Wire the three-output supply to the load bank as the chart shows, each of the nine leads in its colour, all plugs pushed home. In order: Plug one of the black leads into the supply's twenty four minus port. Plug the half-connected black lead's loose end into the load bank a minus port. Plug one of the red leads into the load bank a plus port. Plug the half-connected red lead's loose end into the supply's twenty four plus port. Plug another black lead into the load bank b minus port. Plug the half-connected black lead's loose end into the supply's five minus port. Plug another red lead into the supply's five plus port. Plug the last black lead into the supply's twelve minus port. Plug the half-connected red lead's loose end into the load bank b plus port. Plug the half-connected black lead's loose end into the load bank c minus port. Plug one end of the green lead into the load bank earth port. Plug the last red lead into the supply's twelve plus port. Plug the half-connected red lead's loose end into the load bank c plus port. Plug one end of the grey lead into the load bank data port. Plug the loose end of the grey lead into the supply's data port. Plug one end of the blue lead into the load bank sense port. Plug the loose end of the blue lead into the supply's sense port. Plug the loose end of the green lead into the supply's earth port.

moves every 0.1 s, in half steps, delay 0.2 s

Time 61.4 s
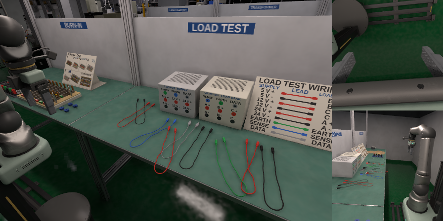C531 R396571379500600499585500448110e317520424

hold
B500498500
B500492500
B500483500
B500474501
B500467501
B500460501
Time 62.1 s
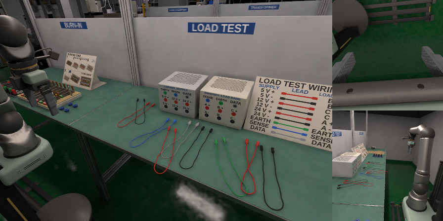C531 R400571376500600499585500448110e320520422

B500453501
B500448501
B500443501
B500438501
B500435502
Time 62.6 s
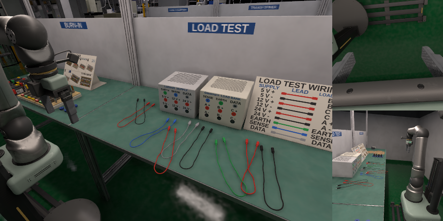C531 R421571363500600499586500448110e340520410

B500433502
B500432501
B500431501
B499432502
B499433502
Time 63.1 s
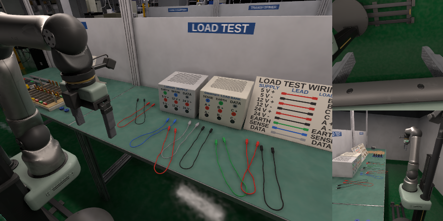C531 R454571345500600499586500449110e371520391

B500436501
B500440501
B499445501
B499450501
B500456501
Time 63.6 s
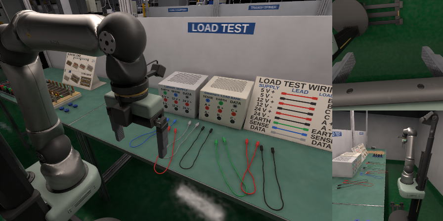C531 R484571327500600499586500449110e402520372

B500463501
B499470501
B499478501
B500486500
hold
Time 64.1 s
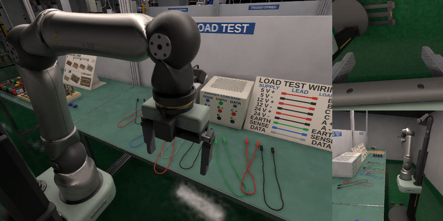C531 R503571316500600499586500450110e422520360

hold
hold
hold
hold
hold
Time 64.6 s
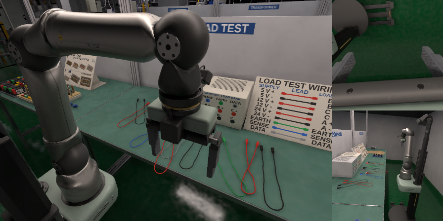C531 R504571315500600499586500450110e425520359

R502500501
R510504507
R523510521502498496500
R541518539501498494500
R554526557502498492500
R569534577505496491500
R577540597505496489500
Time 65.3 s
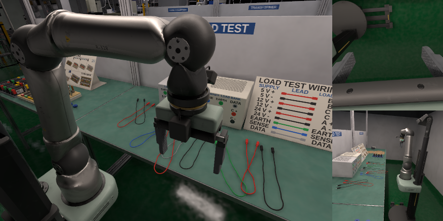C531 R510573320502600500587498450110e427520359

R581546619508498488500
R578548638511498488500e533506523
R572552655513498487500e534508531
R560554674515498488500e532508534
R548554681516500490500
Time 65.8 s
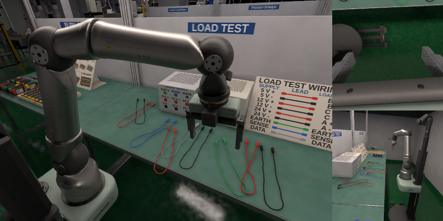C531 R531585348512599506588493452110e435521361

R533552687516500490500
R515552687517502493500
R499550681518502496500e520512548
R486546670517502497500e514510552
R475542656516502499500e511510546
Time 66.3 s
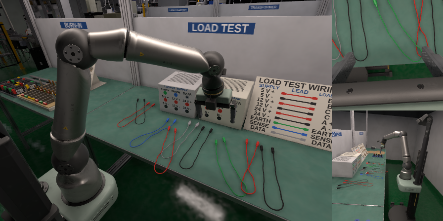C531 R543600398520596520587492451110e444524371

R471536633514502498500
R471532611512502499500
R472524587511502501500
R478518561
R485510535504500500500
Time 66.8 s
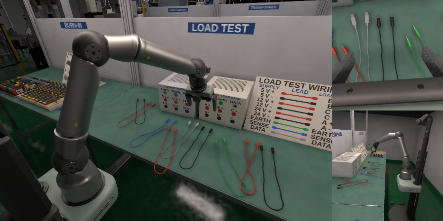C531 R538611438522592532586498448110e447527383

R493502514
hold
hold
hold
B500498500
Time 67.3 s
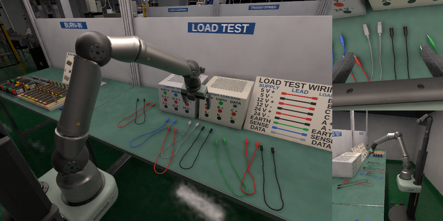C531 R534614447522591535585500448110e447528385

B500487500
B500471500
B499457500
R503502499 B499451500
B500454500
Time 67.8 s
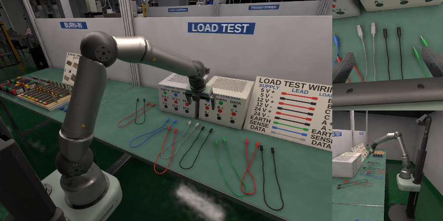C531 R542614443522591535585500448110e452528382

B499463500
B499478500
hold
hold
hold
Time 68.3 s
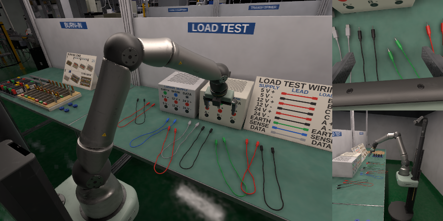C531 R559614433522591536585500448110e471528371

hold
hold
hold
R495512509500500500492
R488528519500500500471
R480550530
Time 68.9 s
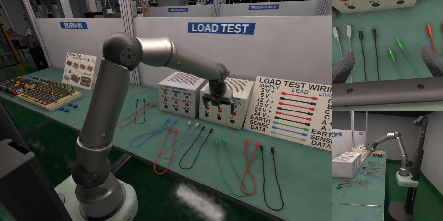C531 R558614433522591536585500448110e471528371

R474570538500500500477
R469580545
R466582546500500500480
R465580547
R468576546500500500492
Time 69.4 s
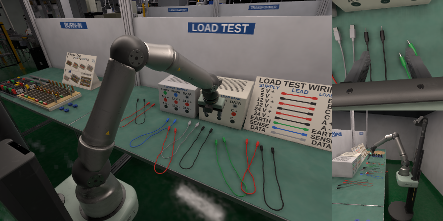C531 R552629442522591535585500448058e474531377

R478558536
R487536522
R493516510
hold
hold
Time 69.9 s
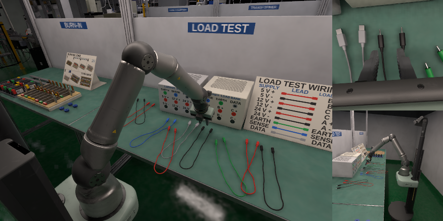C531 R545646453522591535585500448029e478536386

hold
R500512509
R498526517
R502546523
R506558523
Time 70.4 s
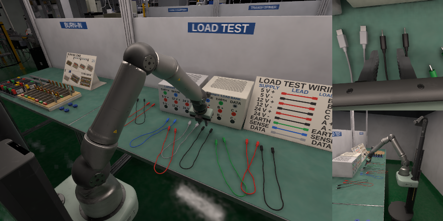C531 R545649454522591535585500448029e479537387

R509550522
R506532514
R504514506
hold
R500500500
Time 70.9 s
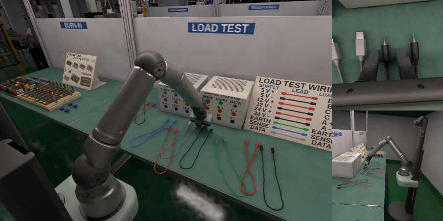C531 R546661459522591535585500448029e485545393

R500500500500500500471
hold
hold
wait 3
R496488496
R490476493
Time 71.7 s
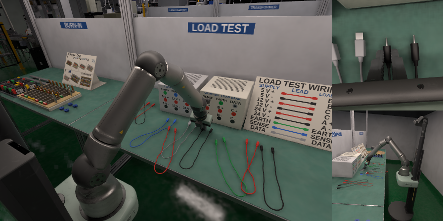C531 R547661460522591535585500448012e486545393

R473466500
R454464515500498500500
R437470531
R429480547500498500500
R426486554500498500500
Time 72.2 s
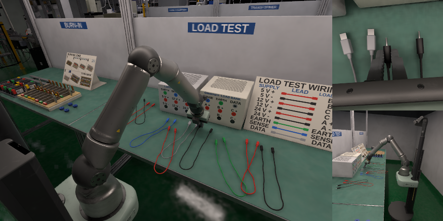C531 R541654460521591536586500449012e480540392

R427486555501498498500
R446492558
R469496558500498500500
R493500546
R506500528
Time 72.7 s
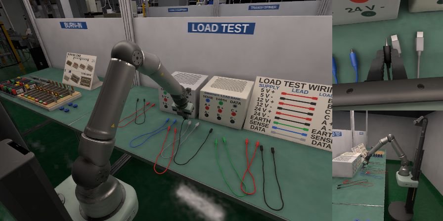C531 R521650477522591536587499450012e465539402

R506502514
hold
hold
hold
R504500506
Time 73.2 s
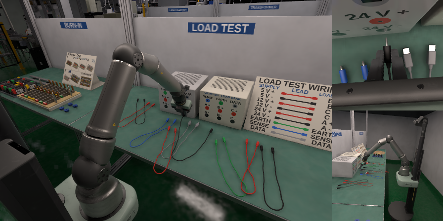C531 R522650482521591537587500451012e466540404

R506500514
R508502520
R508502520
R511500519
R514500521
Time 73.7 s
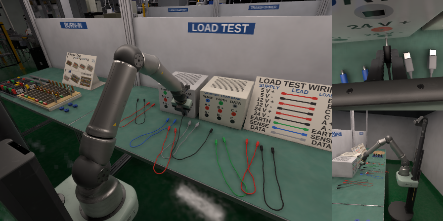C531 R523650485521591536587500451012e467543407

R514498521
R516498522
R513498518
hold
hold
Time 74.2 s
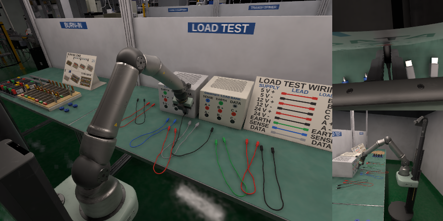C531 R524650488520592535587500451012e468545409

R511498510
R508498506
R505498503
R503498499504500497518
R504498497
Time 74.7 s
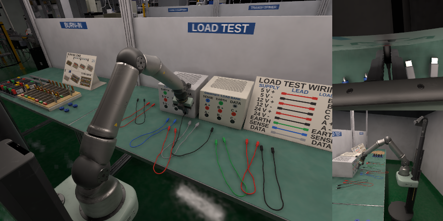C531 R525650488520591535587500451011e468545409

hold
hold
hold
R502498496500502500500
hold
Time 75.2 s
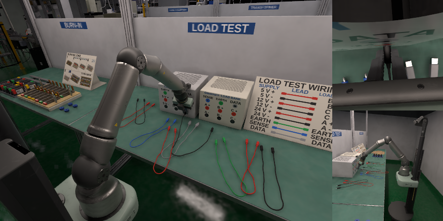C531 R525650488520591537587500451016e468544408

hold
R500498500
R498484495
R497470483
R515466461
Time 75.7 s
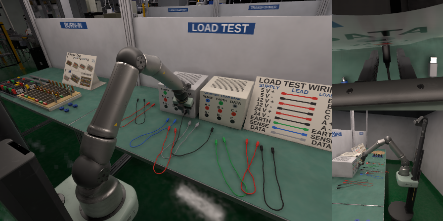C531 R525650488521591536587500450029e468544408

R540472439500498500500
R559488427500496500500
R569502425
R574510423500498500500
R574512421500496500500
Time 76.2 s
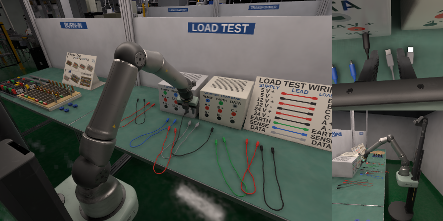C531 R532643475520591537588500452029e470538398

R574514423
R571516430499498502500
R553512448500498500500e531510478
R533508465500498500500
R515502483
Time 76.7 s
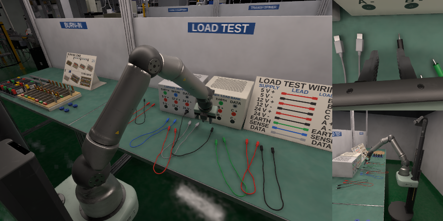C531 R552646454519591537589500454029e484540386

R505500494
hold
hold
R503514508500498500500
R504528515500496500500
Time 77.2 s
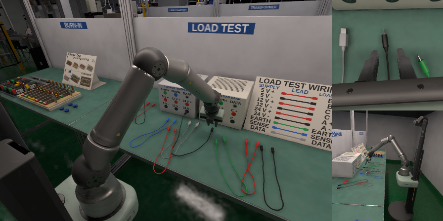C531 R556647449519591537589500455029e486540384

R506546523500494500500
R507556526
R507548521500498500500
R504530515
R503512508
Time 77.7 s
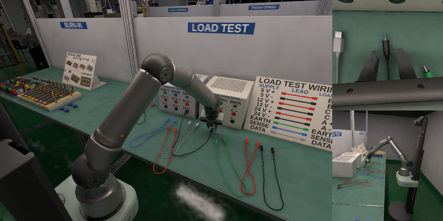C531 R558657454517591538591500458029e492547387

R501504503
hold
R501500498500500500471
R500500500
hold
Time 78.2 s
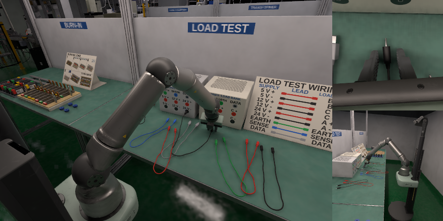C531 R558661456517591538591500458028e494549389

hold
hold
hold
R496486494
R488470492
R470458507501506498500
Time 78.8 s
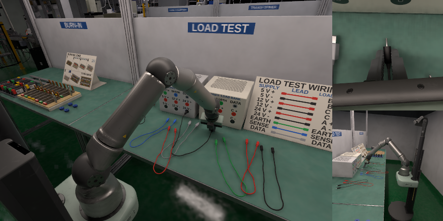C531 R558660456517591538591500458012e494549389

R453456530500514500500
R453466553500516500500
R467480562500514500500
R490494551
R505498534
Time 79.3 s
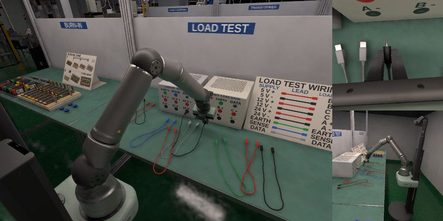C531 R549651463521591537587500450012e483543392

R510502516
hold
hold
hold
R501500507
R504500513497500501500
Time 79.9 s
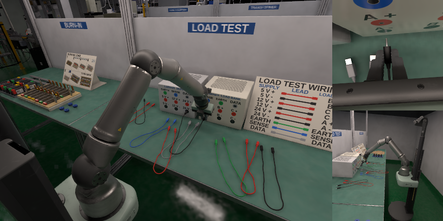C531 R549650469522591536586500448012e481545398

R508500515
R509500518
R511500519
R512500520
R512500520
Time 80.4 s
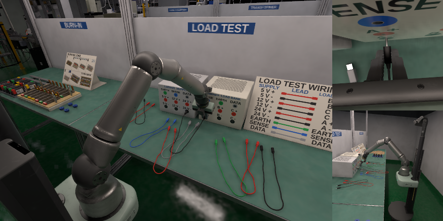C531 R551650473521591535586500448012e482547401

R513500522
R512500517
hold
hold
R508500511
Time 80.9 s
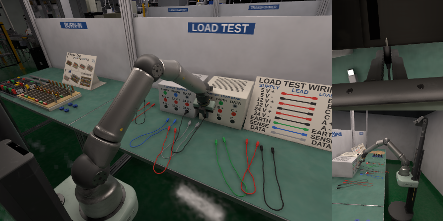C531 R552650475520592533586500448012e483550404

R505500507
R501498503
R499498497504502497517
hold
hold
hold
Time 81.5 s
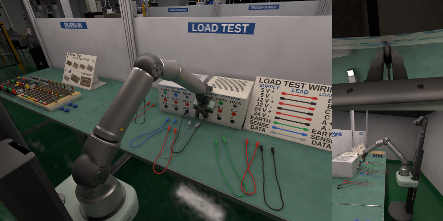C531 R552650475521591535585500448029e482549402

R499498497
R495486493
R487472487500498500500
R463468475500492500500
R437474461500484500500
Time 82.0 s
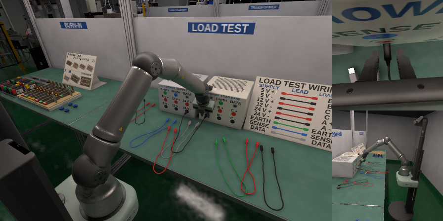C531 R551648474522591535585500448029e482547402

R415490455500478500500
R404506451500474500500
R399514451500472500500
R398512449499472502500
R401510452499474502500
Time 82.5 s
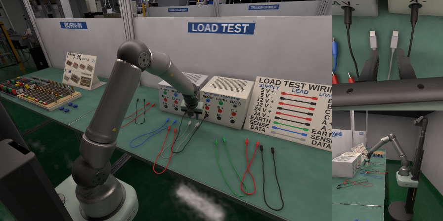C531 R530645463515591539594499465029e474535389

R408510456500474500500
R431508468500480500500
R456506480499488502500
R478504491499494502500
R495500497
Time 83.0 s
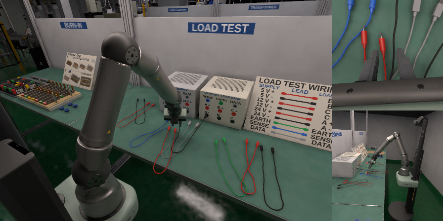C531 R507647452507591541599499486029e468528376

hold
hold
R501512507500500500495
R501528516500500500493
R501546525
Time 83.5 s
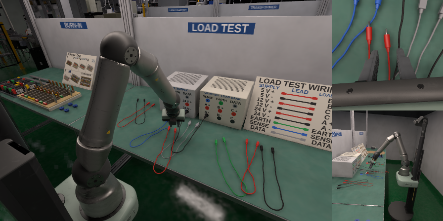C531 R505648452506591541599499487024e469528376

R502554528
R502546523
R500532513
R501516507500500500500
R501504503
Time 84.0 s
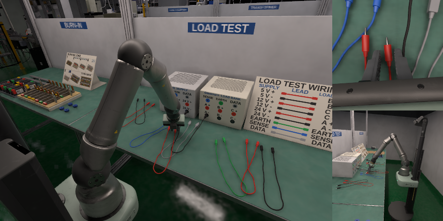C531 R506659458506591541599500488022e476534383

hold
R501500498500500500478
R500500500
hold
hold
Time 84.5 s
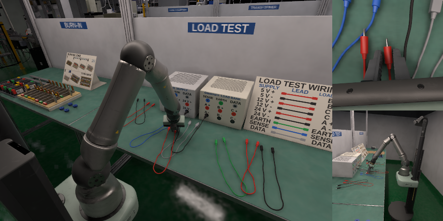C531 R506661458505591541599500488012e478535385

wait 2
R501486494
R503470486
R513448482500504500500
R530436486500510500500
R556444499500518500500
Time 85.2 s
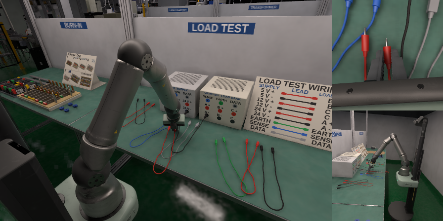C531 R506656456506591541599500487011e473532381

R580460515499524502500
R590470525499528502500
R594470527500530500500
R596470528499528497500
R593472529499528497500
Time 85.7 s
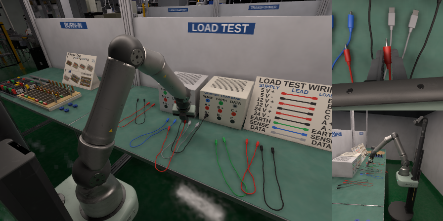C531 R523644458512591539595501470011e471531382

R579478533500524500500e511528544
R564486537500516500500e514530543
R543494535501508498500
R523500525
R509500513
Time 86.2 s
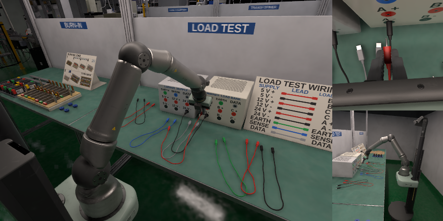C531 R546637466520592535586500449011e475538394

R502500505
hold
hold
R504502506
R507502513
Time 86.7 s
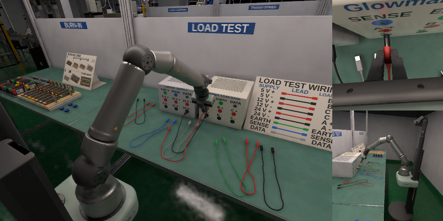C531 R549637469522591535585500448011e476540396

R510502516
R510500516
R511500519
R514498521
R516498522
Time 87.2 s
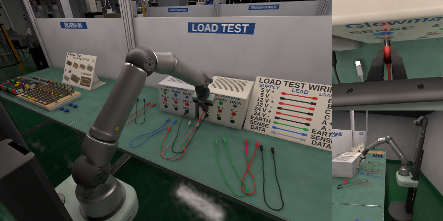C531 R551638473521591535585500448011e478543398

R516498522
R512498517
hold
hold
R508498511
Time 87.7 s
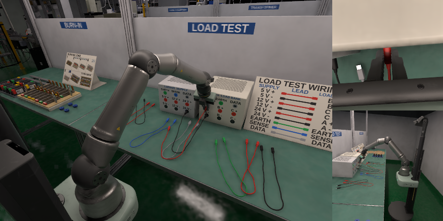C531 R552638475520592533586500448012e479546401

R505498507
R503498504
R502498501504500497518
hold
R501500498
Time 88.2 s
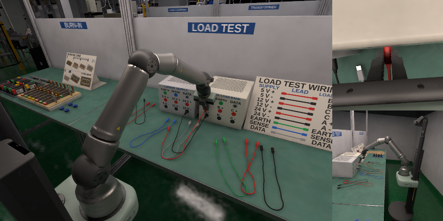C531 R552638475521592534585500448012e479545401

hold
R499498497
R496484494
R490472488
R464474478500496500500
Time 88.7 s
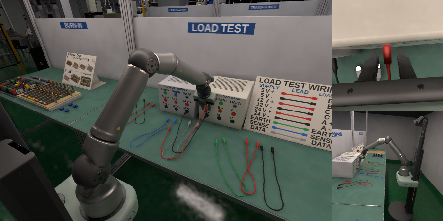C531 R552637475521591535585500448030e479544400

R435484469500490500500
R416502467500486500500
R408522469500484500500
R404534472499482502500
R402534473499482502500
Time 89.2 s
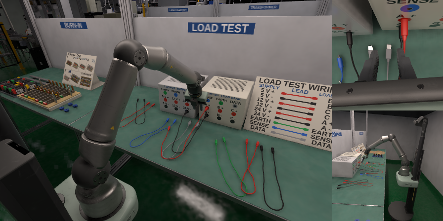C531 R537634468519591537589500455030e471535392

R399536474500482500500
R399536474500482500500
R403532474500484500500
R412528474499484502500
R434522480499488502500
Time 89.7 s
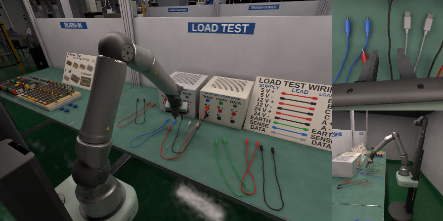C531 R509643461513591540596500471030e464529384

R459514488500492500500
R478506495
R494502499
hold
hold
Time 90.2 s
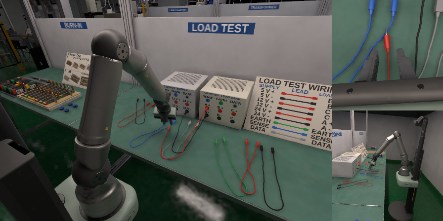C531 R496647458509591541598499479030e460527381

R501512507499500502494
R502526514499502502493
R504542520
R503552521
R504544520
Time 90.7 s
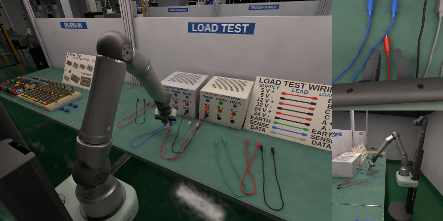C531 R497651460509591540598500478023e463528383

R503526513
R506510505
R515502501
R517498497
R514498498
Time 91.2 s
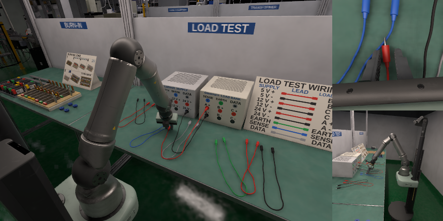C531 R498660463509591540598500478023e469534390

R509504500
R505510503
hold
hold
R500498500501500498478
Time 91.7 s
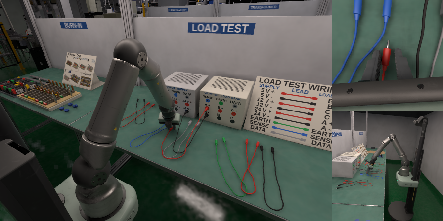C531 R501661463509591540598500478023e472535390

hold
hold
hold
hold
hold
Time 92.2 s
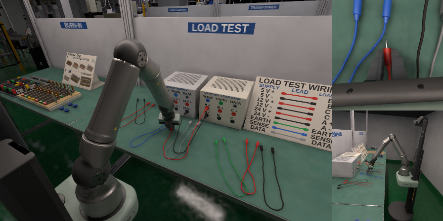C531 R501661463509591540598500478012e471535390

R498490490
R497476479
R497454467
R497436465499504502500
R513426491499514502500
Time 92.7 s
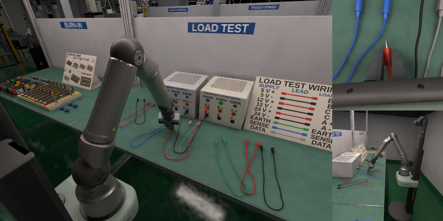C531 R501657460510591541598500478012e470533388

R533430523497524501500
R546442550497530501500
R553456565498532499500
R553474567498526499500
R549486563500516500500
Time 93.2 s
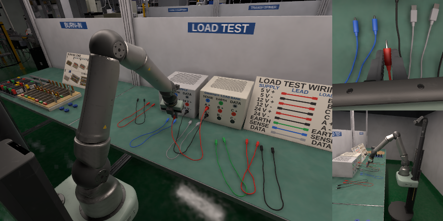C531 R510638466517592536590500457012e457528387

R542498559
R532508556501502498500
R524508546
R516504530
R508500515
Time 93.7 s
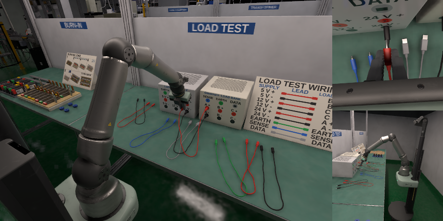C531 R520637482520592534587500450012e461536400

hold
hold
R500500500
hold
R504500504499500502500
R508500511
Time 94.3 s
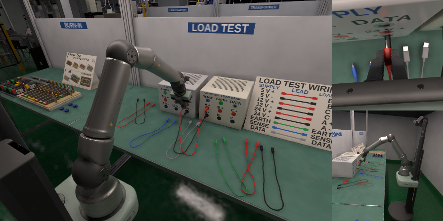C531 R522637484520592535587500450012e462537401

R509502513497500501500
R508500515
R509500518
R510498521
R512498522
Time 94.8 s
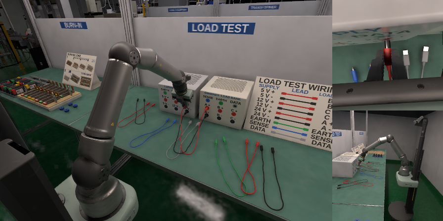C531 R524638487519592533587500450012e464540404

R512498522503500499500
R509498518
hold
hold
R504498509
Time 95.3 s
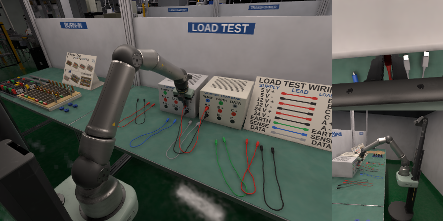C531 R525638489518593532587500450012e465542406

R504498506
R502498501
R499498497503500499517
hold
hold
hold
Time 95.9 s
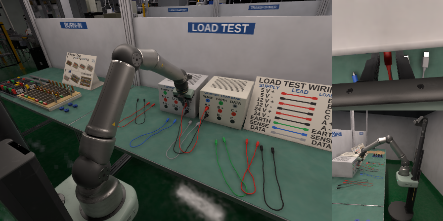C531 R525637489519592533587500450029e465541405

R498496499
R496484494
R497470487
R507456468
R522452448
R548472437501498498500
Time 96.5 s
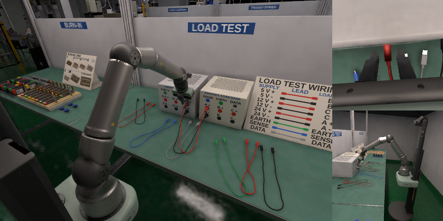C531 R524634487519592534587500450029e464539403

R571504435501496498500
R582520436e541506480
R577522436502498501500e543508481
R575522435502496501500
R579524432500496500500
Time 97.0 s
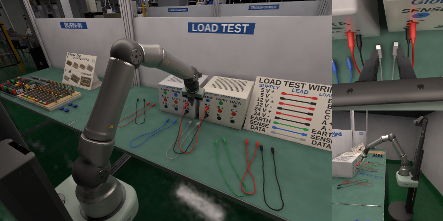C531 R539630471519592534588500452029e469535394

R578522434
R576518433500498500500
R577518431500496500500
R577518431501496498500
R576518433
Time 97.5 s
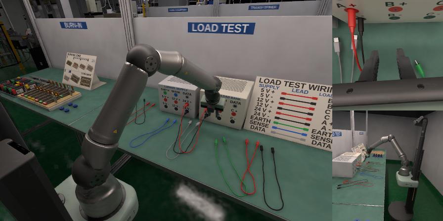C531 R562636450518592535589500455029e485540385

R580518435503498499500
R581520433
R578520430500498500500
R576518429500496500500
R579520428
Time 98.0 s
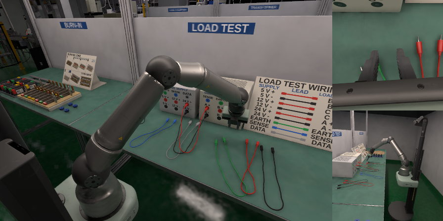C531 R581641433517591537590500457029e497546378

R577520431501498498500
R569518439501498498500
R552514455501498498500
R535508471
R516502486
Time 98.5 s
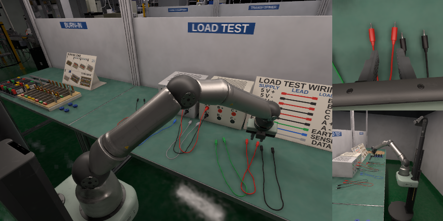C531 R602646413516591538592500460029e510559369

R504502496500500500500
hold
hold
R500510491500498500496
R499526484500496500491
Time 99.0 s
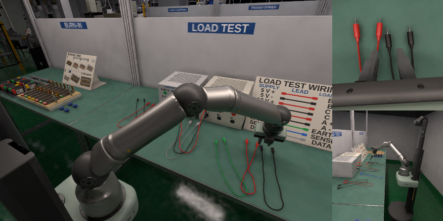C531 R606647409516591538592500460029e513563367

R500548482500494500500
R503558490500494500500
R504550502
R503532508500500500512
R497514510
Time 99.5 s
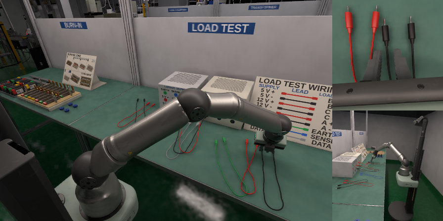C531 R606656406515591539593500464020e516567365

R493504510500500500512
R488500510
R490502511500500500486
R501500507
R513500506500500500493
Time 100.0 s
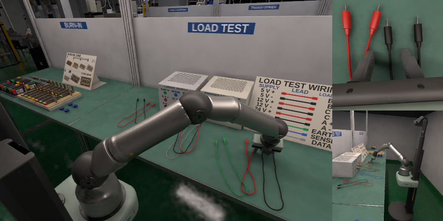C531 R605661409515591539593500464044e517568366

R518500513
R516500522
R512500524
R510500521
R504500513
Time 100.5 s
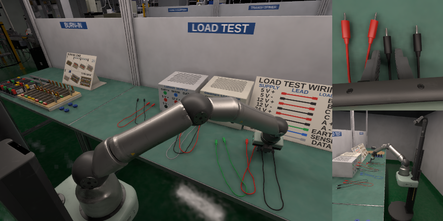C531 R608661412514591539593500464024e518572368

hold
hold
R500502500500500500476
hold
R500500500
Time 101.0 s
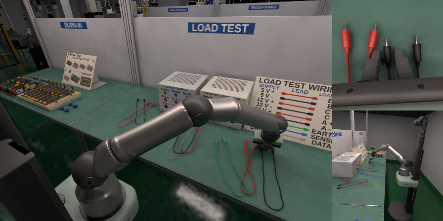C531 R609661415515591539593500464024e519574370

hold
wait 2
R496486494
R490470493
R468462511501502498500
R444468536500506500500e458436521
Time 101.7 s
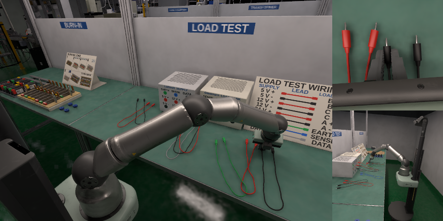C531 R609659414515591539593500464012e518571370

R429478556500508500500e452438534
R427488564500508500500
R424492567500508500500
R418492569500508500500
R416492569499508502500
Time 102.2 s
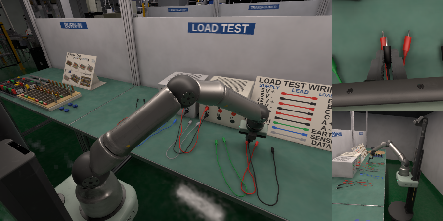C531 R592652427518591538591500458012e505555377

R417490568499508502500
R421492568500508500500
R426492566500508500500
R442496567500508500500
R461498563500506500500
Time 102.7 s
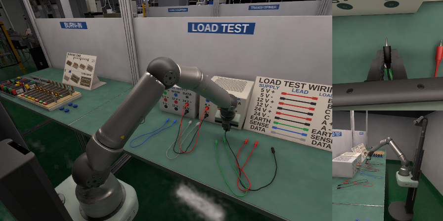C531 R572650445520591537588500452012e494547385

R488502550
R508504533
R512502517
hold
hold
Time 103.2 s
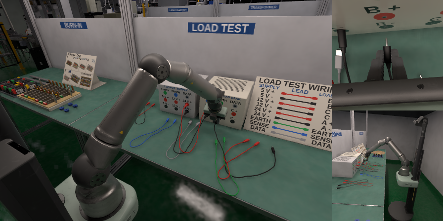C531 R565650460522591536586500448012e489549395

hold
hold
hold
R504500506
R507500513
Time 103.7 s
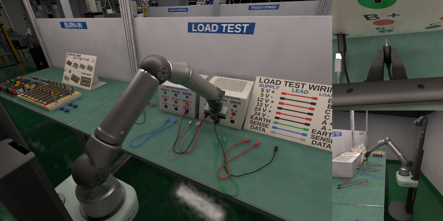C531 R565650460522591536586500448012e489548395

R510500516
R512500517
R512502517
R512500522
R513500522
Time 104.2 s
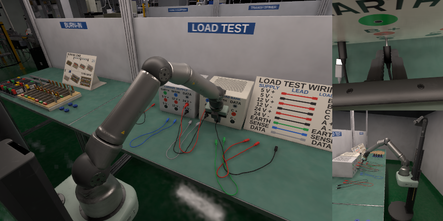C531 R567650463522591536586500448012e490551397

R512500524
R509500518
hold
hold
R507500513
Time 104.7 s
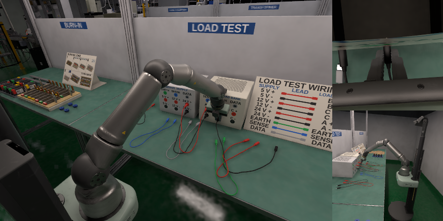C531 R568650465520592534586500448012e491554400

R504500509
R503500504
R500500500504500497518
hold
R498500499
hold
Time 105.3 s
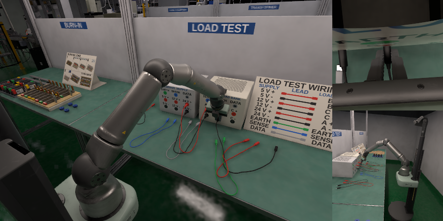C531 R568650465522591536586500448028e491553399

hold
R498488495
R498474486
R511468465500498500500
R529470447499496502500
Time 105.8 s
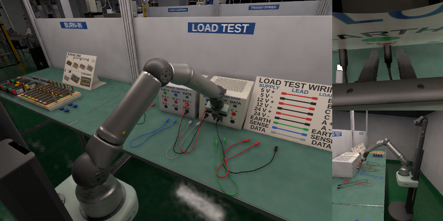C531 R568648465522591536586500448030e490550397

R549484433499496502500
R563498429500494500500
R569508425500492500500
R572508424500494500500e544524466
R569504425500494500500e541526467
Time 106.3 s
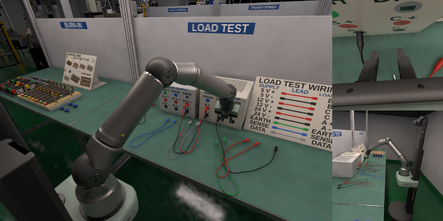C531 R578644450520591536587500451030e495550389

R566502426500494500500e540528464
R567502424500494500500
R569506425500494500500
R569506425500494500500
R566506426500494500500
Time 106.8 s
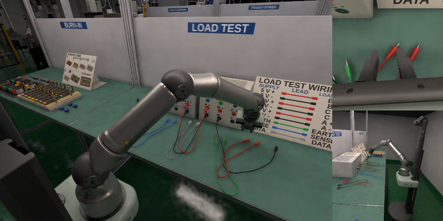C531 R596645429518591537590500457030e506557378

R564506431500494500500
R560508438500494500500
R546506454
R531504471501498498500
R515502488
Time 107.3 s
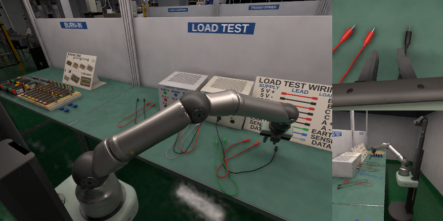C531 R614646409515591538593501463030e519572369

hold
R500500500
hold
hold
R504504504500506500500
R510510512500512500500
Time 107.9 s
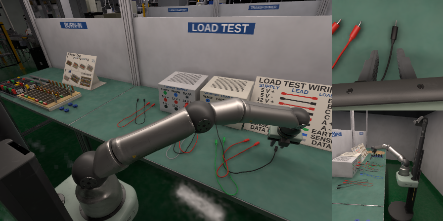C531 R618647405515591539593500463030e521577366

R517522520500520500500
R524530523500528500500
R526542529500526500500
R521548529500518500500
R516544522500510500500
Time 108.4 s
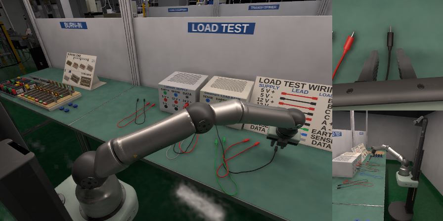C531 R623653409522591536585500448030e523584372

R511530514
R506514505
R502504501
hold
hold
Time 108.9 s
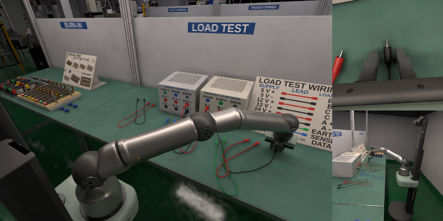C531 R626661413524591534582500442030e524592374

hold
R500500500500500500471
hold
hold
hold
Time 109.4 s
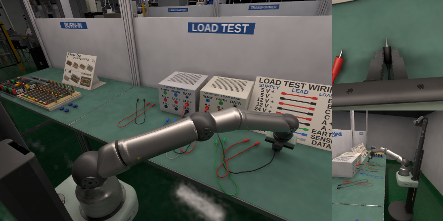C531 R626661413524591534582500442012e524592374

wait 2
R496486494
R493468487
R488440478
R483424471
R476412468
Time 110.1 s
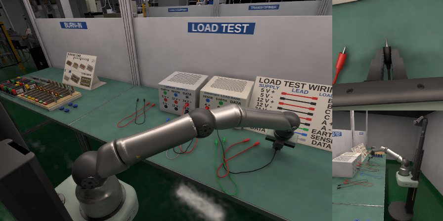C531 R625656411524591534582500442012e524588373

R470412471
R454420486
R435432501
R421450519
R416470534499498502500
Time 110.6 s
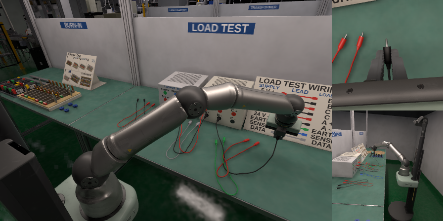C531 R615633405524591534582500442012e515566369

R415488549499496502500
R414500555e441448524
R414506555500498500500
R413508557
R413508557500498500500
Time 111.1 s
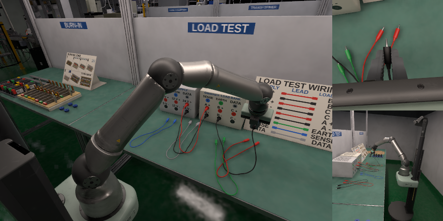C531 R592628417523591535583500444012e497545372

R413506557
R413504557499498502500
R412504559499498502500
R414506560500498500500
R415506558500496500500
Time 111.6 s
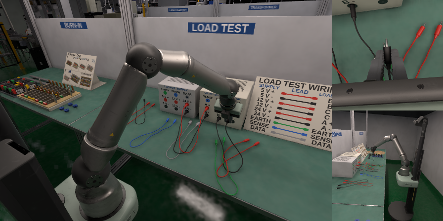C531 R568630434523591535584500445012e483536377

R416506556
R413508557
R413508557500498500500
R413510557
R415508558500498500500
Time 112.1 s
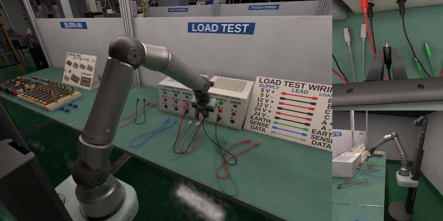C531 R544632450522591535585500447012e471531382

R415508558500498500500
R418510557500498500500
R417510559500496500500
R417508559
R417506559
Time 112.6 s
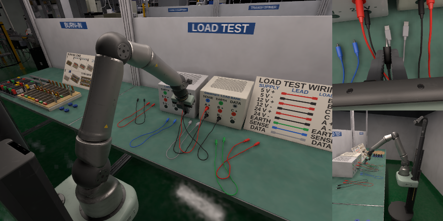C531 R521634467522591536586500449012e460529388

R415506558502498501500
R414508555
R416510556500498500500
R419514558
R440526557500498500500
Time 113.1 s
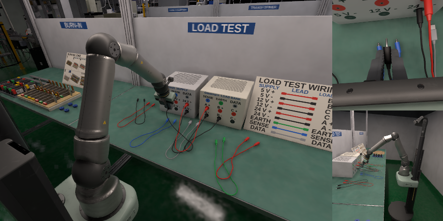C531 R495637485521591537587500451012e448531398

R462538553
R488548546
R506548537
R514536530
R513520522
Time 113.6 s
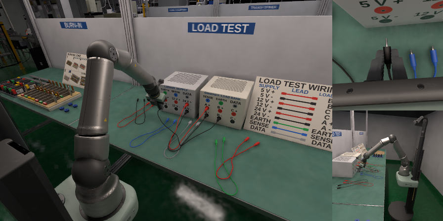C531 R486646497520591537587500451012e444537408

R505508512
hold
hold
hold
hold
hold
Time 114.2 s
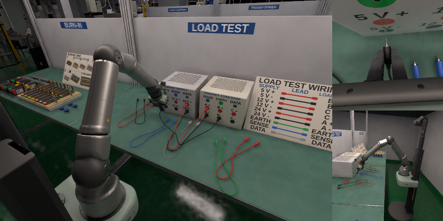C531 R489650501520591537587500451012e446542414

R504500506
R509500513497500501500
R510500516
R512500517
R512500517
R512500520
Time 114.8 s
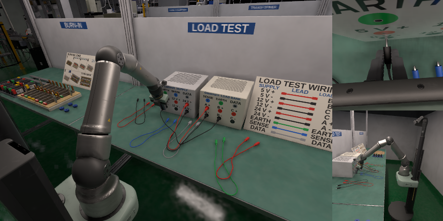C531 R490650504520591536587500451012e447544415

R513498522
R515498523
R511498519
hold
hold
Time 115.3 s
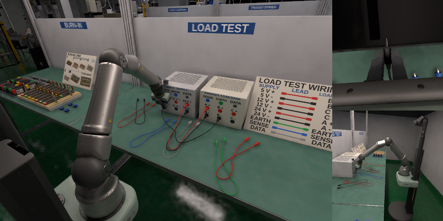C531 R492650507519592534587500451012e449547418

R507498513
R505498507
R503498504
R500498500504500497517
R499498497
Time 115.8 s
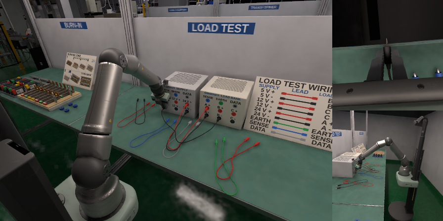C531 R492650507519592535587500451012e449546418

hold
hold
R500498500
R498486495
R491474491
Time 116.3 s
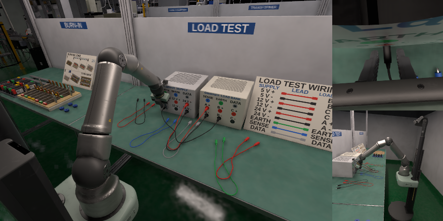C531 R492650507520591536587500451029e448545417

R470468498
R446470513
R427486530500502500500e447504511
R420500543500504500500e441518524
R417510550500504500500
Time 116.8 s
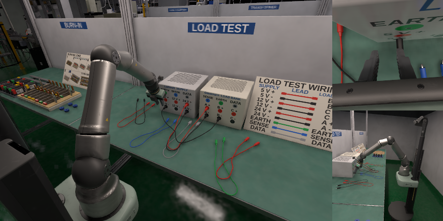C531 R483643508520591536587500451029e444542414

R419510553
R419508553500502500500
R426508554500504500500
R448508563
R475506572
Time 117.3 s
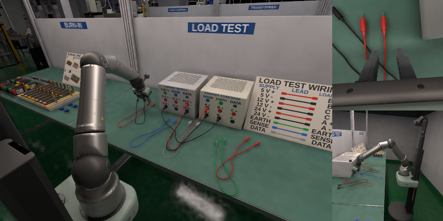C531 R461645522521591535586500448029e429549422

R500504558
R512502538
R512500517
hold
hold
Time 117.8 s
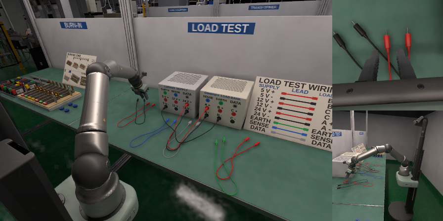C531 R458647537522591535585500447029e428562432

hold
R504514506500500500495
R505530512500498500493
R509550518
R512556522500498500500
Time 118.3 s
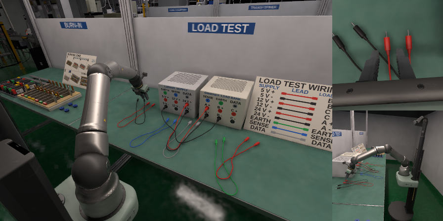C531 R458649538522591535585500448022e428563433

R511548519
R509532513
R505516507
hold
hold
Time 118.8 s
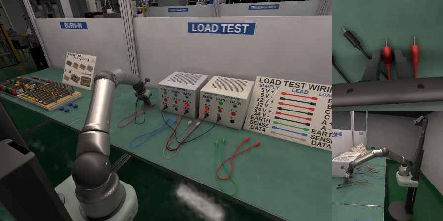C531 R461660542521591535586500449022e431573438

R498500499500500500478
hold
hold
hold
hold
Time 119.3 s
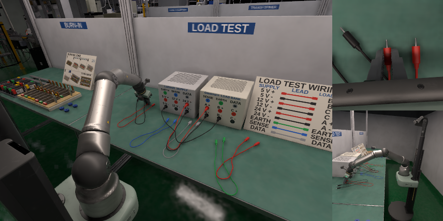C531 R461661542521591535586500449012e431574439

hold
R496488491
R489476481
R482464460
R483464440
R506462429
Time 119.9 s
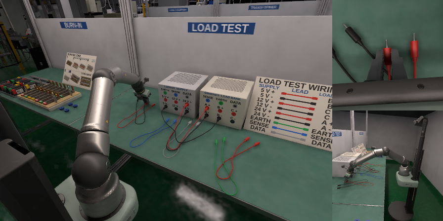C531 R459657539521591535586500449012e430570437

R539466428500498500500
R557470428
R557470426
R557470428
R557470430498498499500
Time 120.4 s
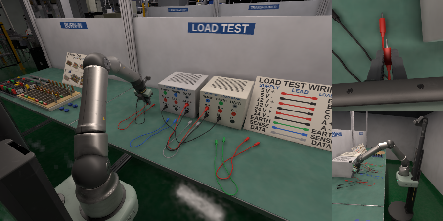C531 R466648519521591537587500450012e431551424

R557468430
R557468435
R556474452
R551482474499498502500
R538492501
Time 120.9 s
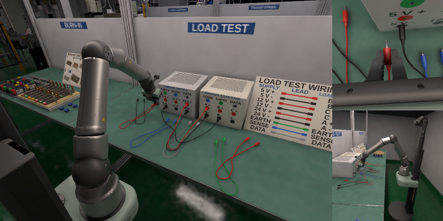C531 R482639500521591536587500451012e439538409

R523498516
R508500515
hold
R500500500
R499502502
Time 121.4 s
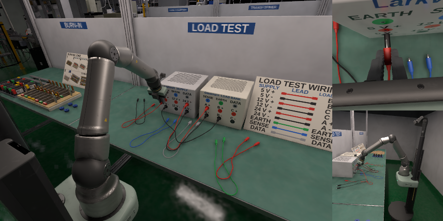C531 R489637501520591536587500452012e445537408

hold
hold
R503500508
R506500514
R509500518
R511498519500500500500
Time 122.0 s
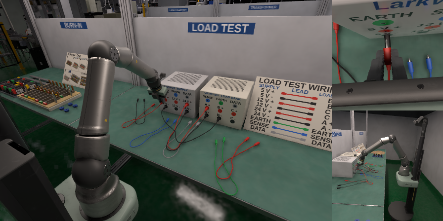C531 R489637502520591536587500452012e445538409

R510500521
R512500522
R512498524
R512498524
R510498521
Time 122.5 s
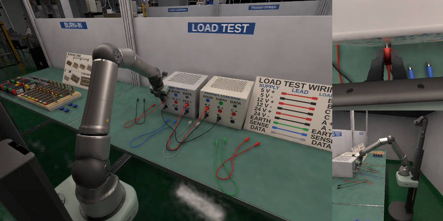C531 R492637506520592535587500451012e447541413

hold
hold
R507496513
R504496509
R502496505
R500496500504500497518
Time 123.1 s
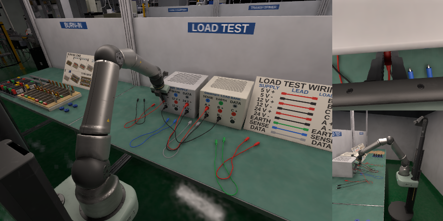C531 R492637507519592534587500451012e447542414

hold
hold
hold
R498498499
R495486493
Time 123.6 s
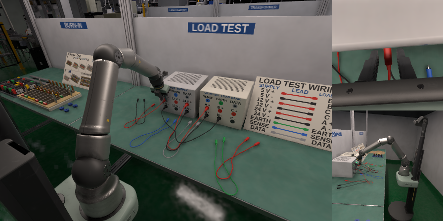C531 R492637507520591535587500451030e447542413

R489474490500498500500
R465476503500490500500
R436488521500480500500
R418510537500472500500
R411526547500468500500
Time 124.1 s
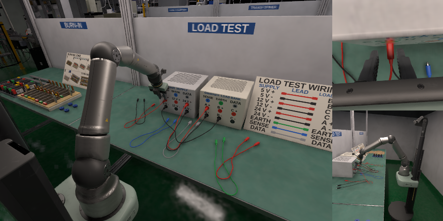C531 R487633507518591537590500456030e445539410

R409534551500468500500
R409530551502468501500
R410530553502468501500e488532537
R413532557500468500500e488540541
R426532566500468500500e496552547
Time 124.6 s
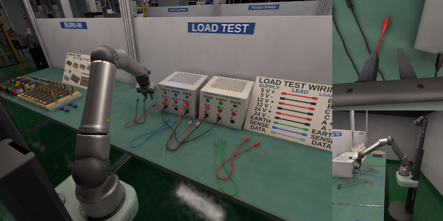C531 R462639521506591541599500485030e442546419

R448528577502472501500
R482522585502482501500
R513512585500490500500
R527504567
R523500543502500501500
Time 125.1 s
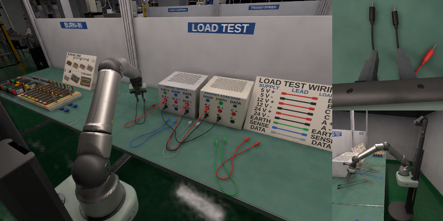C531 R449647540497591541600500508030e442561431

R512498522
hold
hold
hold
R499512506
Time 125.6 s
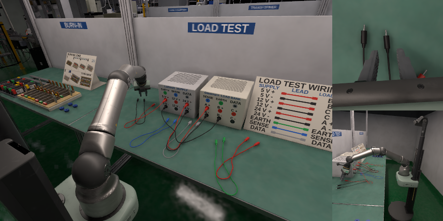C531 R453647550496591541600500510030e445573438

R495528515500498500500
R493548523
R494558526
R495550522
R496532516
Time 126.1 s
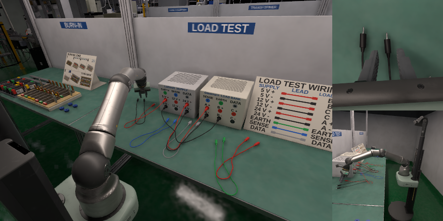C531 R452655554496591541599500511030e445584442

R498514508
hold
hold
R500500500500500500471
hold
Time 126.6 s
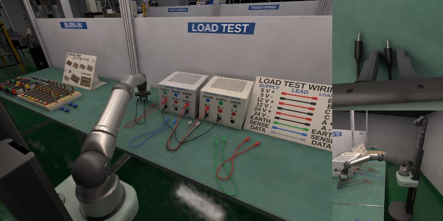C531 R452661557496591541599500511030e445590444

hold
hold
hold
hold
R501486494
R501468485
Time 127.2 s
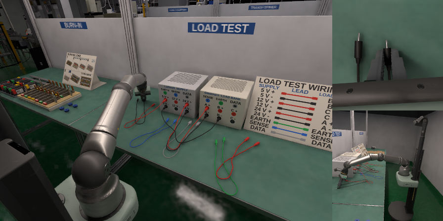C531 R452661557496591541599500511012e445590444

R504446470
R508432457500504500500
R513430439500514500500
R515442425498522499500
R515456416498530499500
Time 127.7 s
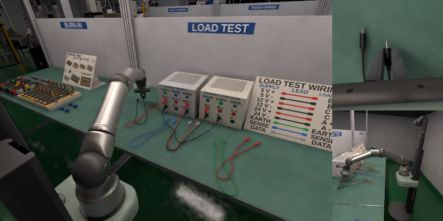C531 R452650551496591542600500509012e445575438

R516466410499534502500
R518472406497536501500
R523474406498536499500
R526474408498534499500
R535476408498532499500
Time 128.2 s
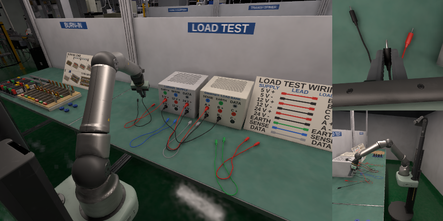C531 R457637524509591541597500478012e436544417

R548482414498528499500
R558488420498522499500
R568494427497514501500
R574498432500510500500
R580502439
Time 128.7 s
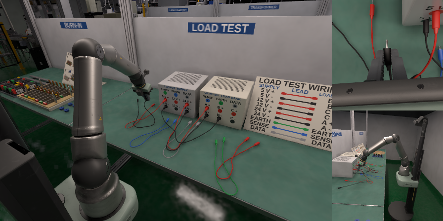C531 R467632502519591537589500455012e434534405

R582508443
R585518451
R582530461
R566556484
R548574511
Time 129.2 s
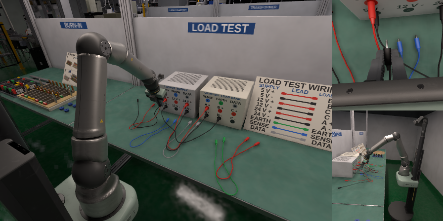C531 R489634485521591537587500451012e444530396

R537564534
R529540544500500500500
R522520540
R517510529
R509504513
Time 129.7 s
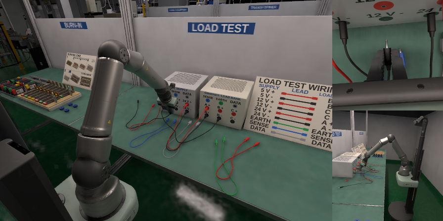C531 R503649489520591536587500451012e455538407

R502500505
hold
R500500500
hold
R504500506
R507500513497500501500
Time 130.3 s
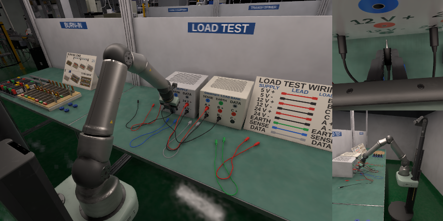C531 R505650493520591536587500451012e456541410

R510502516
R512500517
R513500518
R513500522
R512500522
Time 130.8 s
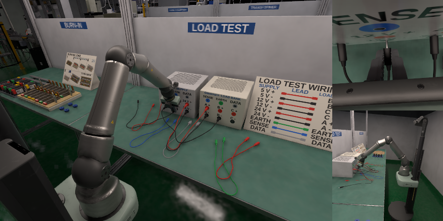C531 R507650496520592535587500451012e458543412

R512500524
R511500519
hold
hold
R507500513
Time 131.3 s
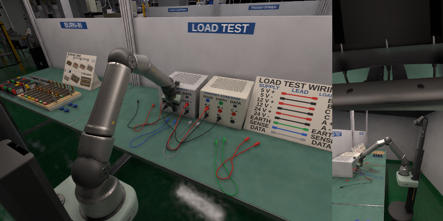C531 R509650498519592533587500451012e459546414

R504500509
R503500504
R500500500503500499518
R499500497503500499500
R499500497
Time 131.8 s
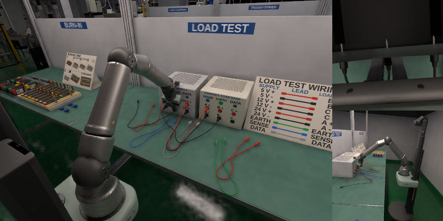C531 R509650498519592534587500451030e458545414

hold
R500496500
R496484494
R493468487
R488448478
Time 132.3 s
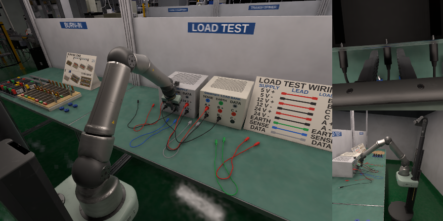C531 R508650498520592535587500451030e458545413

R480432474e469462460
R461430485500496500500e461464462
R440442503500490500500
R424468527500486500500
R411494543500484500500
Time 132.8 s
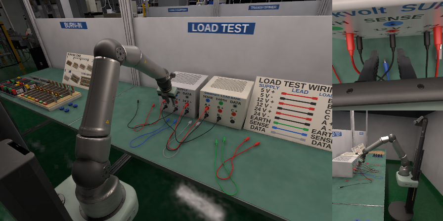C531 R499632494519591536589500454030e450535403

R407506552500482500500
R407506552500482500500
R408506550500484500500
R411508552500484500500
R442510562502486501500
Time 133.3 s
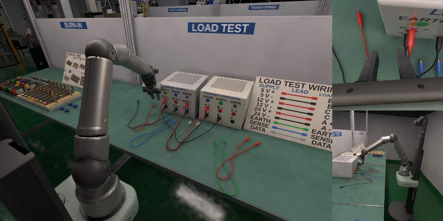C531 R477632506513591539595500468030e444536406

R476518575502490501500
R502544572
R512564560500498500500
R514558539
R510542521
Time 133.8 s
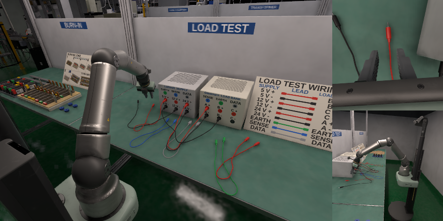C531 R467640524509591540597500476030e442546419

R504520509503500499500
hold
hold
hold
R502514505
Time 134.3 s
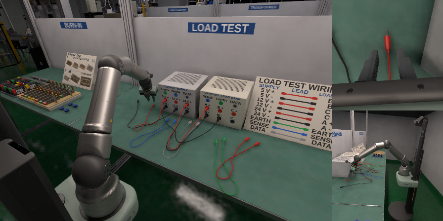C531 R469647529510591540597500477030e444554426

R501530512500502500500
R502546519
R503554521
R504546518
R504530513
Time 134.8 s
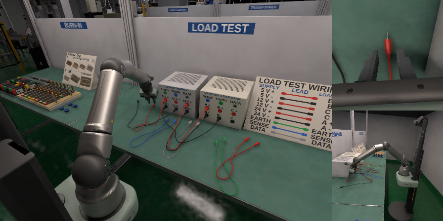C531 R469655532510591540597500476030e444558429

R501514507
hold
hold
R500498500500500500471
hold
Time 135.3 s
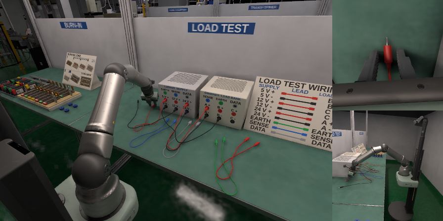C531 R470661534510591540597500476030e445564433

R500500500
hold
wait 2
R498486495
R496468487
R494442472
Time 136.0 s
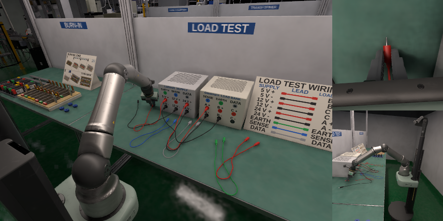C531 R470661534510591540597500476012e445564433

R492422462
R490412457
R489412456
R485414454
R486422448
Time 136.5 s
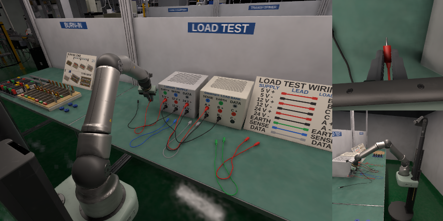C531 R468641525510591541597500476012e442547420

R505450437498502499500
R532478431498506499500
R562496435499508502500
R582502440499506502500
R591506443500506500500
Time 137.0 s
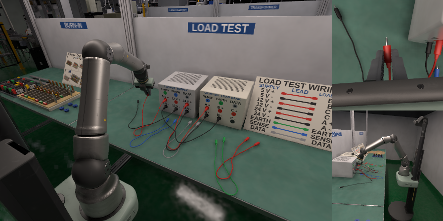C531 R470627509512591540596500473012e442535405

R591506445500508500500
R591504445500510500500
R591502443498508499500
R594500442498508499500
R594502442500508500500
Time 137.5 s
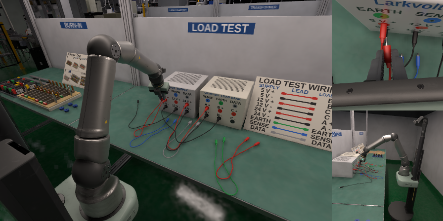C531 R492628494514591539594500467012e450532398

R591502443500508500500
R589502444500508500500
R586502445500508500500e529502488
R589502444500508500500
R591502445498508499500
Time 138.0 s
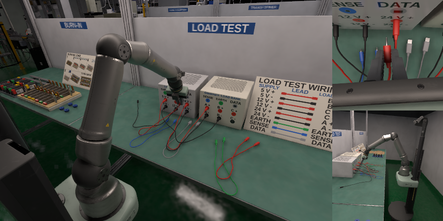C531 R520629476517591538591500459012e461531391

R591502443498508499500
R590502442500508500500
R590504442500508500500
R589510453500508500500
R583514468501508498500
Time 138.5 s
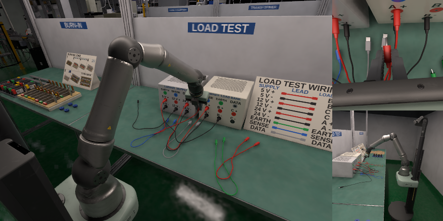C531 R542629461519591536588500453012e470533388

R567526496
R546532523500502500500
R529528531
R517518524
R507508513
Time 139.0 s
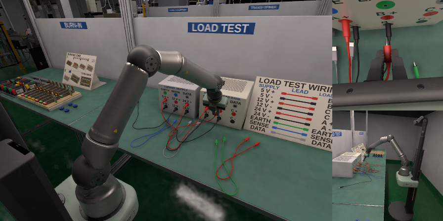C531 R563636457521591535586500448012e483542392

R502502505
hold
hold
R505500507
R512500513497500501500
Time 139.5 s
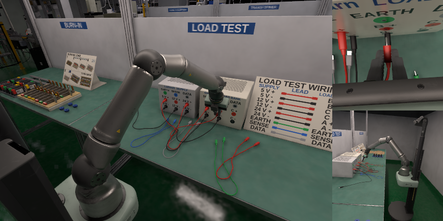C531 R564637459521591535586500448012e484544393

R512502515
R512502517500500500500
R511500519
R512498520
R513498522
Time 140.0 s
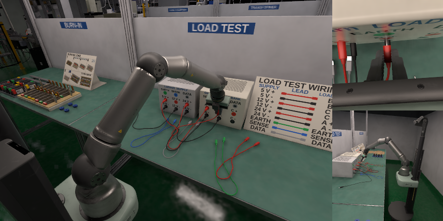C531 R567637463521592534586500448012e486547396

R515498523
R512498520
hold
hold
R510498512
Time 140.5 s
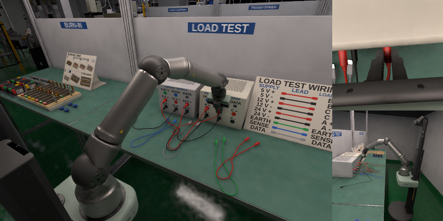C531 R568637465519593532586500448012e488550398

R507498508
R504498504
R502498501504500497517
hold
R500498500
hold
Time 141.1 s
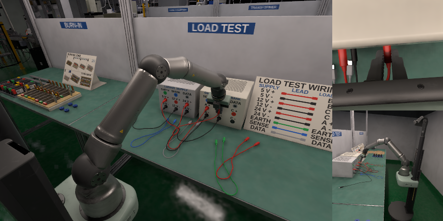C531 R568638465520592533586500449012e487549398

R498498499
R496484494
R489468490
R464464500500496500500
R435470519500492500500
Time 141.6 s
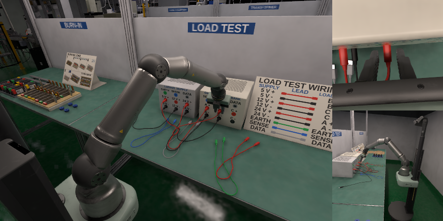C531 R568636465520592534586500449029e487548397

R413484535500490500500
R409498544500488500500
R406504549500486500500
R403502550500488500500
R403504550500488500500
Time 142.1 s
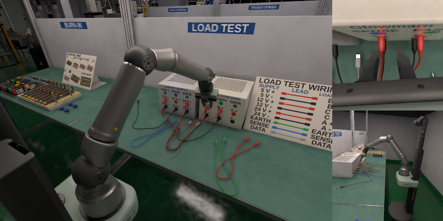C531 R550630471518591536589500455029e476540395

R404506552500486500500
R403504550500486500500
R401500549500488500500
R402500547500488500500e458496517
R401502549500488500500e459498520
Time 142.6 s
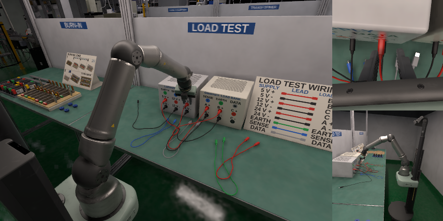C531 R524631485514591538594500467029e466537399

R402504547500488500500e464500518
R402504547502486501500e466502519
R406504549502486501500e467506521
R407504552500488500500e470510525
R406504549500488500500e470512525
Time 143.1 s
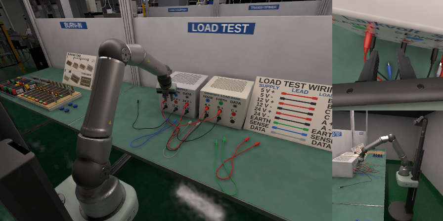C531 R494632501508591540598500480029e453537405

R407504547500486500500
R407502547500486500500
R404502548500488500500
R403502550502488501500
R404502552502488501500
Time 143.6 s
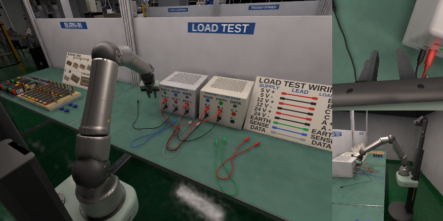C531 R471633513504591541600500491029e446539411

R407504552500488500500
R411506552500486500500
R437508562502488501500
R468514576502492501500
R490540573
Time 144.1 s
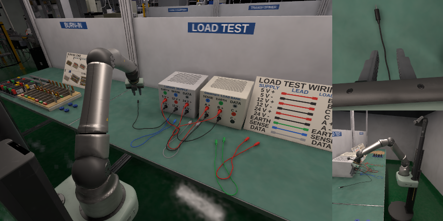C531 R445633528499591541600500503029e437547420

R501562561
R503558539
R501542521
R500520509
hold
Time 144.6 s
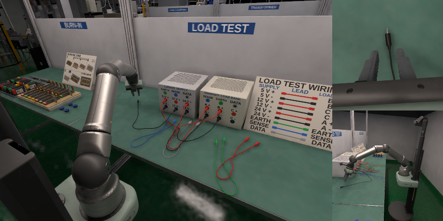C531 R441646546497591541600500506029e437567435

hold
hold
R500514504500498500500
R501528512500496500500
R501546521500494500500
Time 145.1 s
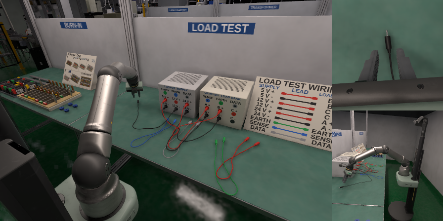C531 R441647546497591542600500507029e437567435

R499556524
R499548520500498500500
R500530513
R501514507
hold
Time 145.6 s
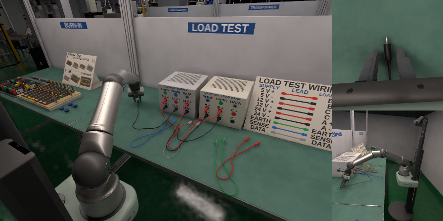C531 R441659552496591541599500510029e438578440

hold
R500500500500500500471
hold
hold
hold
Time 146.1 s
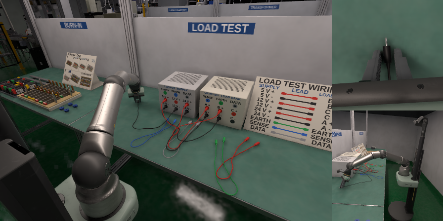C531 R441661552496591541599500510012e438580441

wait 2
R499484493
R501466485
R505442467500502500500
R514432449500508500500
R525436428500518500500
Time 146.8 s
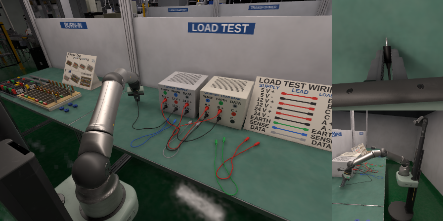C531 R441656550496591541600500510012e438576440

R534456414498528499500
R538468407498532499500
R540472404500534500500
R541472400500536500500
R541472400498536499500
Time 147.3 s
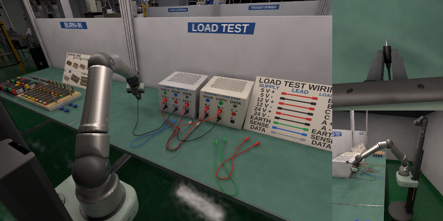C531 R449642528505591542599500488012e436551424

R546474404498532499500
R555478409497530501500e484458443
R561484414497526501500
R565488421498522499500
R577492427500516500500
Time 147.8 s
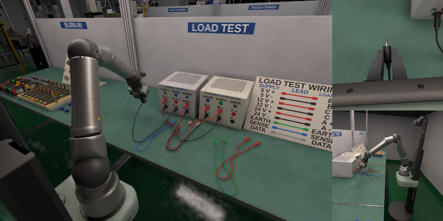C531 R462635501517591538591500458012e430535405

R585494433500510500500
R591500440
R592504446498502499500
R594502447
R591500448
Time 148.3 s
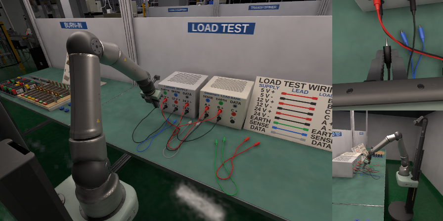C531 R484633481522591536586500449012e437528394

R593500448
R593504448
R593504448
R595502449
R594502451
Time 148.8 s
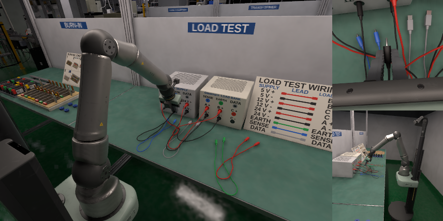C531 R510634466522591536586500448012e450527388

R594502451
R593502448
R594502447
R594500447
R595500445
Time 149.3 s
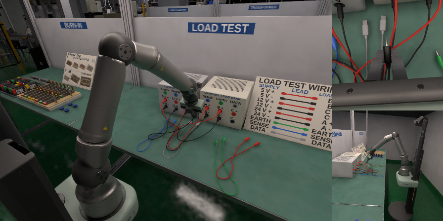C531 R536635452522591536586500448012e464529384

R596502448
R596504452e553526497
R594512460
R590524472
R571546506
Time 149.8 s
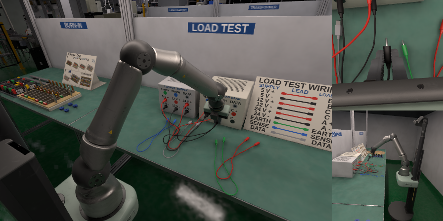C531 R562635437522591536586500449012e478534381

R547562544
R534556562
R530538560
R523520547
R516510535
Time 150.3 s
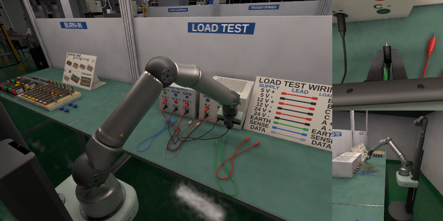C531 R578648444521591536586500449012e493548388

R507502517
R502500505
hold
hold
R504500504
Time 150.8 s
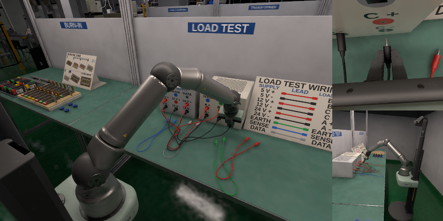C531 R581650450522591536586500448012e497554393

R508498511497500501500
R508500515
R509498518
R512498517500502500500
R512498520
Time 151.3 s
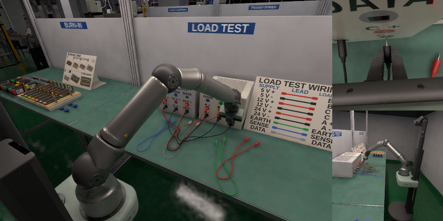C531 R583650453521591534586500448012e498557395

R512498520
R514498521
R512498517
hold
hold
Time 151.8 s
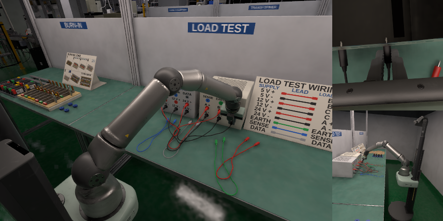C531 R584650456520592533585500448012e499560397

R506498510
R504498506
R502498501504500497500
R499498497503500499517
hold
R497498496
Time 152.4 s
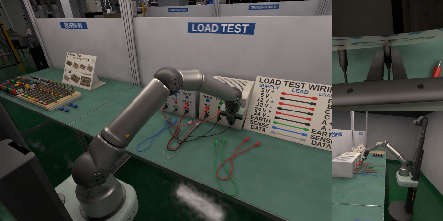C531 R584650456521592534585500448012e499559397

hold
R501498498
R498486495
R491474487
R479466467
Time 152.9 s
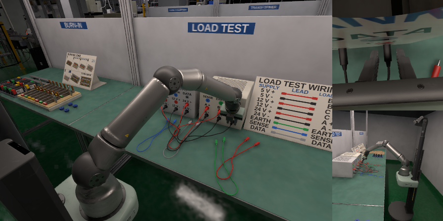C531 R584649455521591535585500448029e498559396

R466468447500498500500
R455482433500496500500
R447500426500496500500
R447508424500496500500
R451508428500496500500
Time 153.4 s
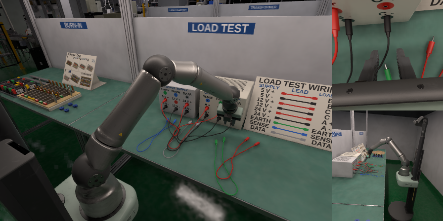C531 R575643442521591535586500449029e492547388

R465506449500496500500e481474470
R480506470e489486486
R491504487e496496494
Re501500498
R500500500
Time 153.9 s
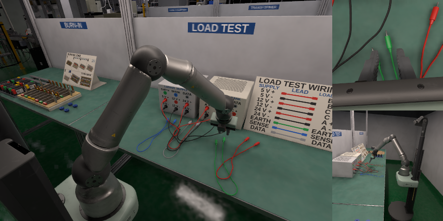C531 R565645428520591536588499452029e486538378

hold
hold
R504506502500494500500
R505514503500490500500
R510530507502484501500
R511542514502480501500
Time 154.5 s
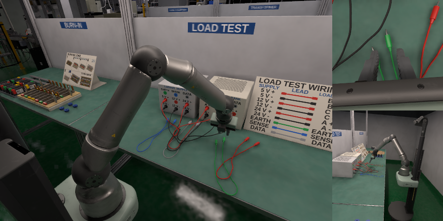C531 R565645428520591536589500454029e487538377

R512554522500488500500
R507554526
R505544521
R505528512500500500500
R504514506
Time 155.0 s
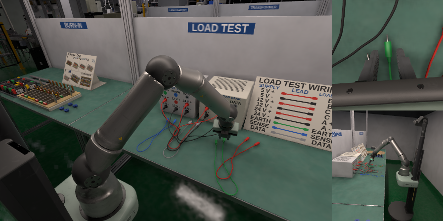C531 R568658433515591539593500464029e497547379

R501504503
hold
R500500500500500500471
hold
hold
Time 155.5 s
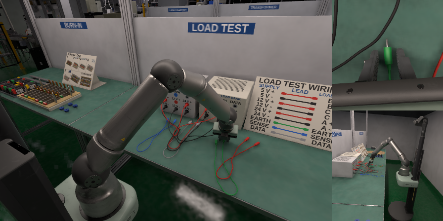C531 R569661434515591539593500464029e498549380

hold
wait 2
R498486495
R497470487
R493448479
R488432480
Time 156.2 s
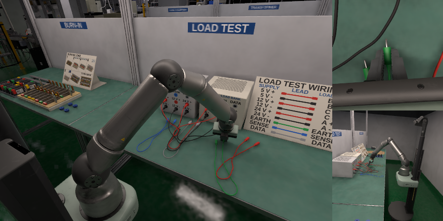C531 R569660434515591539593500464012e498548380

R486422502500504500500
R485422530500510500500
R484432555500512500500
R485442566500512500500
R485448573499514502500
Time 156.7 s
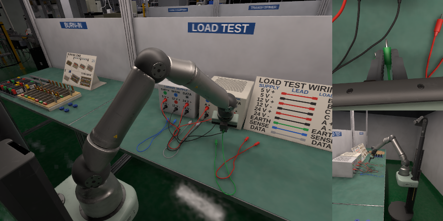C531 R566641434517591538592500460012e487539378

R490448573500514500500
R497460568501510498500
R505476561500508500500
R510490547
R512498530
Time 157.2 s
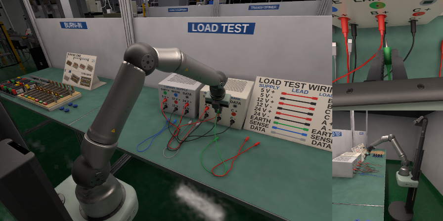C531 R563627453521591536587500450012e479538388

R508500515
hold
hold
hold
R505500507
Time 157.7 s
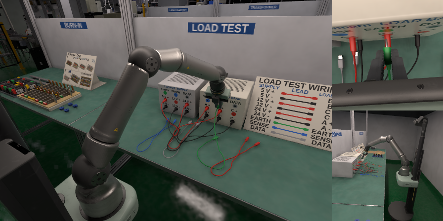C531 R565626460521591535586500448012e481541393

R509500513
R510502516497500501500
R512500517
R511498519
R512500524
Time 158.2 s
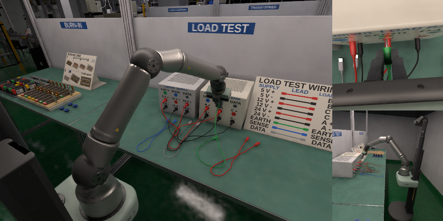C531 R566626462521591535586500448012e482543394

R513500527
R512500524
R511500519
hold
hold
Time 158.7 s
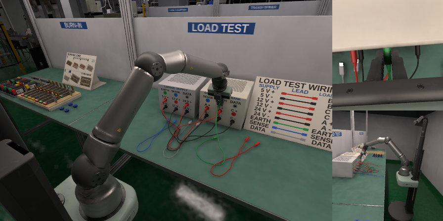C531 R569625466520592533586500448012e485547398

R507500513
R504500509
R503500504
R500500500504500497517
R498498499
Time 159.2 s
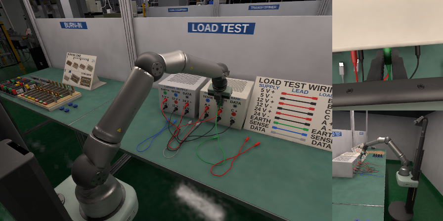C531 R569625466520592533586500448012e485546397

hold
hold
R501500498
R498488495e491494500
R496474487
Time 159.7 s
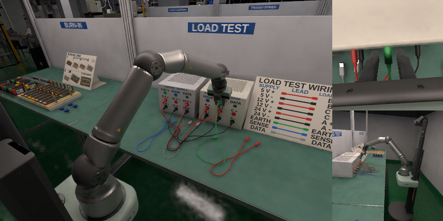C531 R568625466521591535586500448029e484545396

R499468466500506500500
R514470442500512500500
R526488426500516500500
R539508419500520500500
R546516413500522500500
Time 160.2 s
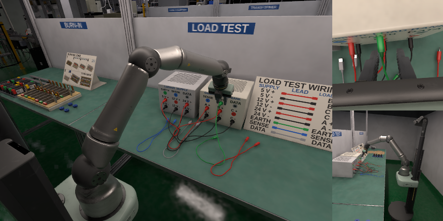C531 R569619458523591534583500444029e481541393

R548518414500522500500
R549528421500522500500
R548540432500522500500
R547558452500518500500
R546570472501512498500
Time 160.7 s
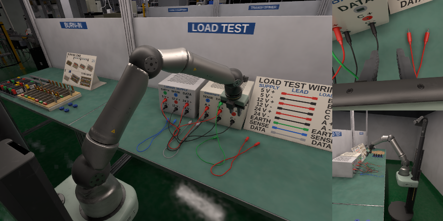C531 R581623435529591529570500429029e484540386

R540578491500508500500
R531572505
R522556509
R514536507
R504516504
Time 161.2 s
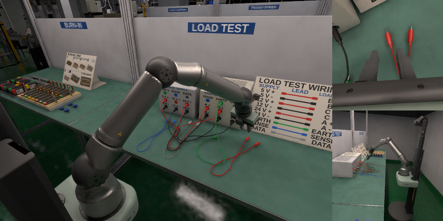C531 R593644428532591526562500422029e496551389

hold
R500500500
hold
hold
R502504501501496498500
R504512502501490498500
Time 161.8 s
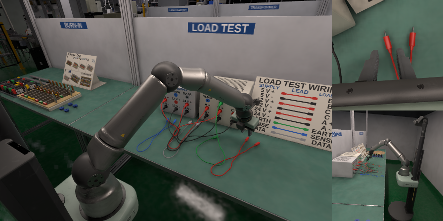C531 R594647429532591526562500422029e498553389

R509522505500482500500
R512532508500476500500
R513544509500480500500
R514546512500486500500
R512538513
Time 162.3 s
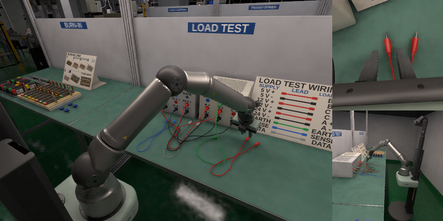C531 R596652430529591530572500430029e502556387

R507526508500498500500
R504512504
R502504501
hold
hold
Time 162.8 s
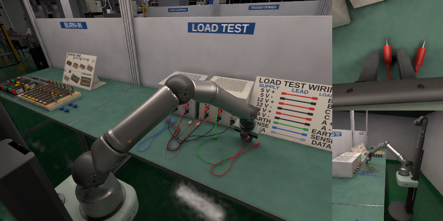C531 R598661433527591531576500435029e507564387

hold
R500500500500500500471
hold
hold
hold
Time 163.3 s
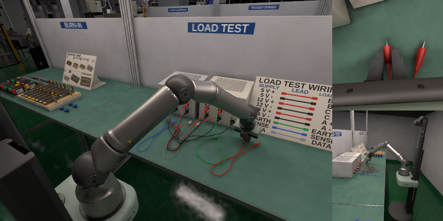C531 R598661433527591531576500435012e507563387

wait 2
R496486496
R488468487
R482442478e471456490
R477426470
R467420463500496500500
R458426454500492500500
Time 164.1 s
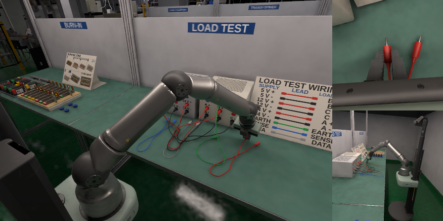C531 R595651429527591532576500435012e502554384

R446438443499488502500
R436450436499484502500
R422464441500482500500
R410476457502482501500
R403484489502488501500
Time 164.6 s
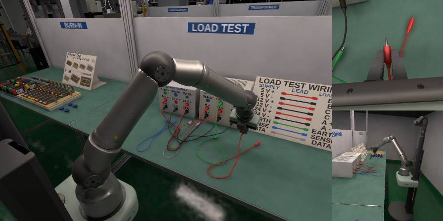C531 R583635416525591534581500442012e491540374

R399492518499492502500
R403498541
R412502550
R413504557
R413504561500498500500
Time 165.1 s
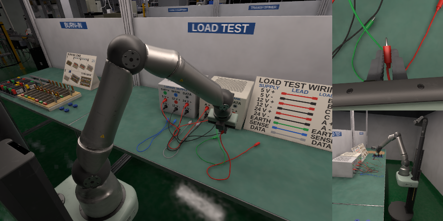C531 R557631416521591537587500450012e473528367

R416504565
R418504569
R420504574
R424502576
R426498577
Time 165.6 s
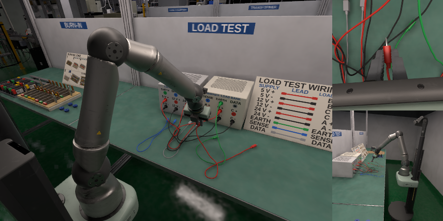C531 R533632434521591537587500451012e461524371

R427496578
R430496581
R435496584
R436496587
R438500587
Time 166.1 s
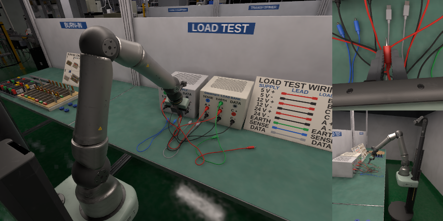C531 R513632456521591536587500451012e454524378

R455510589
R476524588
R502528577
R522524563
R526516547
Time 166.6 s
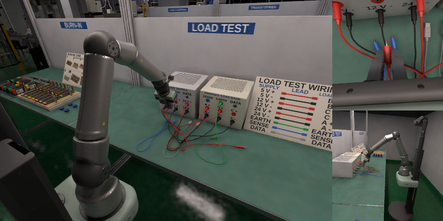C531 R500635483521591536587500451012e452531397

R520508532
R510500516
R503500504
hold
hold
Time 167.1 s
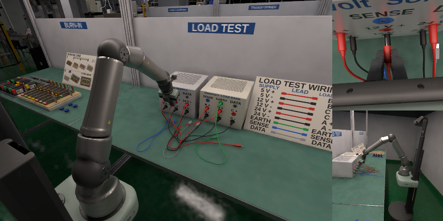C531 R505638492521591537587500451012e455536403

R504500506
R509500513
R510500516
R509498518
R510498521
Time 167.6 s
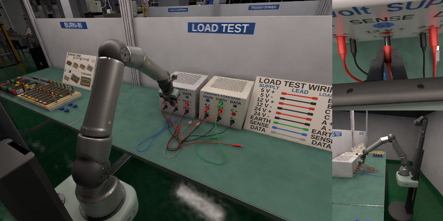C531 R506638493521591537587500451012e456537404

R512498522
R512498522500500500500
R514500525
R511500519
hold
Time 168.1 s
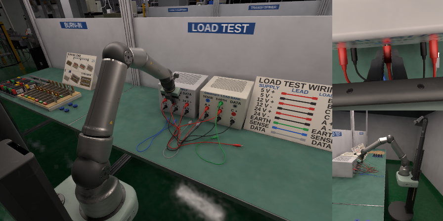C531 R508637497520591535587500451012e457540408

hold
R509498513
R505500507
R503500504
R500500500504500497517
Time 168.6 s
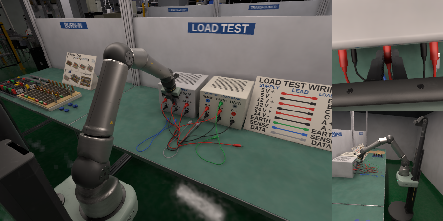C531 R508638497519592534587500451012e458540408

hold
hold
hold
R499498497
R497484492
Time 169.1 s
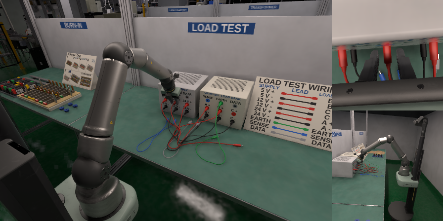C531 R508638497521591536587500451029e457540407

R496468487500502500500
R501450471500506500500
R513444457500512500500
R542458447500522500500
R568480445500530500500
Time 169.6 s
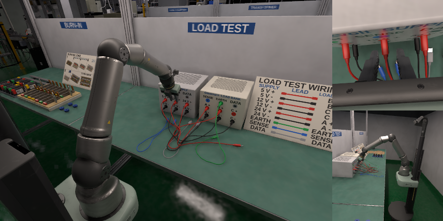C531 R508629493522591535585500448029e455536403

R582492443500534500500
R582494443500536500500
R580496444500536500500
R580496444500536500500
R581494442500536500500
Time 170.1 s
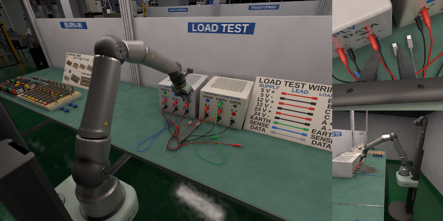C531 R529624475532591527564500423029e456533398

R581494442500534500500
R580494444500534500500e515514514
R578494443498536499500
R579492441498536499500
R581494438500534500500
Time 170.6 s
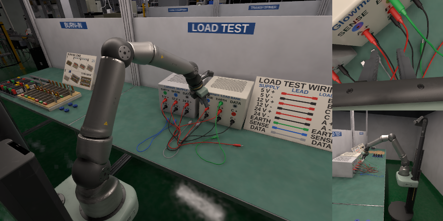C531 R551623459539591514534500406029e460536400

R578496439500534500500
R577496440500536500500
R577496440500536500500
R579498437500534500500
R578504439499534497500
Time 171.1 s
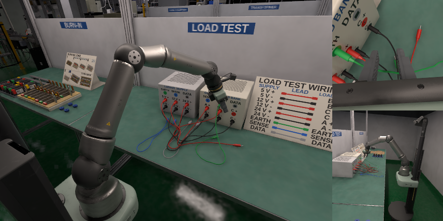C531 R571621443541591502504500400029e468540403

R577514445499532497500
R569538456500522500500
R558556469500514500500
R540552482500508500500
R521536493
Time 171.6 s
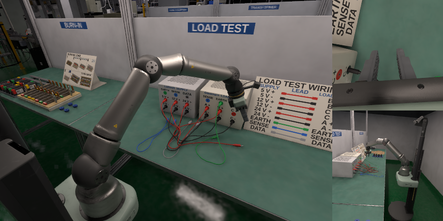C531 R591627428540591490477500403029e482551406

R508518497
hold
hold
hold
hold
R489504499
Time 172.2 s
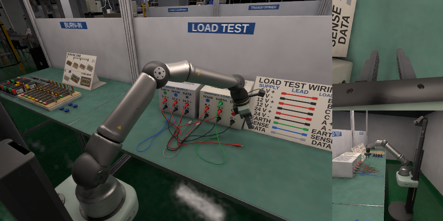C531 R595634426540591489474500403029e488557407

R475510496
R458516494500502500500
R443524494
R435528492500502500500
R437528491500504500500
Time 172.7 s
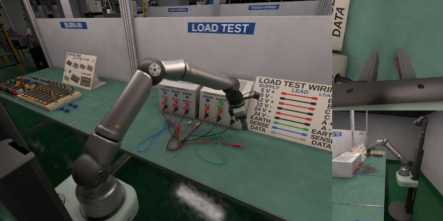C531 R586637425540591489474500404029e481552407

R452522494
R470514496
R486508497
hold
hold
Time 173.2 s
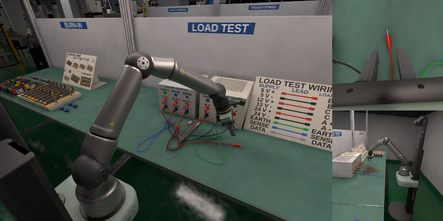C531 R575643424540591489472500404029e474548408

hold
R504512497
R509526496500496500500
R515542496500494500500
R521554495500492500500
R523558494500492500500
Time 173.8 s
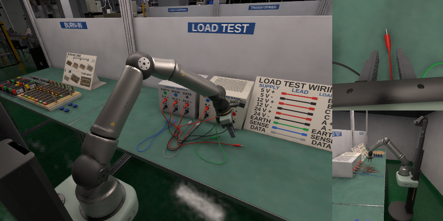C531 R576645424540591489473500404029e475549409

R522554491
R518540496
R513526497
R505512498
hold
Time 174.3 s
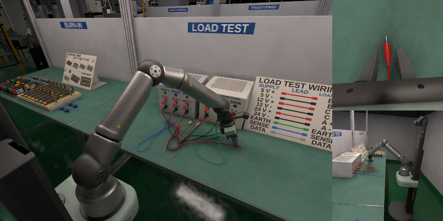C531 R581659422540591491478500403029e484556410

hold
R500500500500500500471
hold
hold
hold
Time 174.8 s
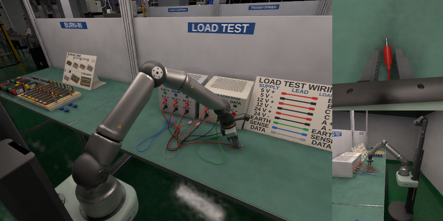C531 R582661422540591491478500403013e485557410

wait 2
R495486502
R489470504500498500500
R482454509500490500500
R481446515500480500500
R485454517500472500500
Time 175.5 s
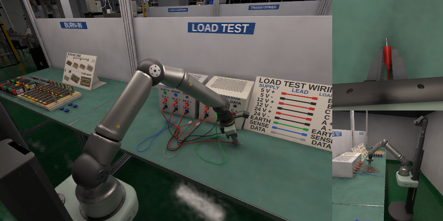C531 R580655423541591492481500402012e482553408

R491468518500466500500
R495478518500464500500
R497482519500464500500
R497484519500466500500
R497486519500466500500
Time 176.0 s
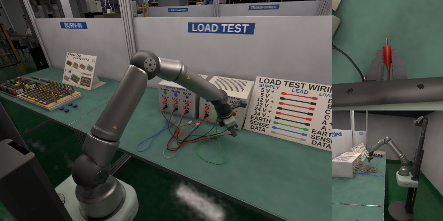C531 R578646427542591504509500400012e480546400

R499486520500464500500
R499486520499464502500
R497486519501466503500
R497486519502466501500
R498486517500464500500
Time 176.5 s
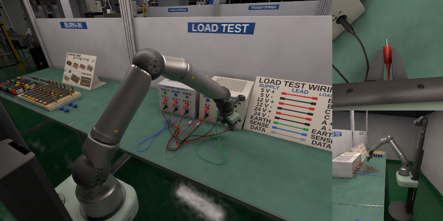C531 R577642433538591516542499409012e484542391

R495486518500464500500
R497486519500464500500
R497488519502466501500
R500490522502466501500
R503490526500466500500
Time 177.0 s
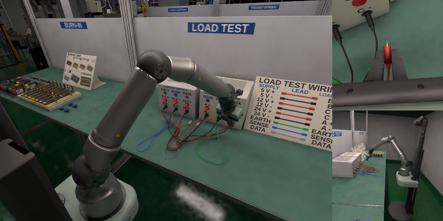C531 R577638438530591528570499428012e489542382

R512496535500472500500
R518504540500480500500
R519506539500490500500
R516502530
R507500517
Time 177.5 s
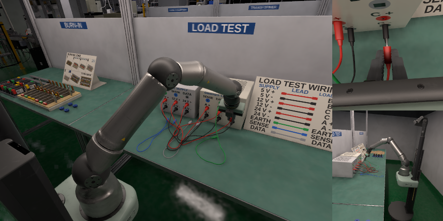C531 R580638447521591535586500448012e496547380

hold
R501500498
hold
R502502501
R504500506
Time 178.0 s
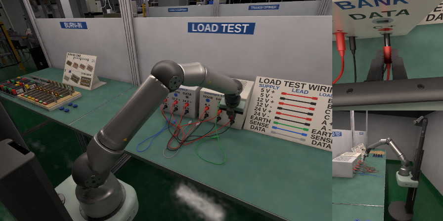C531 R581638450521591535586500448012e498550383

R507500513
R510498516
R511498519
R510500521
R513500522500500500500
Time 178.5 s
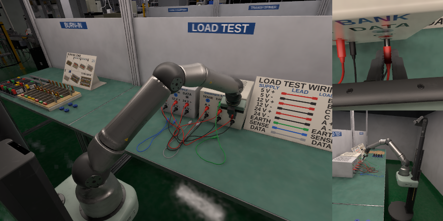C531 R583638453521591535586500448012e499552384

R514500521
R516500522
R512500517
hold
hold
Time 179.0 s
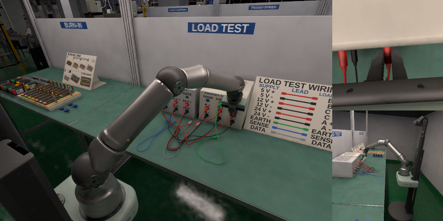C531 R584638456519592533586501449012e501556388

hold
R510500512
R505500507
R503500504
R500500500502500496517
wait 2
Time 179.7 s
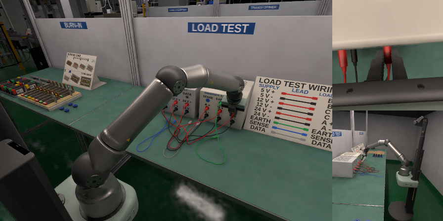C531 R584638456520592534586500448012e501556387

hold
R498496499
R496484494
R492468485
R487446478
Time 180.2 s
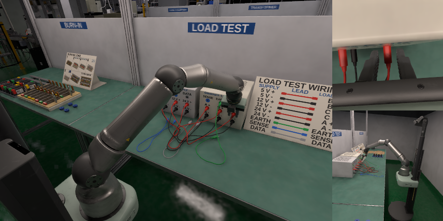C531 R584637455521591534586500449029e501555387

R478428473
R454432479500504500500
R431448490500506500500
R411480502500508500500
R402508511500510500500
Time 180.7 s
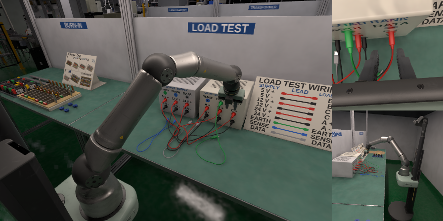C531 R576621450522591534585499447029e492544382

R399520518500512500500
R401522519500512500500
R401524519499512502500
R402528520499510502500
R414540524500510500500
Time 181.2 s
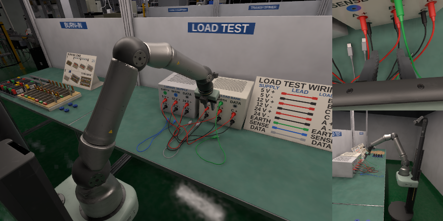C531 R549624454526591532579499438029e474532381

R436552526500508500500
R470550523500504500500
R498536517
R505518507
R503506504
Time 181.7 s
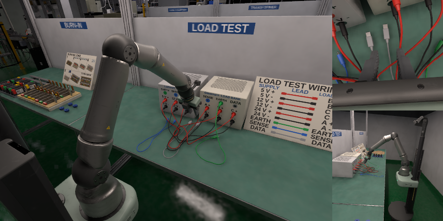C531 R533635461528591530574499433029e465530387

hold
R500500500
R500502500500500500496
R503510504500498500500
R507522508500494500497
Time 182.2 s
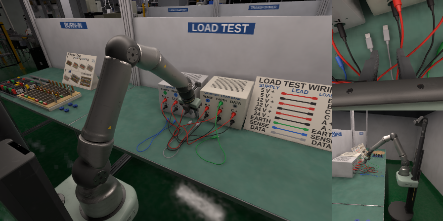C531 R533637462528591531574500433027e466532389

R512538515500494500500
R517552520500494500500
R518560522
R520558523
R517554524
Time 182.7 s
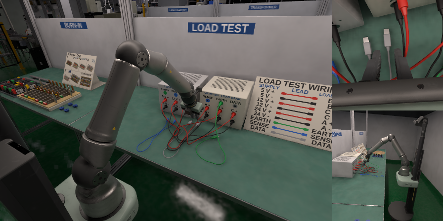C531 R537649466526591532577500437022e474538394

R514548521
R512538513
R507526508
R503512504
hold
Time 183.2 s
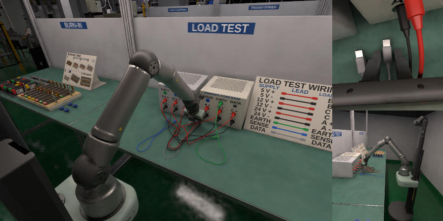C531 R541660470526591532577500437022e480545401

hold
R500500500500500500478
hold
hold
hold
hold
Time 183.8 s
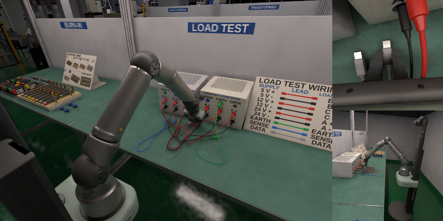C531 R541661471526591532577500437014e480547402

hold
R496484496
R490466488
R482444478
R477428470
R479416467
R487416464
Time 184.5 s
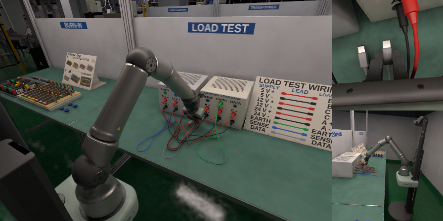C531 R538651467527591532577500437014e474539395

R502418461499498502500
R521424459499496502500
R546436458500494500500
R567450460500494500500
R583466464502492501500
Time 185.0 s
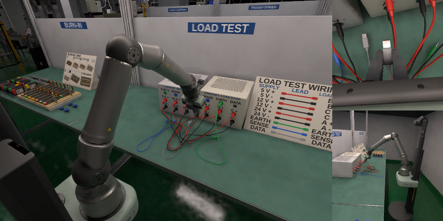C531 R537631458526591532578500438014e468530383

R592478468500492500500
R594480469500492500500
R590480472500492500500
R590486476501492498500
R585498487501494498500
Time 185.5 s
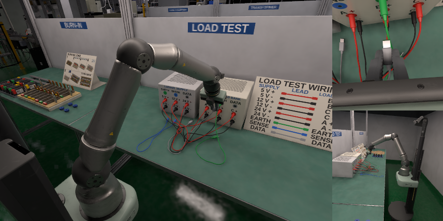C531 R559621448523591534583500444014e479533377

R564516510500496500500
R543530531
R527528536
R518518527
R509508513
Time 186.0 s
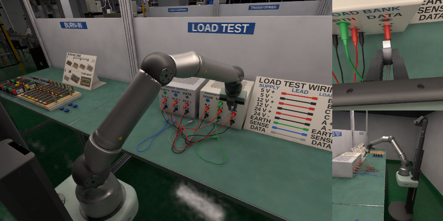C531 R579623447521591535585500448014e493544379

hold
hold
hold
hold
R504500506
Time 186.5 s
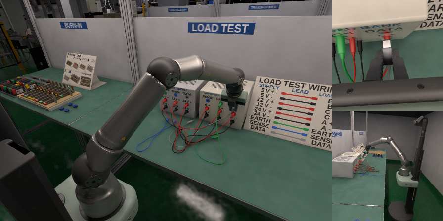C531 R582625451522591535585500448014e496547382

R507498513
R510498516501500498500
R510498516
R511498519
R512498520
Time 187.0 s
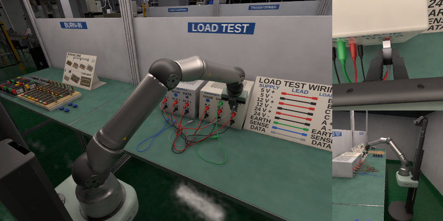C531 R583625454522591535585500448014e497550384

R512498520
R513498522
hold
hold
R508498511
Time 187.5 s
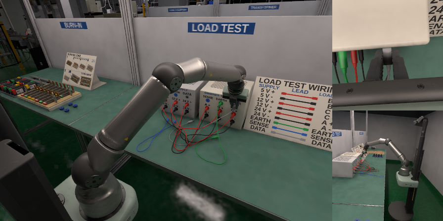C531 R585625456521592534586500448014e499553387

R505498507
R503498504
R500498500504500497515
R500498500503500499500
hold
hold
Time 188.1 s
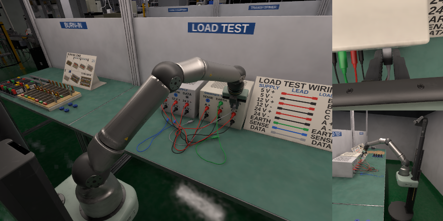C531 R585625456522591536586500448030e498552386

R499498497
R495486493
R491470487
R483450480
R473442478500502500500
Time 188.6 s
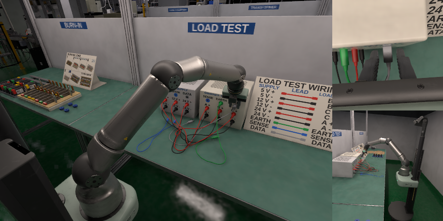C531 R584623455522591536585500448029e498551385

R446462491501506498500
R423494506501510498500
R412520518503510499500
R413534521503512499500
R414540524504512497500
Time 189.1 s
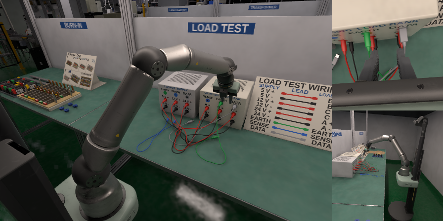C531 R570615454525590536583499444029e486539381

R411538525504512497500
R412538523501512498500
R413538526501512498500
R413540526504512497500
R412540523504512497500
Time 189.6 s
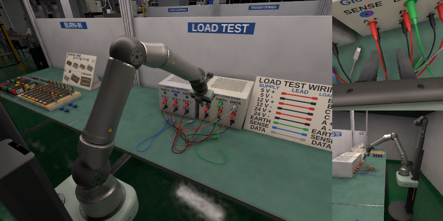C531 R546625460531588535575499434029e471532383

R415538522504512497500
R422536521503510499500
R442528518501508498500
R462518512
R481508506500502500500
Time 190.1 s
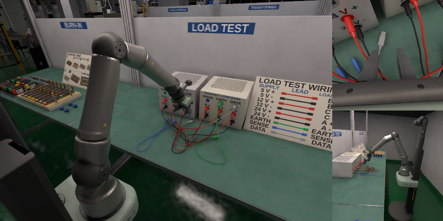C531 R522636468538586534567500426029e454530393

R496502500
R500500500
hold
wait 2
R508514502500504500479
R518530505500508500471
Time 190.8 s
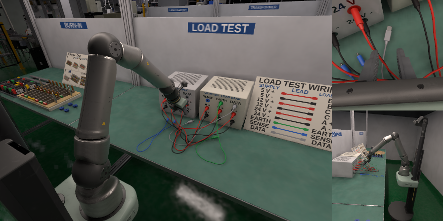C531 R520637468538586534567500425029e452530394

R525546513500506500500
R527556518500504500500
R529560522
R527558522
R515544523
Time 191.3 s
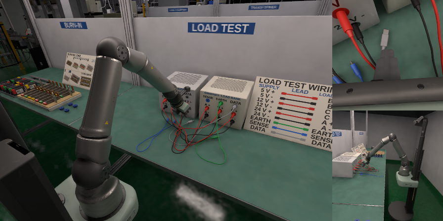C531 R526648471539586532563500422000e458538404

R505530521500500500523
R500514513
hold
hold
hold
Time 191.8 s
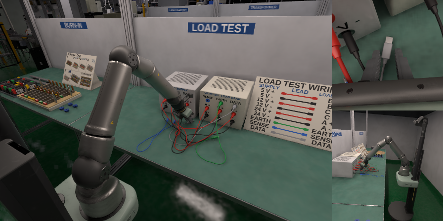C531 R529657476539586532563500422023e461543410

R504506502
R506512505
R505516507
R506520505
R508520502
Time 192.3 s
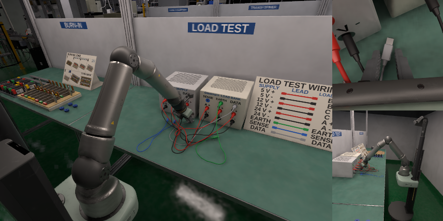C531 R529658477539586532563500423023e462544411

R508518497498500499476
hold
hold
hold
hold
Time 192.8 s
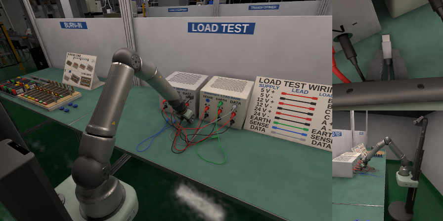C531 R530660478539586533564500423014e463546412

hold
R494488495
R488472489
R478450482
R471432474
R465422471499498502500
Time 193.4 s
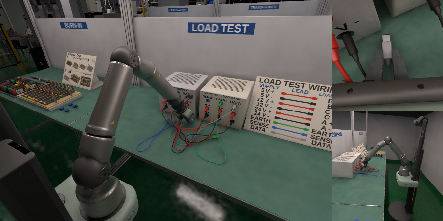C531 R529658476540586533564500423014e461543410

R463422475499494502500
R469422486498486499500
R473424500498476499500
R485440512499470502500
R495458522499468502500
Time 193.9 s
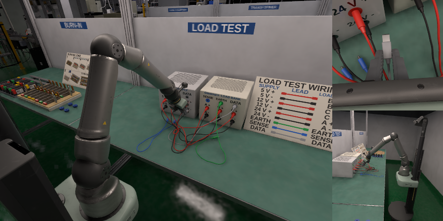C531 R520637470538586534568500427014e452530395

R503470533499470502500
R509476540499474502500
R511488537
R511498528502496501500
R506500514
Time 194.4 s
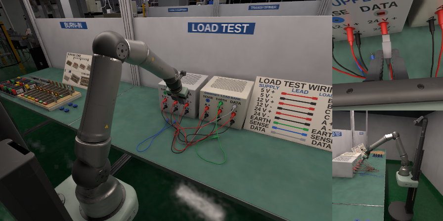C531 R519625477526587542585500448014e460529387

hold
R499500502
hold
hold
hold
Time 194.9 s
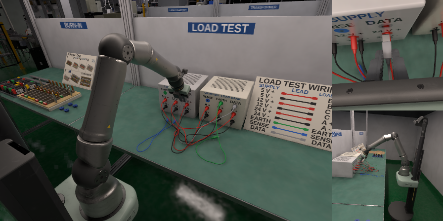C531 R520625481525587543586500450014e462530389

R504498506
R509498513
R512500517
R511500519
R511500519
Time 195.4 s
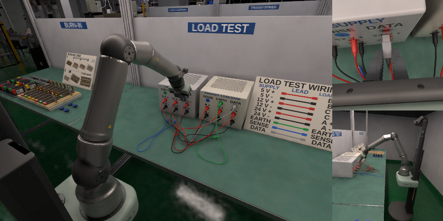C531 R521625483525587543586500449014e463531390

R512498520
R513498522501500498500
R514498525
R511498519
hold
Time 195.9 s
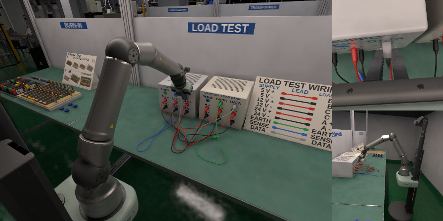C531 R524625487524588542586500450014e465534394

hold
R509498513
R506498510
R504498506
R502498501504500497515
hold
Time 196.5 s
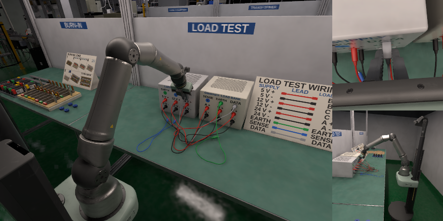C531 R524625487524588541586500450014e465534394

hold
hold
hold
R496490494
R491478487
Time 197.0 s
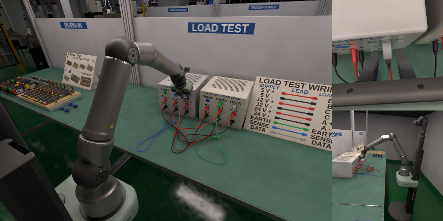C531 R524625487525587543586500450029e464533394

R476476472499498502500
R461484458496494503500
R446506451494490504500
R435530451492488503500
R436540454492488503500
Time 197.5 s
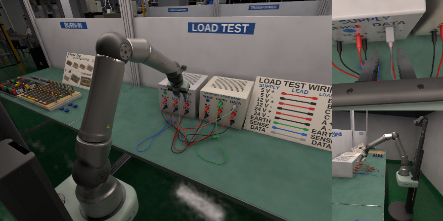C531 R517620480523588542588500452029e461529387

R440538459494490504500
R458528468494492504500
R474518480
R488508489497498501500
R496502496499498502500
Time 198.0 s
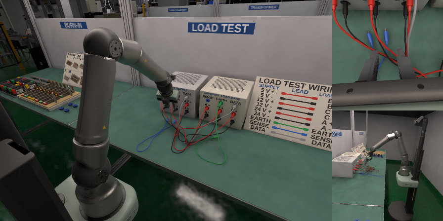C531 R502629469517591539592500461029e455525381

hold
R502500501
hold
hold
R504502504500506500493
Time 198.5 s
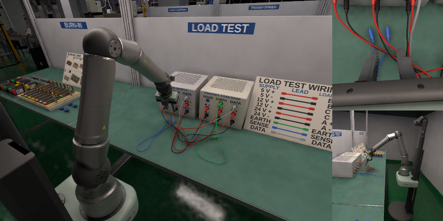C531 R501630468516591538592500462029e455525380

R509504509500514500478
R513508518500522500500
R517516524500530500495
R520536528500524500500
R520552526500514500500
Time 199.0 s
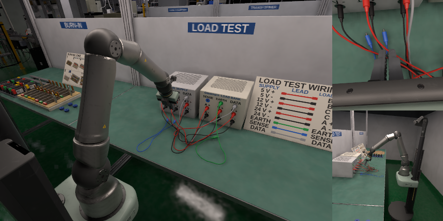C531 R504632472522591535585500447000e454527386

R523560525
R517564524
R517564524
R513564522
R504552515
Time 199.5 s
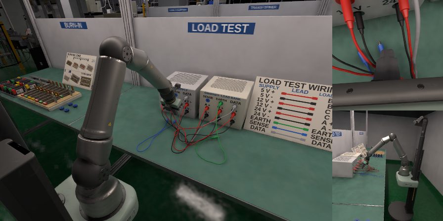C531 R509647478524591534581500442000e459534397

R491536504
R479518496
R475508492500500500523
R483500494
R495500497
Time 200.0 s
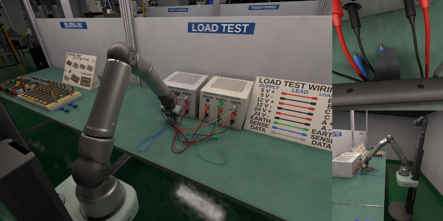C531 R507657480524591534581500442000e461539405

hold
hold
R501506503
R502514505
R504516506
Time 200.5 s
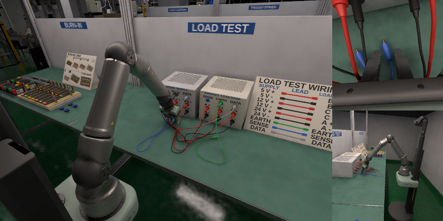C531 R506657480524591534581500442023e460539405

R504514504
R503508504
R502504501
hold
hold
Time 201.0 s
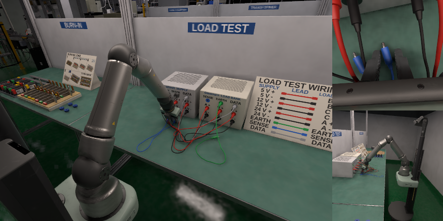C531 R507661481524591534581500442023e461541408

R500500500500500500477
hold
hold
hold
hold
hold
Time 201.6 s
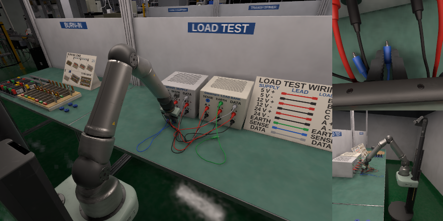C531 R507661481524591534581500442012e461541408

R506488496
R511474492
R505450482
R492430471
R483418467
R480418468
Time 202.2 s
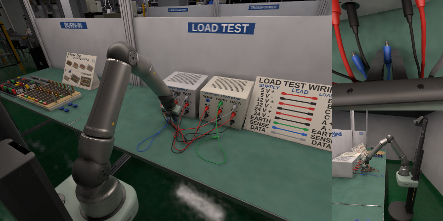C531 R508653478524591534581500442012e459535400

R480416470498500499500
R485416468
R500418469
R522422469499498502500
R549438473499496502500
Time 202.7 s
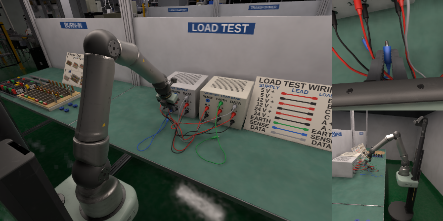C531 R503632470524591534581500442012e452526386

R575458480500496500500
R591480488500496500500
R597494490500494500500
R597500495500494500500
R592502499500496500500
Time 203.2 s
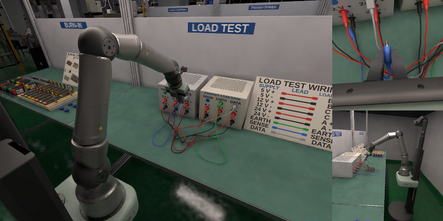C531 R518617463523591534583500445012e455524379

R584508507500496500500
R575518511
R557528524501498498500
R537534532
R522526531
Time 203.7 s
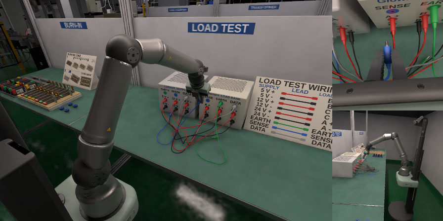C531 R544620464520591535586500449012e472533387

R515514523
R507506513
hold
hold
hold
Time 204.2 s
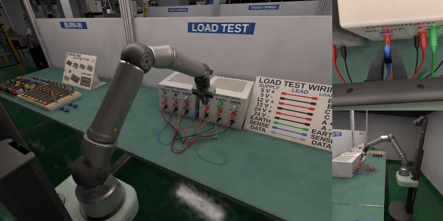C531 R549625470521591535586500449012e476538391

hold
R504500506
R508500511497500501500
R509502513
R507500517
R509498518
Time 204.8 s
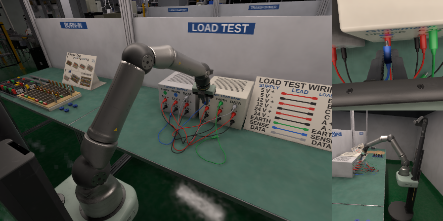C531 R550625472521592534586500449012e477539392

R511500519
R512500522
R513500522
R509500518
hold
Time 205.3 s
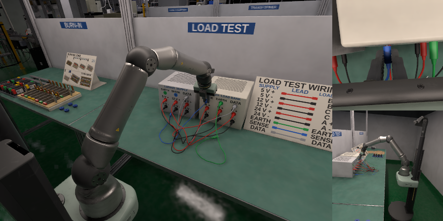C531 R552625475520592533586500449012e479542396

hold
R507500513
R507500508
R503500504
R500500500503500499517
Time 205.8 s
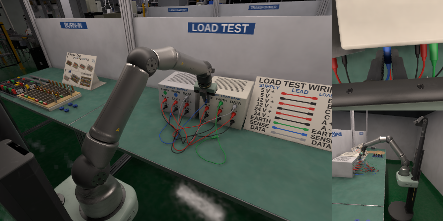C531 R552625475520592533586500449012e479542396

hold
R501500498
hold
R498498499
R496488496
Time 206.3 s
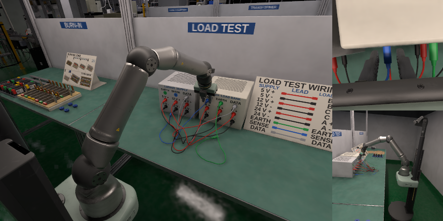C531 R552625475520592534586500449029e479541395

R490474488
R475458478
R454456475497500501503
R430484478495500502500
R414518484495498502494
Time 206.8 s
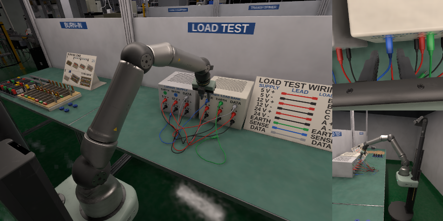C531 R546617471520592534586500449032e473536390

R406532486494498504500
R404534485494500504500
R404536485494500504500
R405534484494498504497
R406534482494498504500
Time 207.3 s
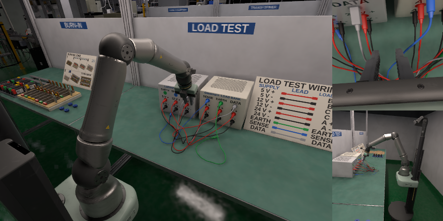C531 R524624467518594529586499449026e463530387

R407534484493498505500
R406536486493498505500
R411540489494498504497
R427552494
R445564502496500503500
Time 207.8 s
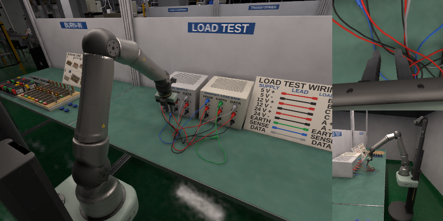C531 R497634464514596524587500451020e453526384

R470558505
R491538509
R502518505
hold
R500500500
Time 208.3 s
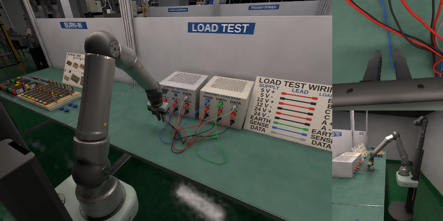C531 R488647465513597522587500451020e452529391

hold
R500502500500500500503
R503514499500496500500
R508530502500494500494
R512548508500496500500
R512560513
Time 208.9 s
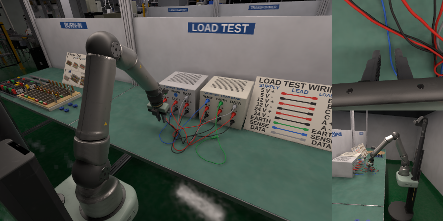C531 R488649465512597522588500453023e454530393

R508552511500498500500
R505534507
R502514505
hold
R500502500500500500483
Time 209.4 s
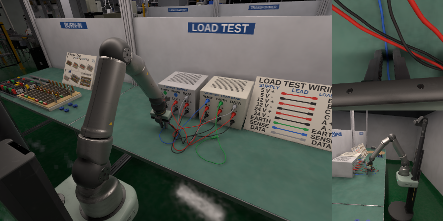C531 R491661467512597522589500455017e458535401

R500502500
hold
hold
R499500497
R491496491
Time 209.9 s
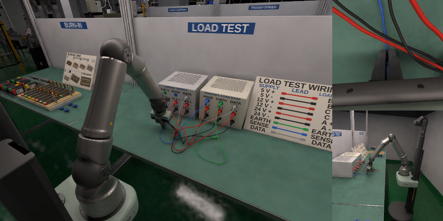C531 R490661467512597522589500455003e458535401

R481492479
R469490464
R459494452
R455498448
R453502447
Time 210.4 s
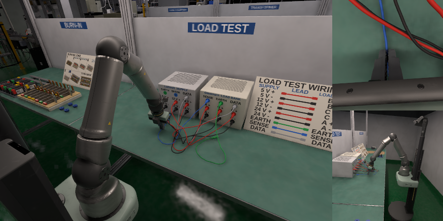C531 R486660463512597522589500455003e455533398

R453504447
R455502448
R464500460
R476500472499500502523
R489502486
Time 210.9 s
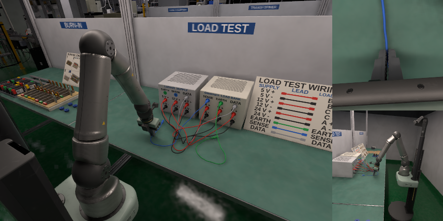C531 R473660448512597523589500455003e447527390

R496500496
hold
R500500500
hold
hold
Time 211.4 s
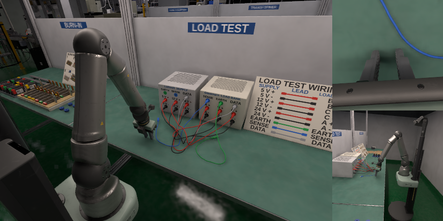C531 R470660445511597522589500455026e445526388

hold
hold
R499486497
R497472496
R499456511503492499500
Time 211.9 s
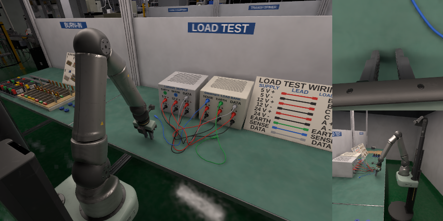C531 R470660445511597522589500455026e445525386

R503450535505482498504
R511456557507474499500
R517470573507470499500
R518476581510470498500
R515476581510468498500
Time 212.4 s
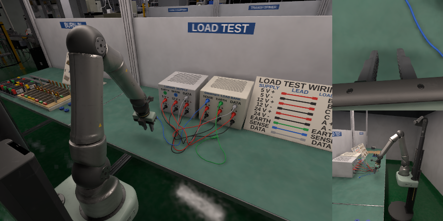C531 R471649451509596527594501466030e446523381

R515476581510468498500
R515478581512468499500
R515478577512470499500
R517480569509472500500
R511486553507478499500
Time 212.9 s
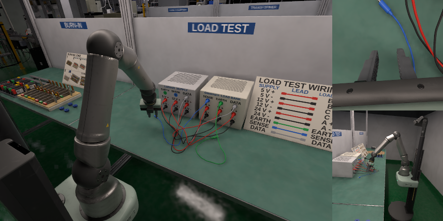C531 R476643474501593537600501496030e456528387

R508490533504486500500
R504494515
hold
hold
hold
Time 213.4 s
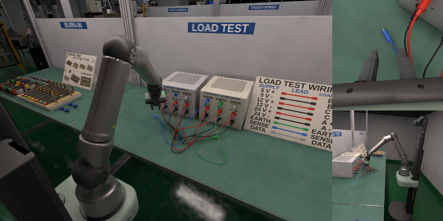C531 R479639486494591541599500513030e464532391

hold
R497500501
hold
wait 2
R500506504501496498500
R500512509501492498500
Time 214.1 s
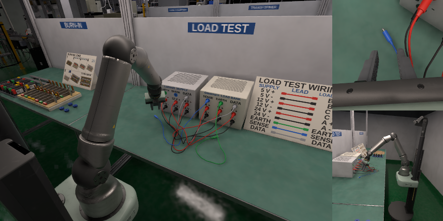C531 R478639486494591541599500513030e464532391

R501528516500488500500
R498544521499486502500
R498554526500490500500
R495556527
R494554526
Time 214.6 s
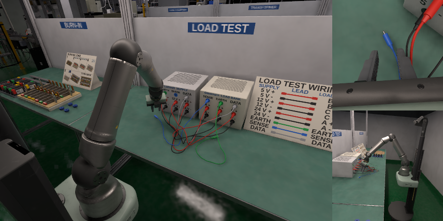C531 R478645490491591540598500521030e469536396

R493552523
R496540516
R499526511
R500510504
hold
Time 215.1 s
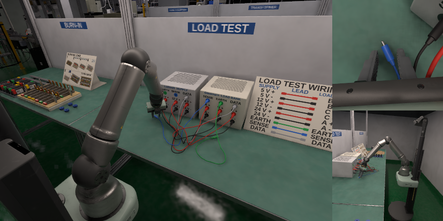C531 R477659496490591540597500523030e472545406

R500500500
R500502500500500500470
hold
hold
hold
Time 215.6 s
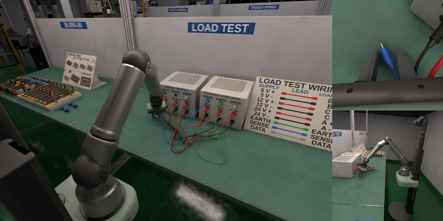C531 R477661497491591541597500523026e473546407

hold
hold
R501484494
R505466487
R509442473
R514422467
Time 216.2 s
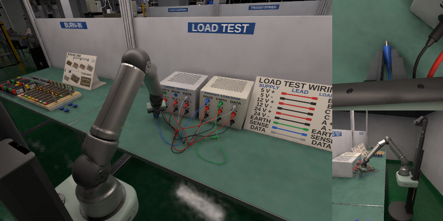C531 R477658496491591541597500523012e472545406

R520412465499506502500
R526414471499516502500
R531428478500526500500
R536444482498532499500
R538462492498536499500
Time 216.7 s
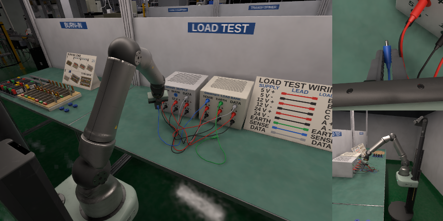C531 R483637488494591541599500515012e467534392

R538472499500536500500
R538480501500536500500
R537484503500536500500
R538486505500536500500
R538486508500536500500
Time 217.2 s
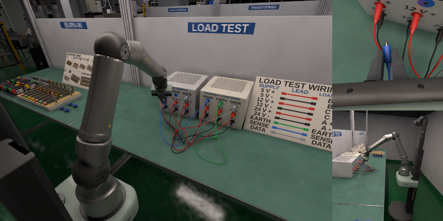C531 R494628486509591540597500477012e458529389

R540488514498534499500
R538490522499528497500
R529498526500516500500
R519500525500506500500
R510502516
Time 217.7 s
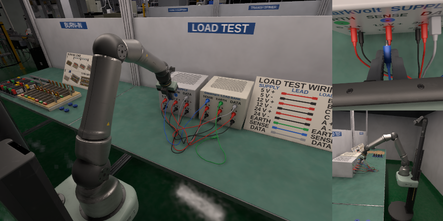C531 R504625490520591536588500452012e456532396

R501500507
hold
hold
R504500504499500502500
R508502511496500503500
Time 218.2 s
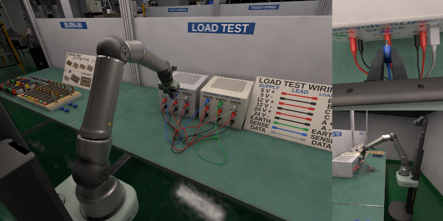C531 R505625492520591536587500451012e457533398

R508502515
R508500515
R510500516
R511500519
R511500519
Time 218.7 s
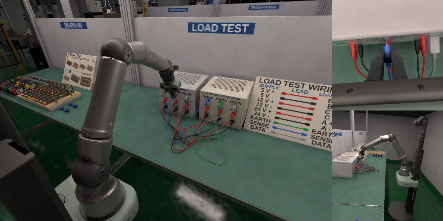C531 R507625496519592534587500451012e459535400

R512500522
R510500516
hold
hold
R506500510
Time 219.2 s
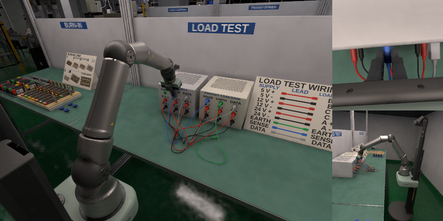C531 R508625497518593532587500451012e460537403

R504500506
R501498503
R498498499501500498517
hold
hold
hold
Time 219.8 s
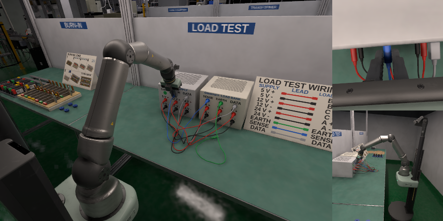C531 R508625497519592533587500451028e459537402

R499498497
R496486494
R496476487
R507472463500506500500
R523474440500514500500
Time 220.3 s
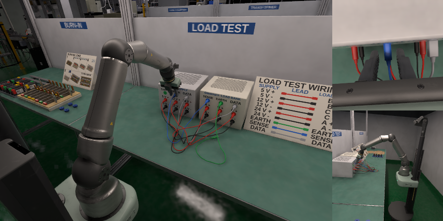C531 R507623496519592534587500451029e459536401

R540488426502522501500
R552508419500526500500
R557518419500526500500
R555518418501526498500
R556516416501526498500
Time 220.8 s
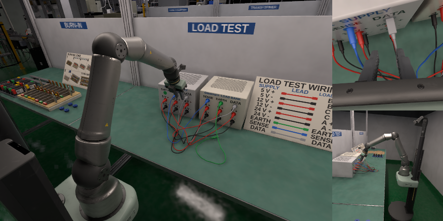C531 R517620478525592530577500437029e456530391

R555516418501526498500
R556516421500526500500
R556516421500528500500
R555516418501528498500
R553518417499526497500
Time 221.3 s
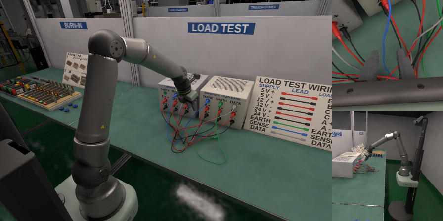C531 R531625455533591524559500419029e457527384

R555520422500524500500
R551524434500522500500
R538528461500514500500
R519526489
R508516502
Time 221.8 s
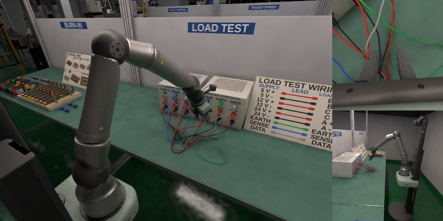C531 R545631434538591516539500408029e460527382

hold
hold
hold
R493508492500506500491
R485522486500512500471
R481538479498516499500
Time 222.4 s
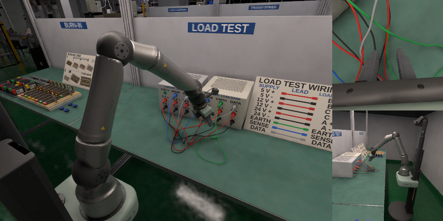C531 R547634434538591516539500408029e462528384

R485554477498518499500
R501560489500512500500
R519560503
R528558507
R525554508
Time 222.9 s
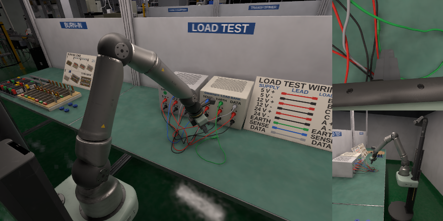C531 R544645430540591511526500404000e462531390

R517544515
R507532521
R498516526
R495504524501500498522
R495500513
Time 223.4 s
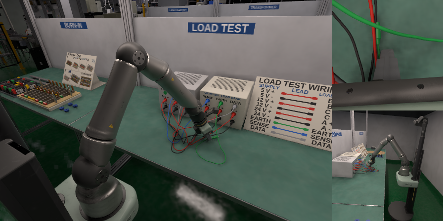C531 R549658433540591510526500403000e471539398

R497498505
hold
R500500500
R504504500
R506506501
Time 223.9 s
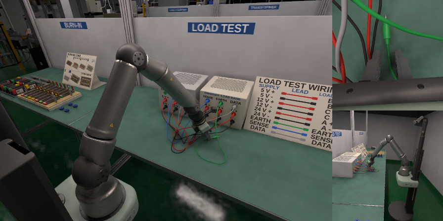C531 R549659437540591511526500403022e470540400

R506506501
R505506503
hold
R502502501
hold
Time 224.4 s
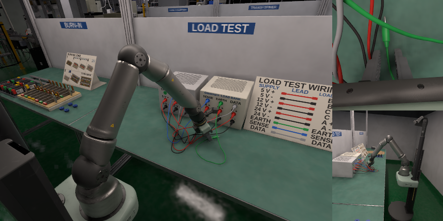C531 R550660437540591511526500403022e471541401

hold
hold
R510502503500502500500
R520502505
R528500507
R530498506500502500500
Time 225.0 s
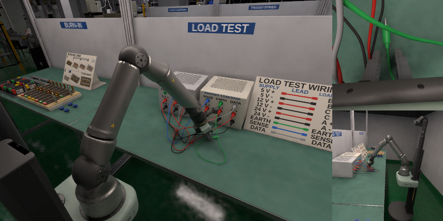C531 R551660437541591511525500403022e472542402

R529500508
R523502507
R513500502
R504498502
hold
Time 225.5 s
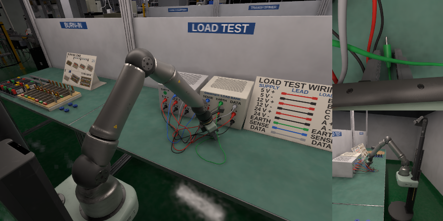C531 R559661439540591510524500403022e477545402

R500500500500500500478
hold
hold
hold
hold
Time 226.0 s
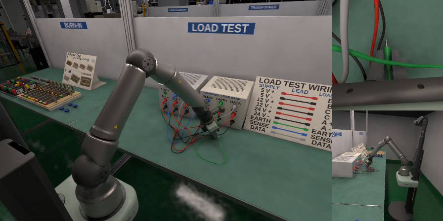C531 R559661439540591510524500403012e477545402

hold
R493492492
R485482481
R474468471
R464458469
R463440477499494502500
R463426488499488502500
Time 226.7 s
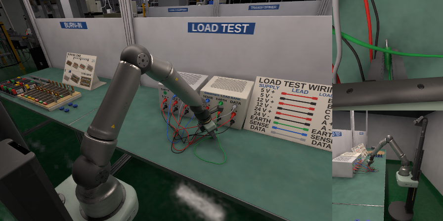C531 R555655434541591510525500403012e473541399

R465432494500478500500
R468450497500470500500
R476462499500466500500
R479468501500464500500
R479474501500464500500
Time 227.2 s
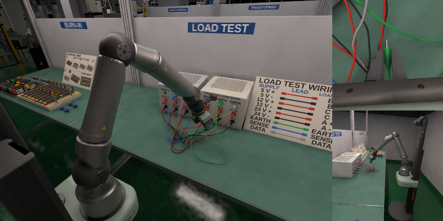C531 R545639432538591518543500410012e464529384

R479480501500464500500
R478480504500464500500
R475478510502466501500
R467476517502466501500
R455476527499466502500
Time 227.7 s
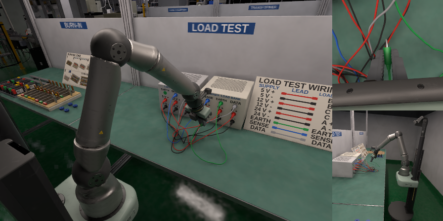C531 R539632433530591529571499430012e463525372

R436478542500470500500
R424482553500478500500
R417486563500488500500
R418488569
R418490569
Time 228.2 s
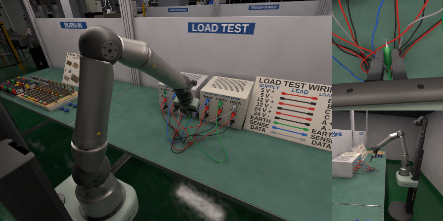C531 R521626446521591537587500451012e457523369

R421490568
R424492567
R425494565
R422494566
R422492566
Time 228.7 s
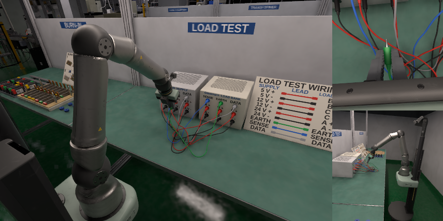C531 R501624463521591537587500451012e452522373

R425492570
R434492574
R468498582
R503506587
R524512577
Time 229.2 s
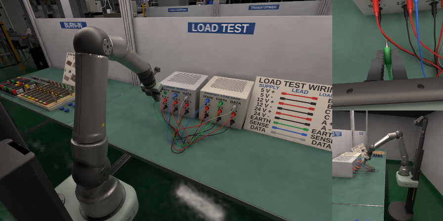C531 R482622486521591536587500451012e449526387

R529514562
R527510545
R518506531
R508502515
hold
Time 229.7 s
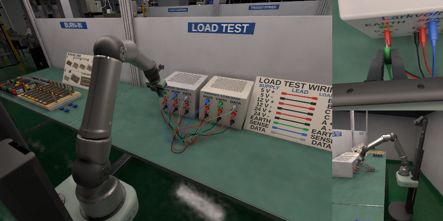C531 R488625501521591536587500451012e454533399

hold
hold
hold
hold
R504500506
R508500511499500502500
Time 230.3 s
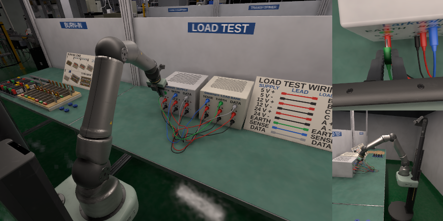C531 R489625502521591537587500451012e455534400

R511502514
R511500519
R510500521
R512500520
R512500522
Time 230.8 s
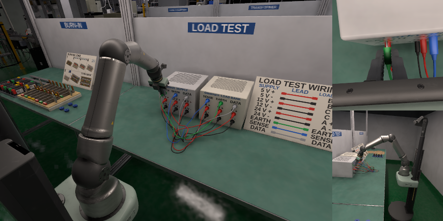C531 R491625505520591536587500451012e456536403

R513500522
R512500517
hold
hold
hold
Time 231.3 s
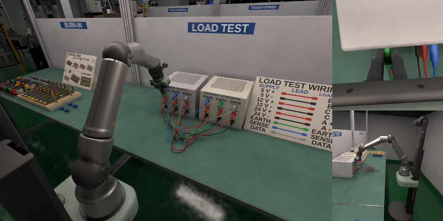C531 R492625507519592534587500451012e458539406

R508500511
R505498507
R503498504
R501498498504500497517
hold
hold
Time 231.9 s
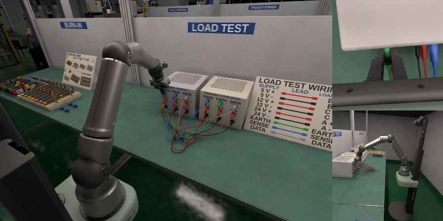C531 R492625507519591535587500451013e458538405

hold
R498498499
R496488494
R494476486500500500503
R494456472
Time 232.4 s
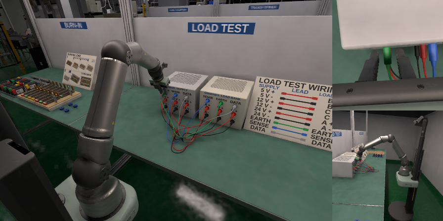C531 R492624507520591536587500451029e457538405

R495444457500500500515
R506454436
R519470418500502500528
R526482408
R529486407498500499512
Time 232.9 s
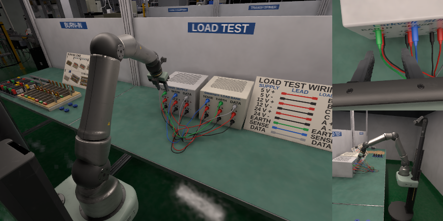C531 R493612492521591537587500451057e453528390

R531486408
R530486410499502502513
R530486410
R530486410500500500513
R529486407498500499500
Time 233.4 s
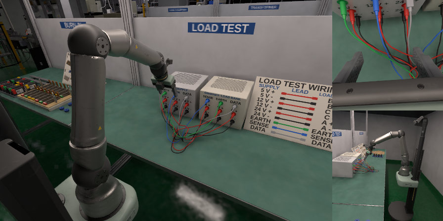C531 R500609469521591536587500450082e449522374

R529486407498500499511
R529488412
R525488419499502502505
R517490439
R513492462
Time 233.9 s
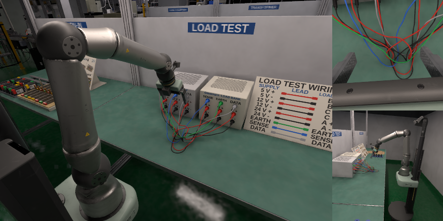C531 R507605443521591536587500450110e440519359

R506496483
R503500495
hold
hold
hold
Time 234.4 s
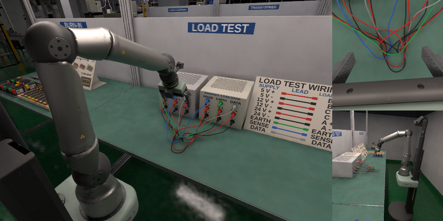C531 R509604436521591536586500449110e437518355

hold
hold
hold
hold
hold
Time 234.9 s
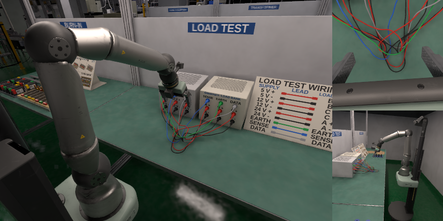C531 R509604436521591536586500449110e437518355

done
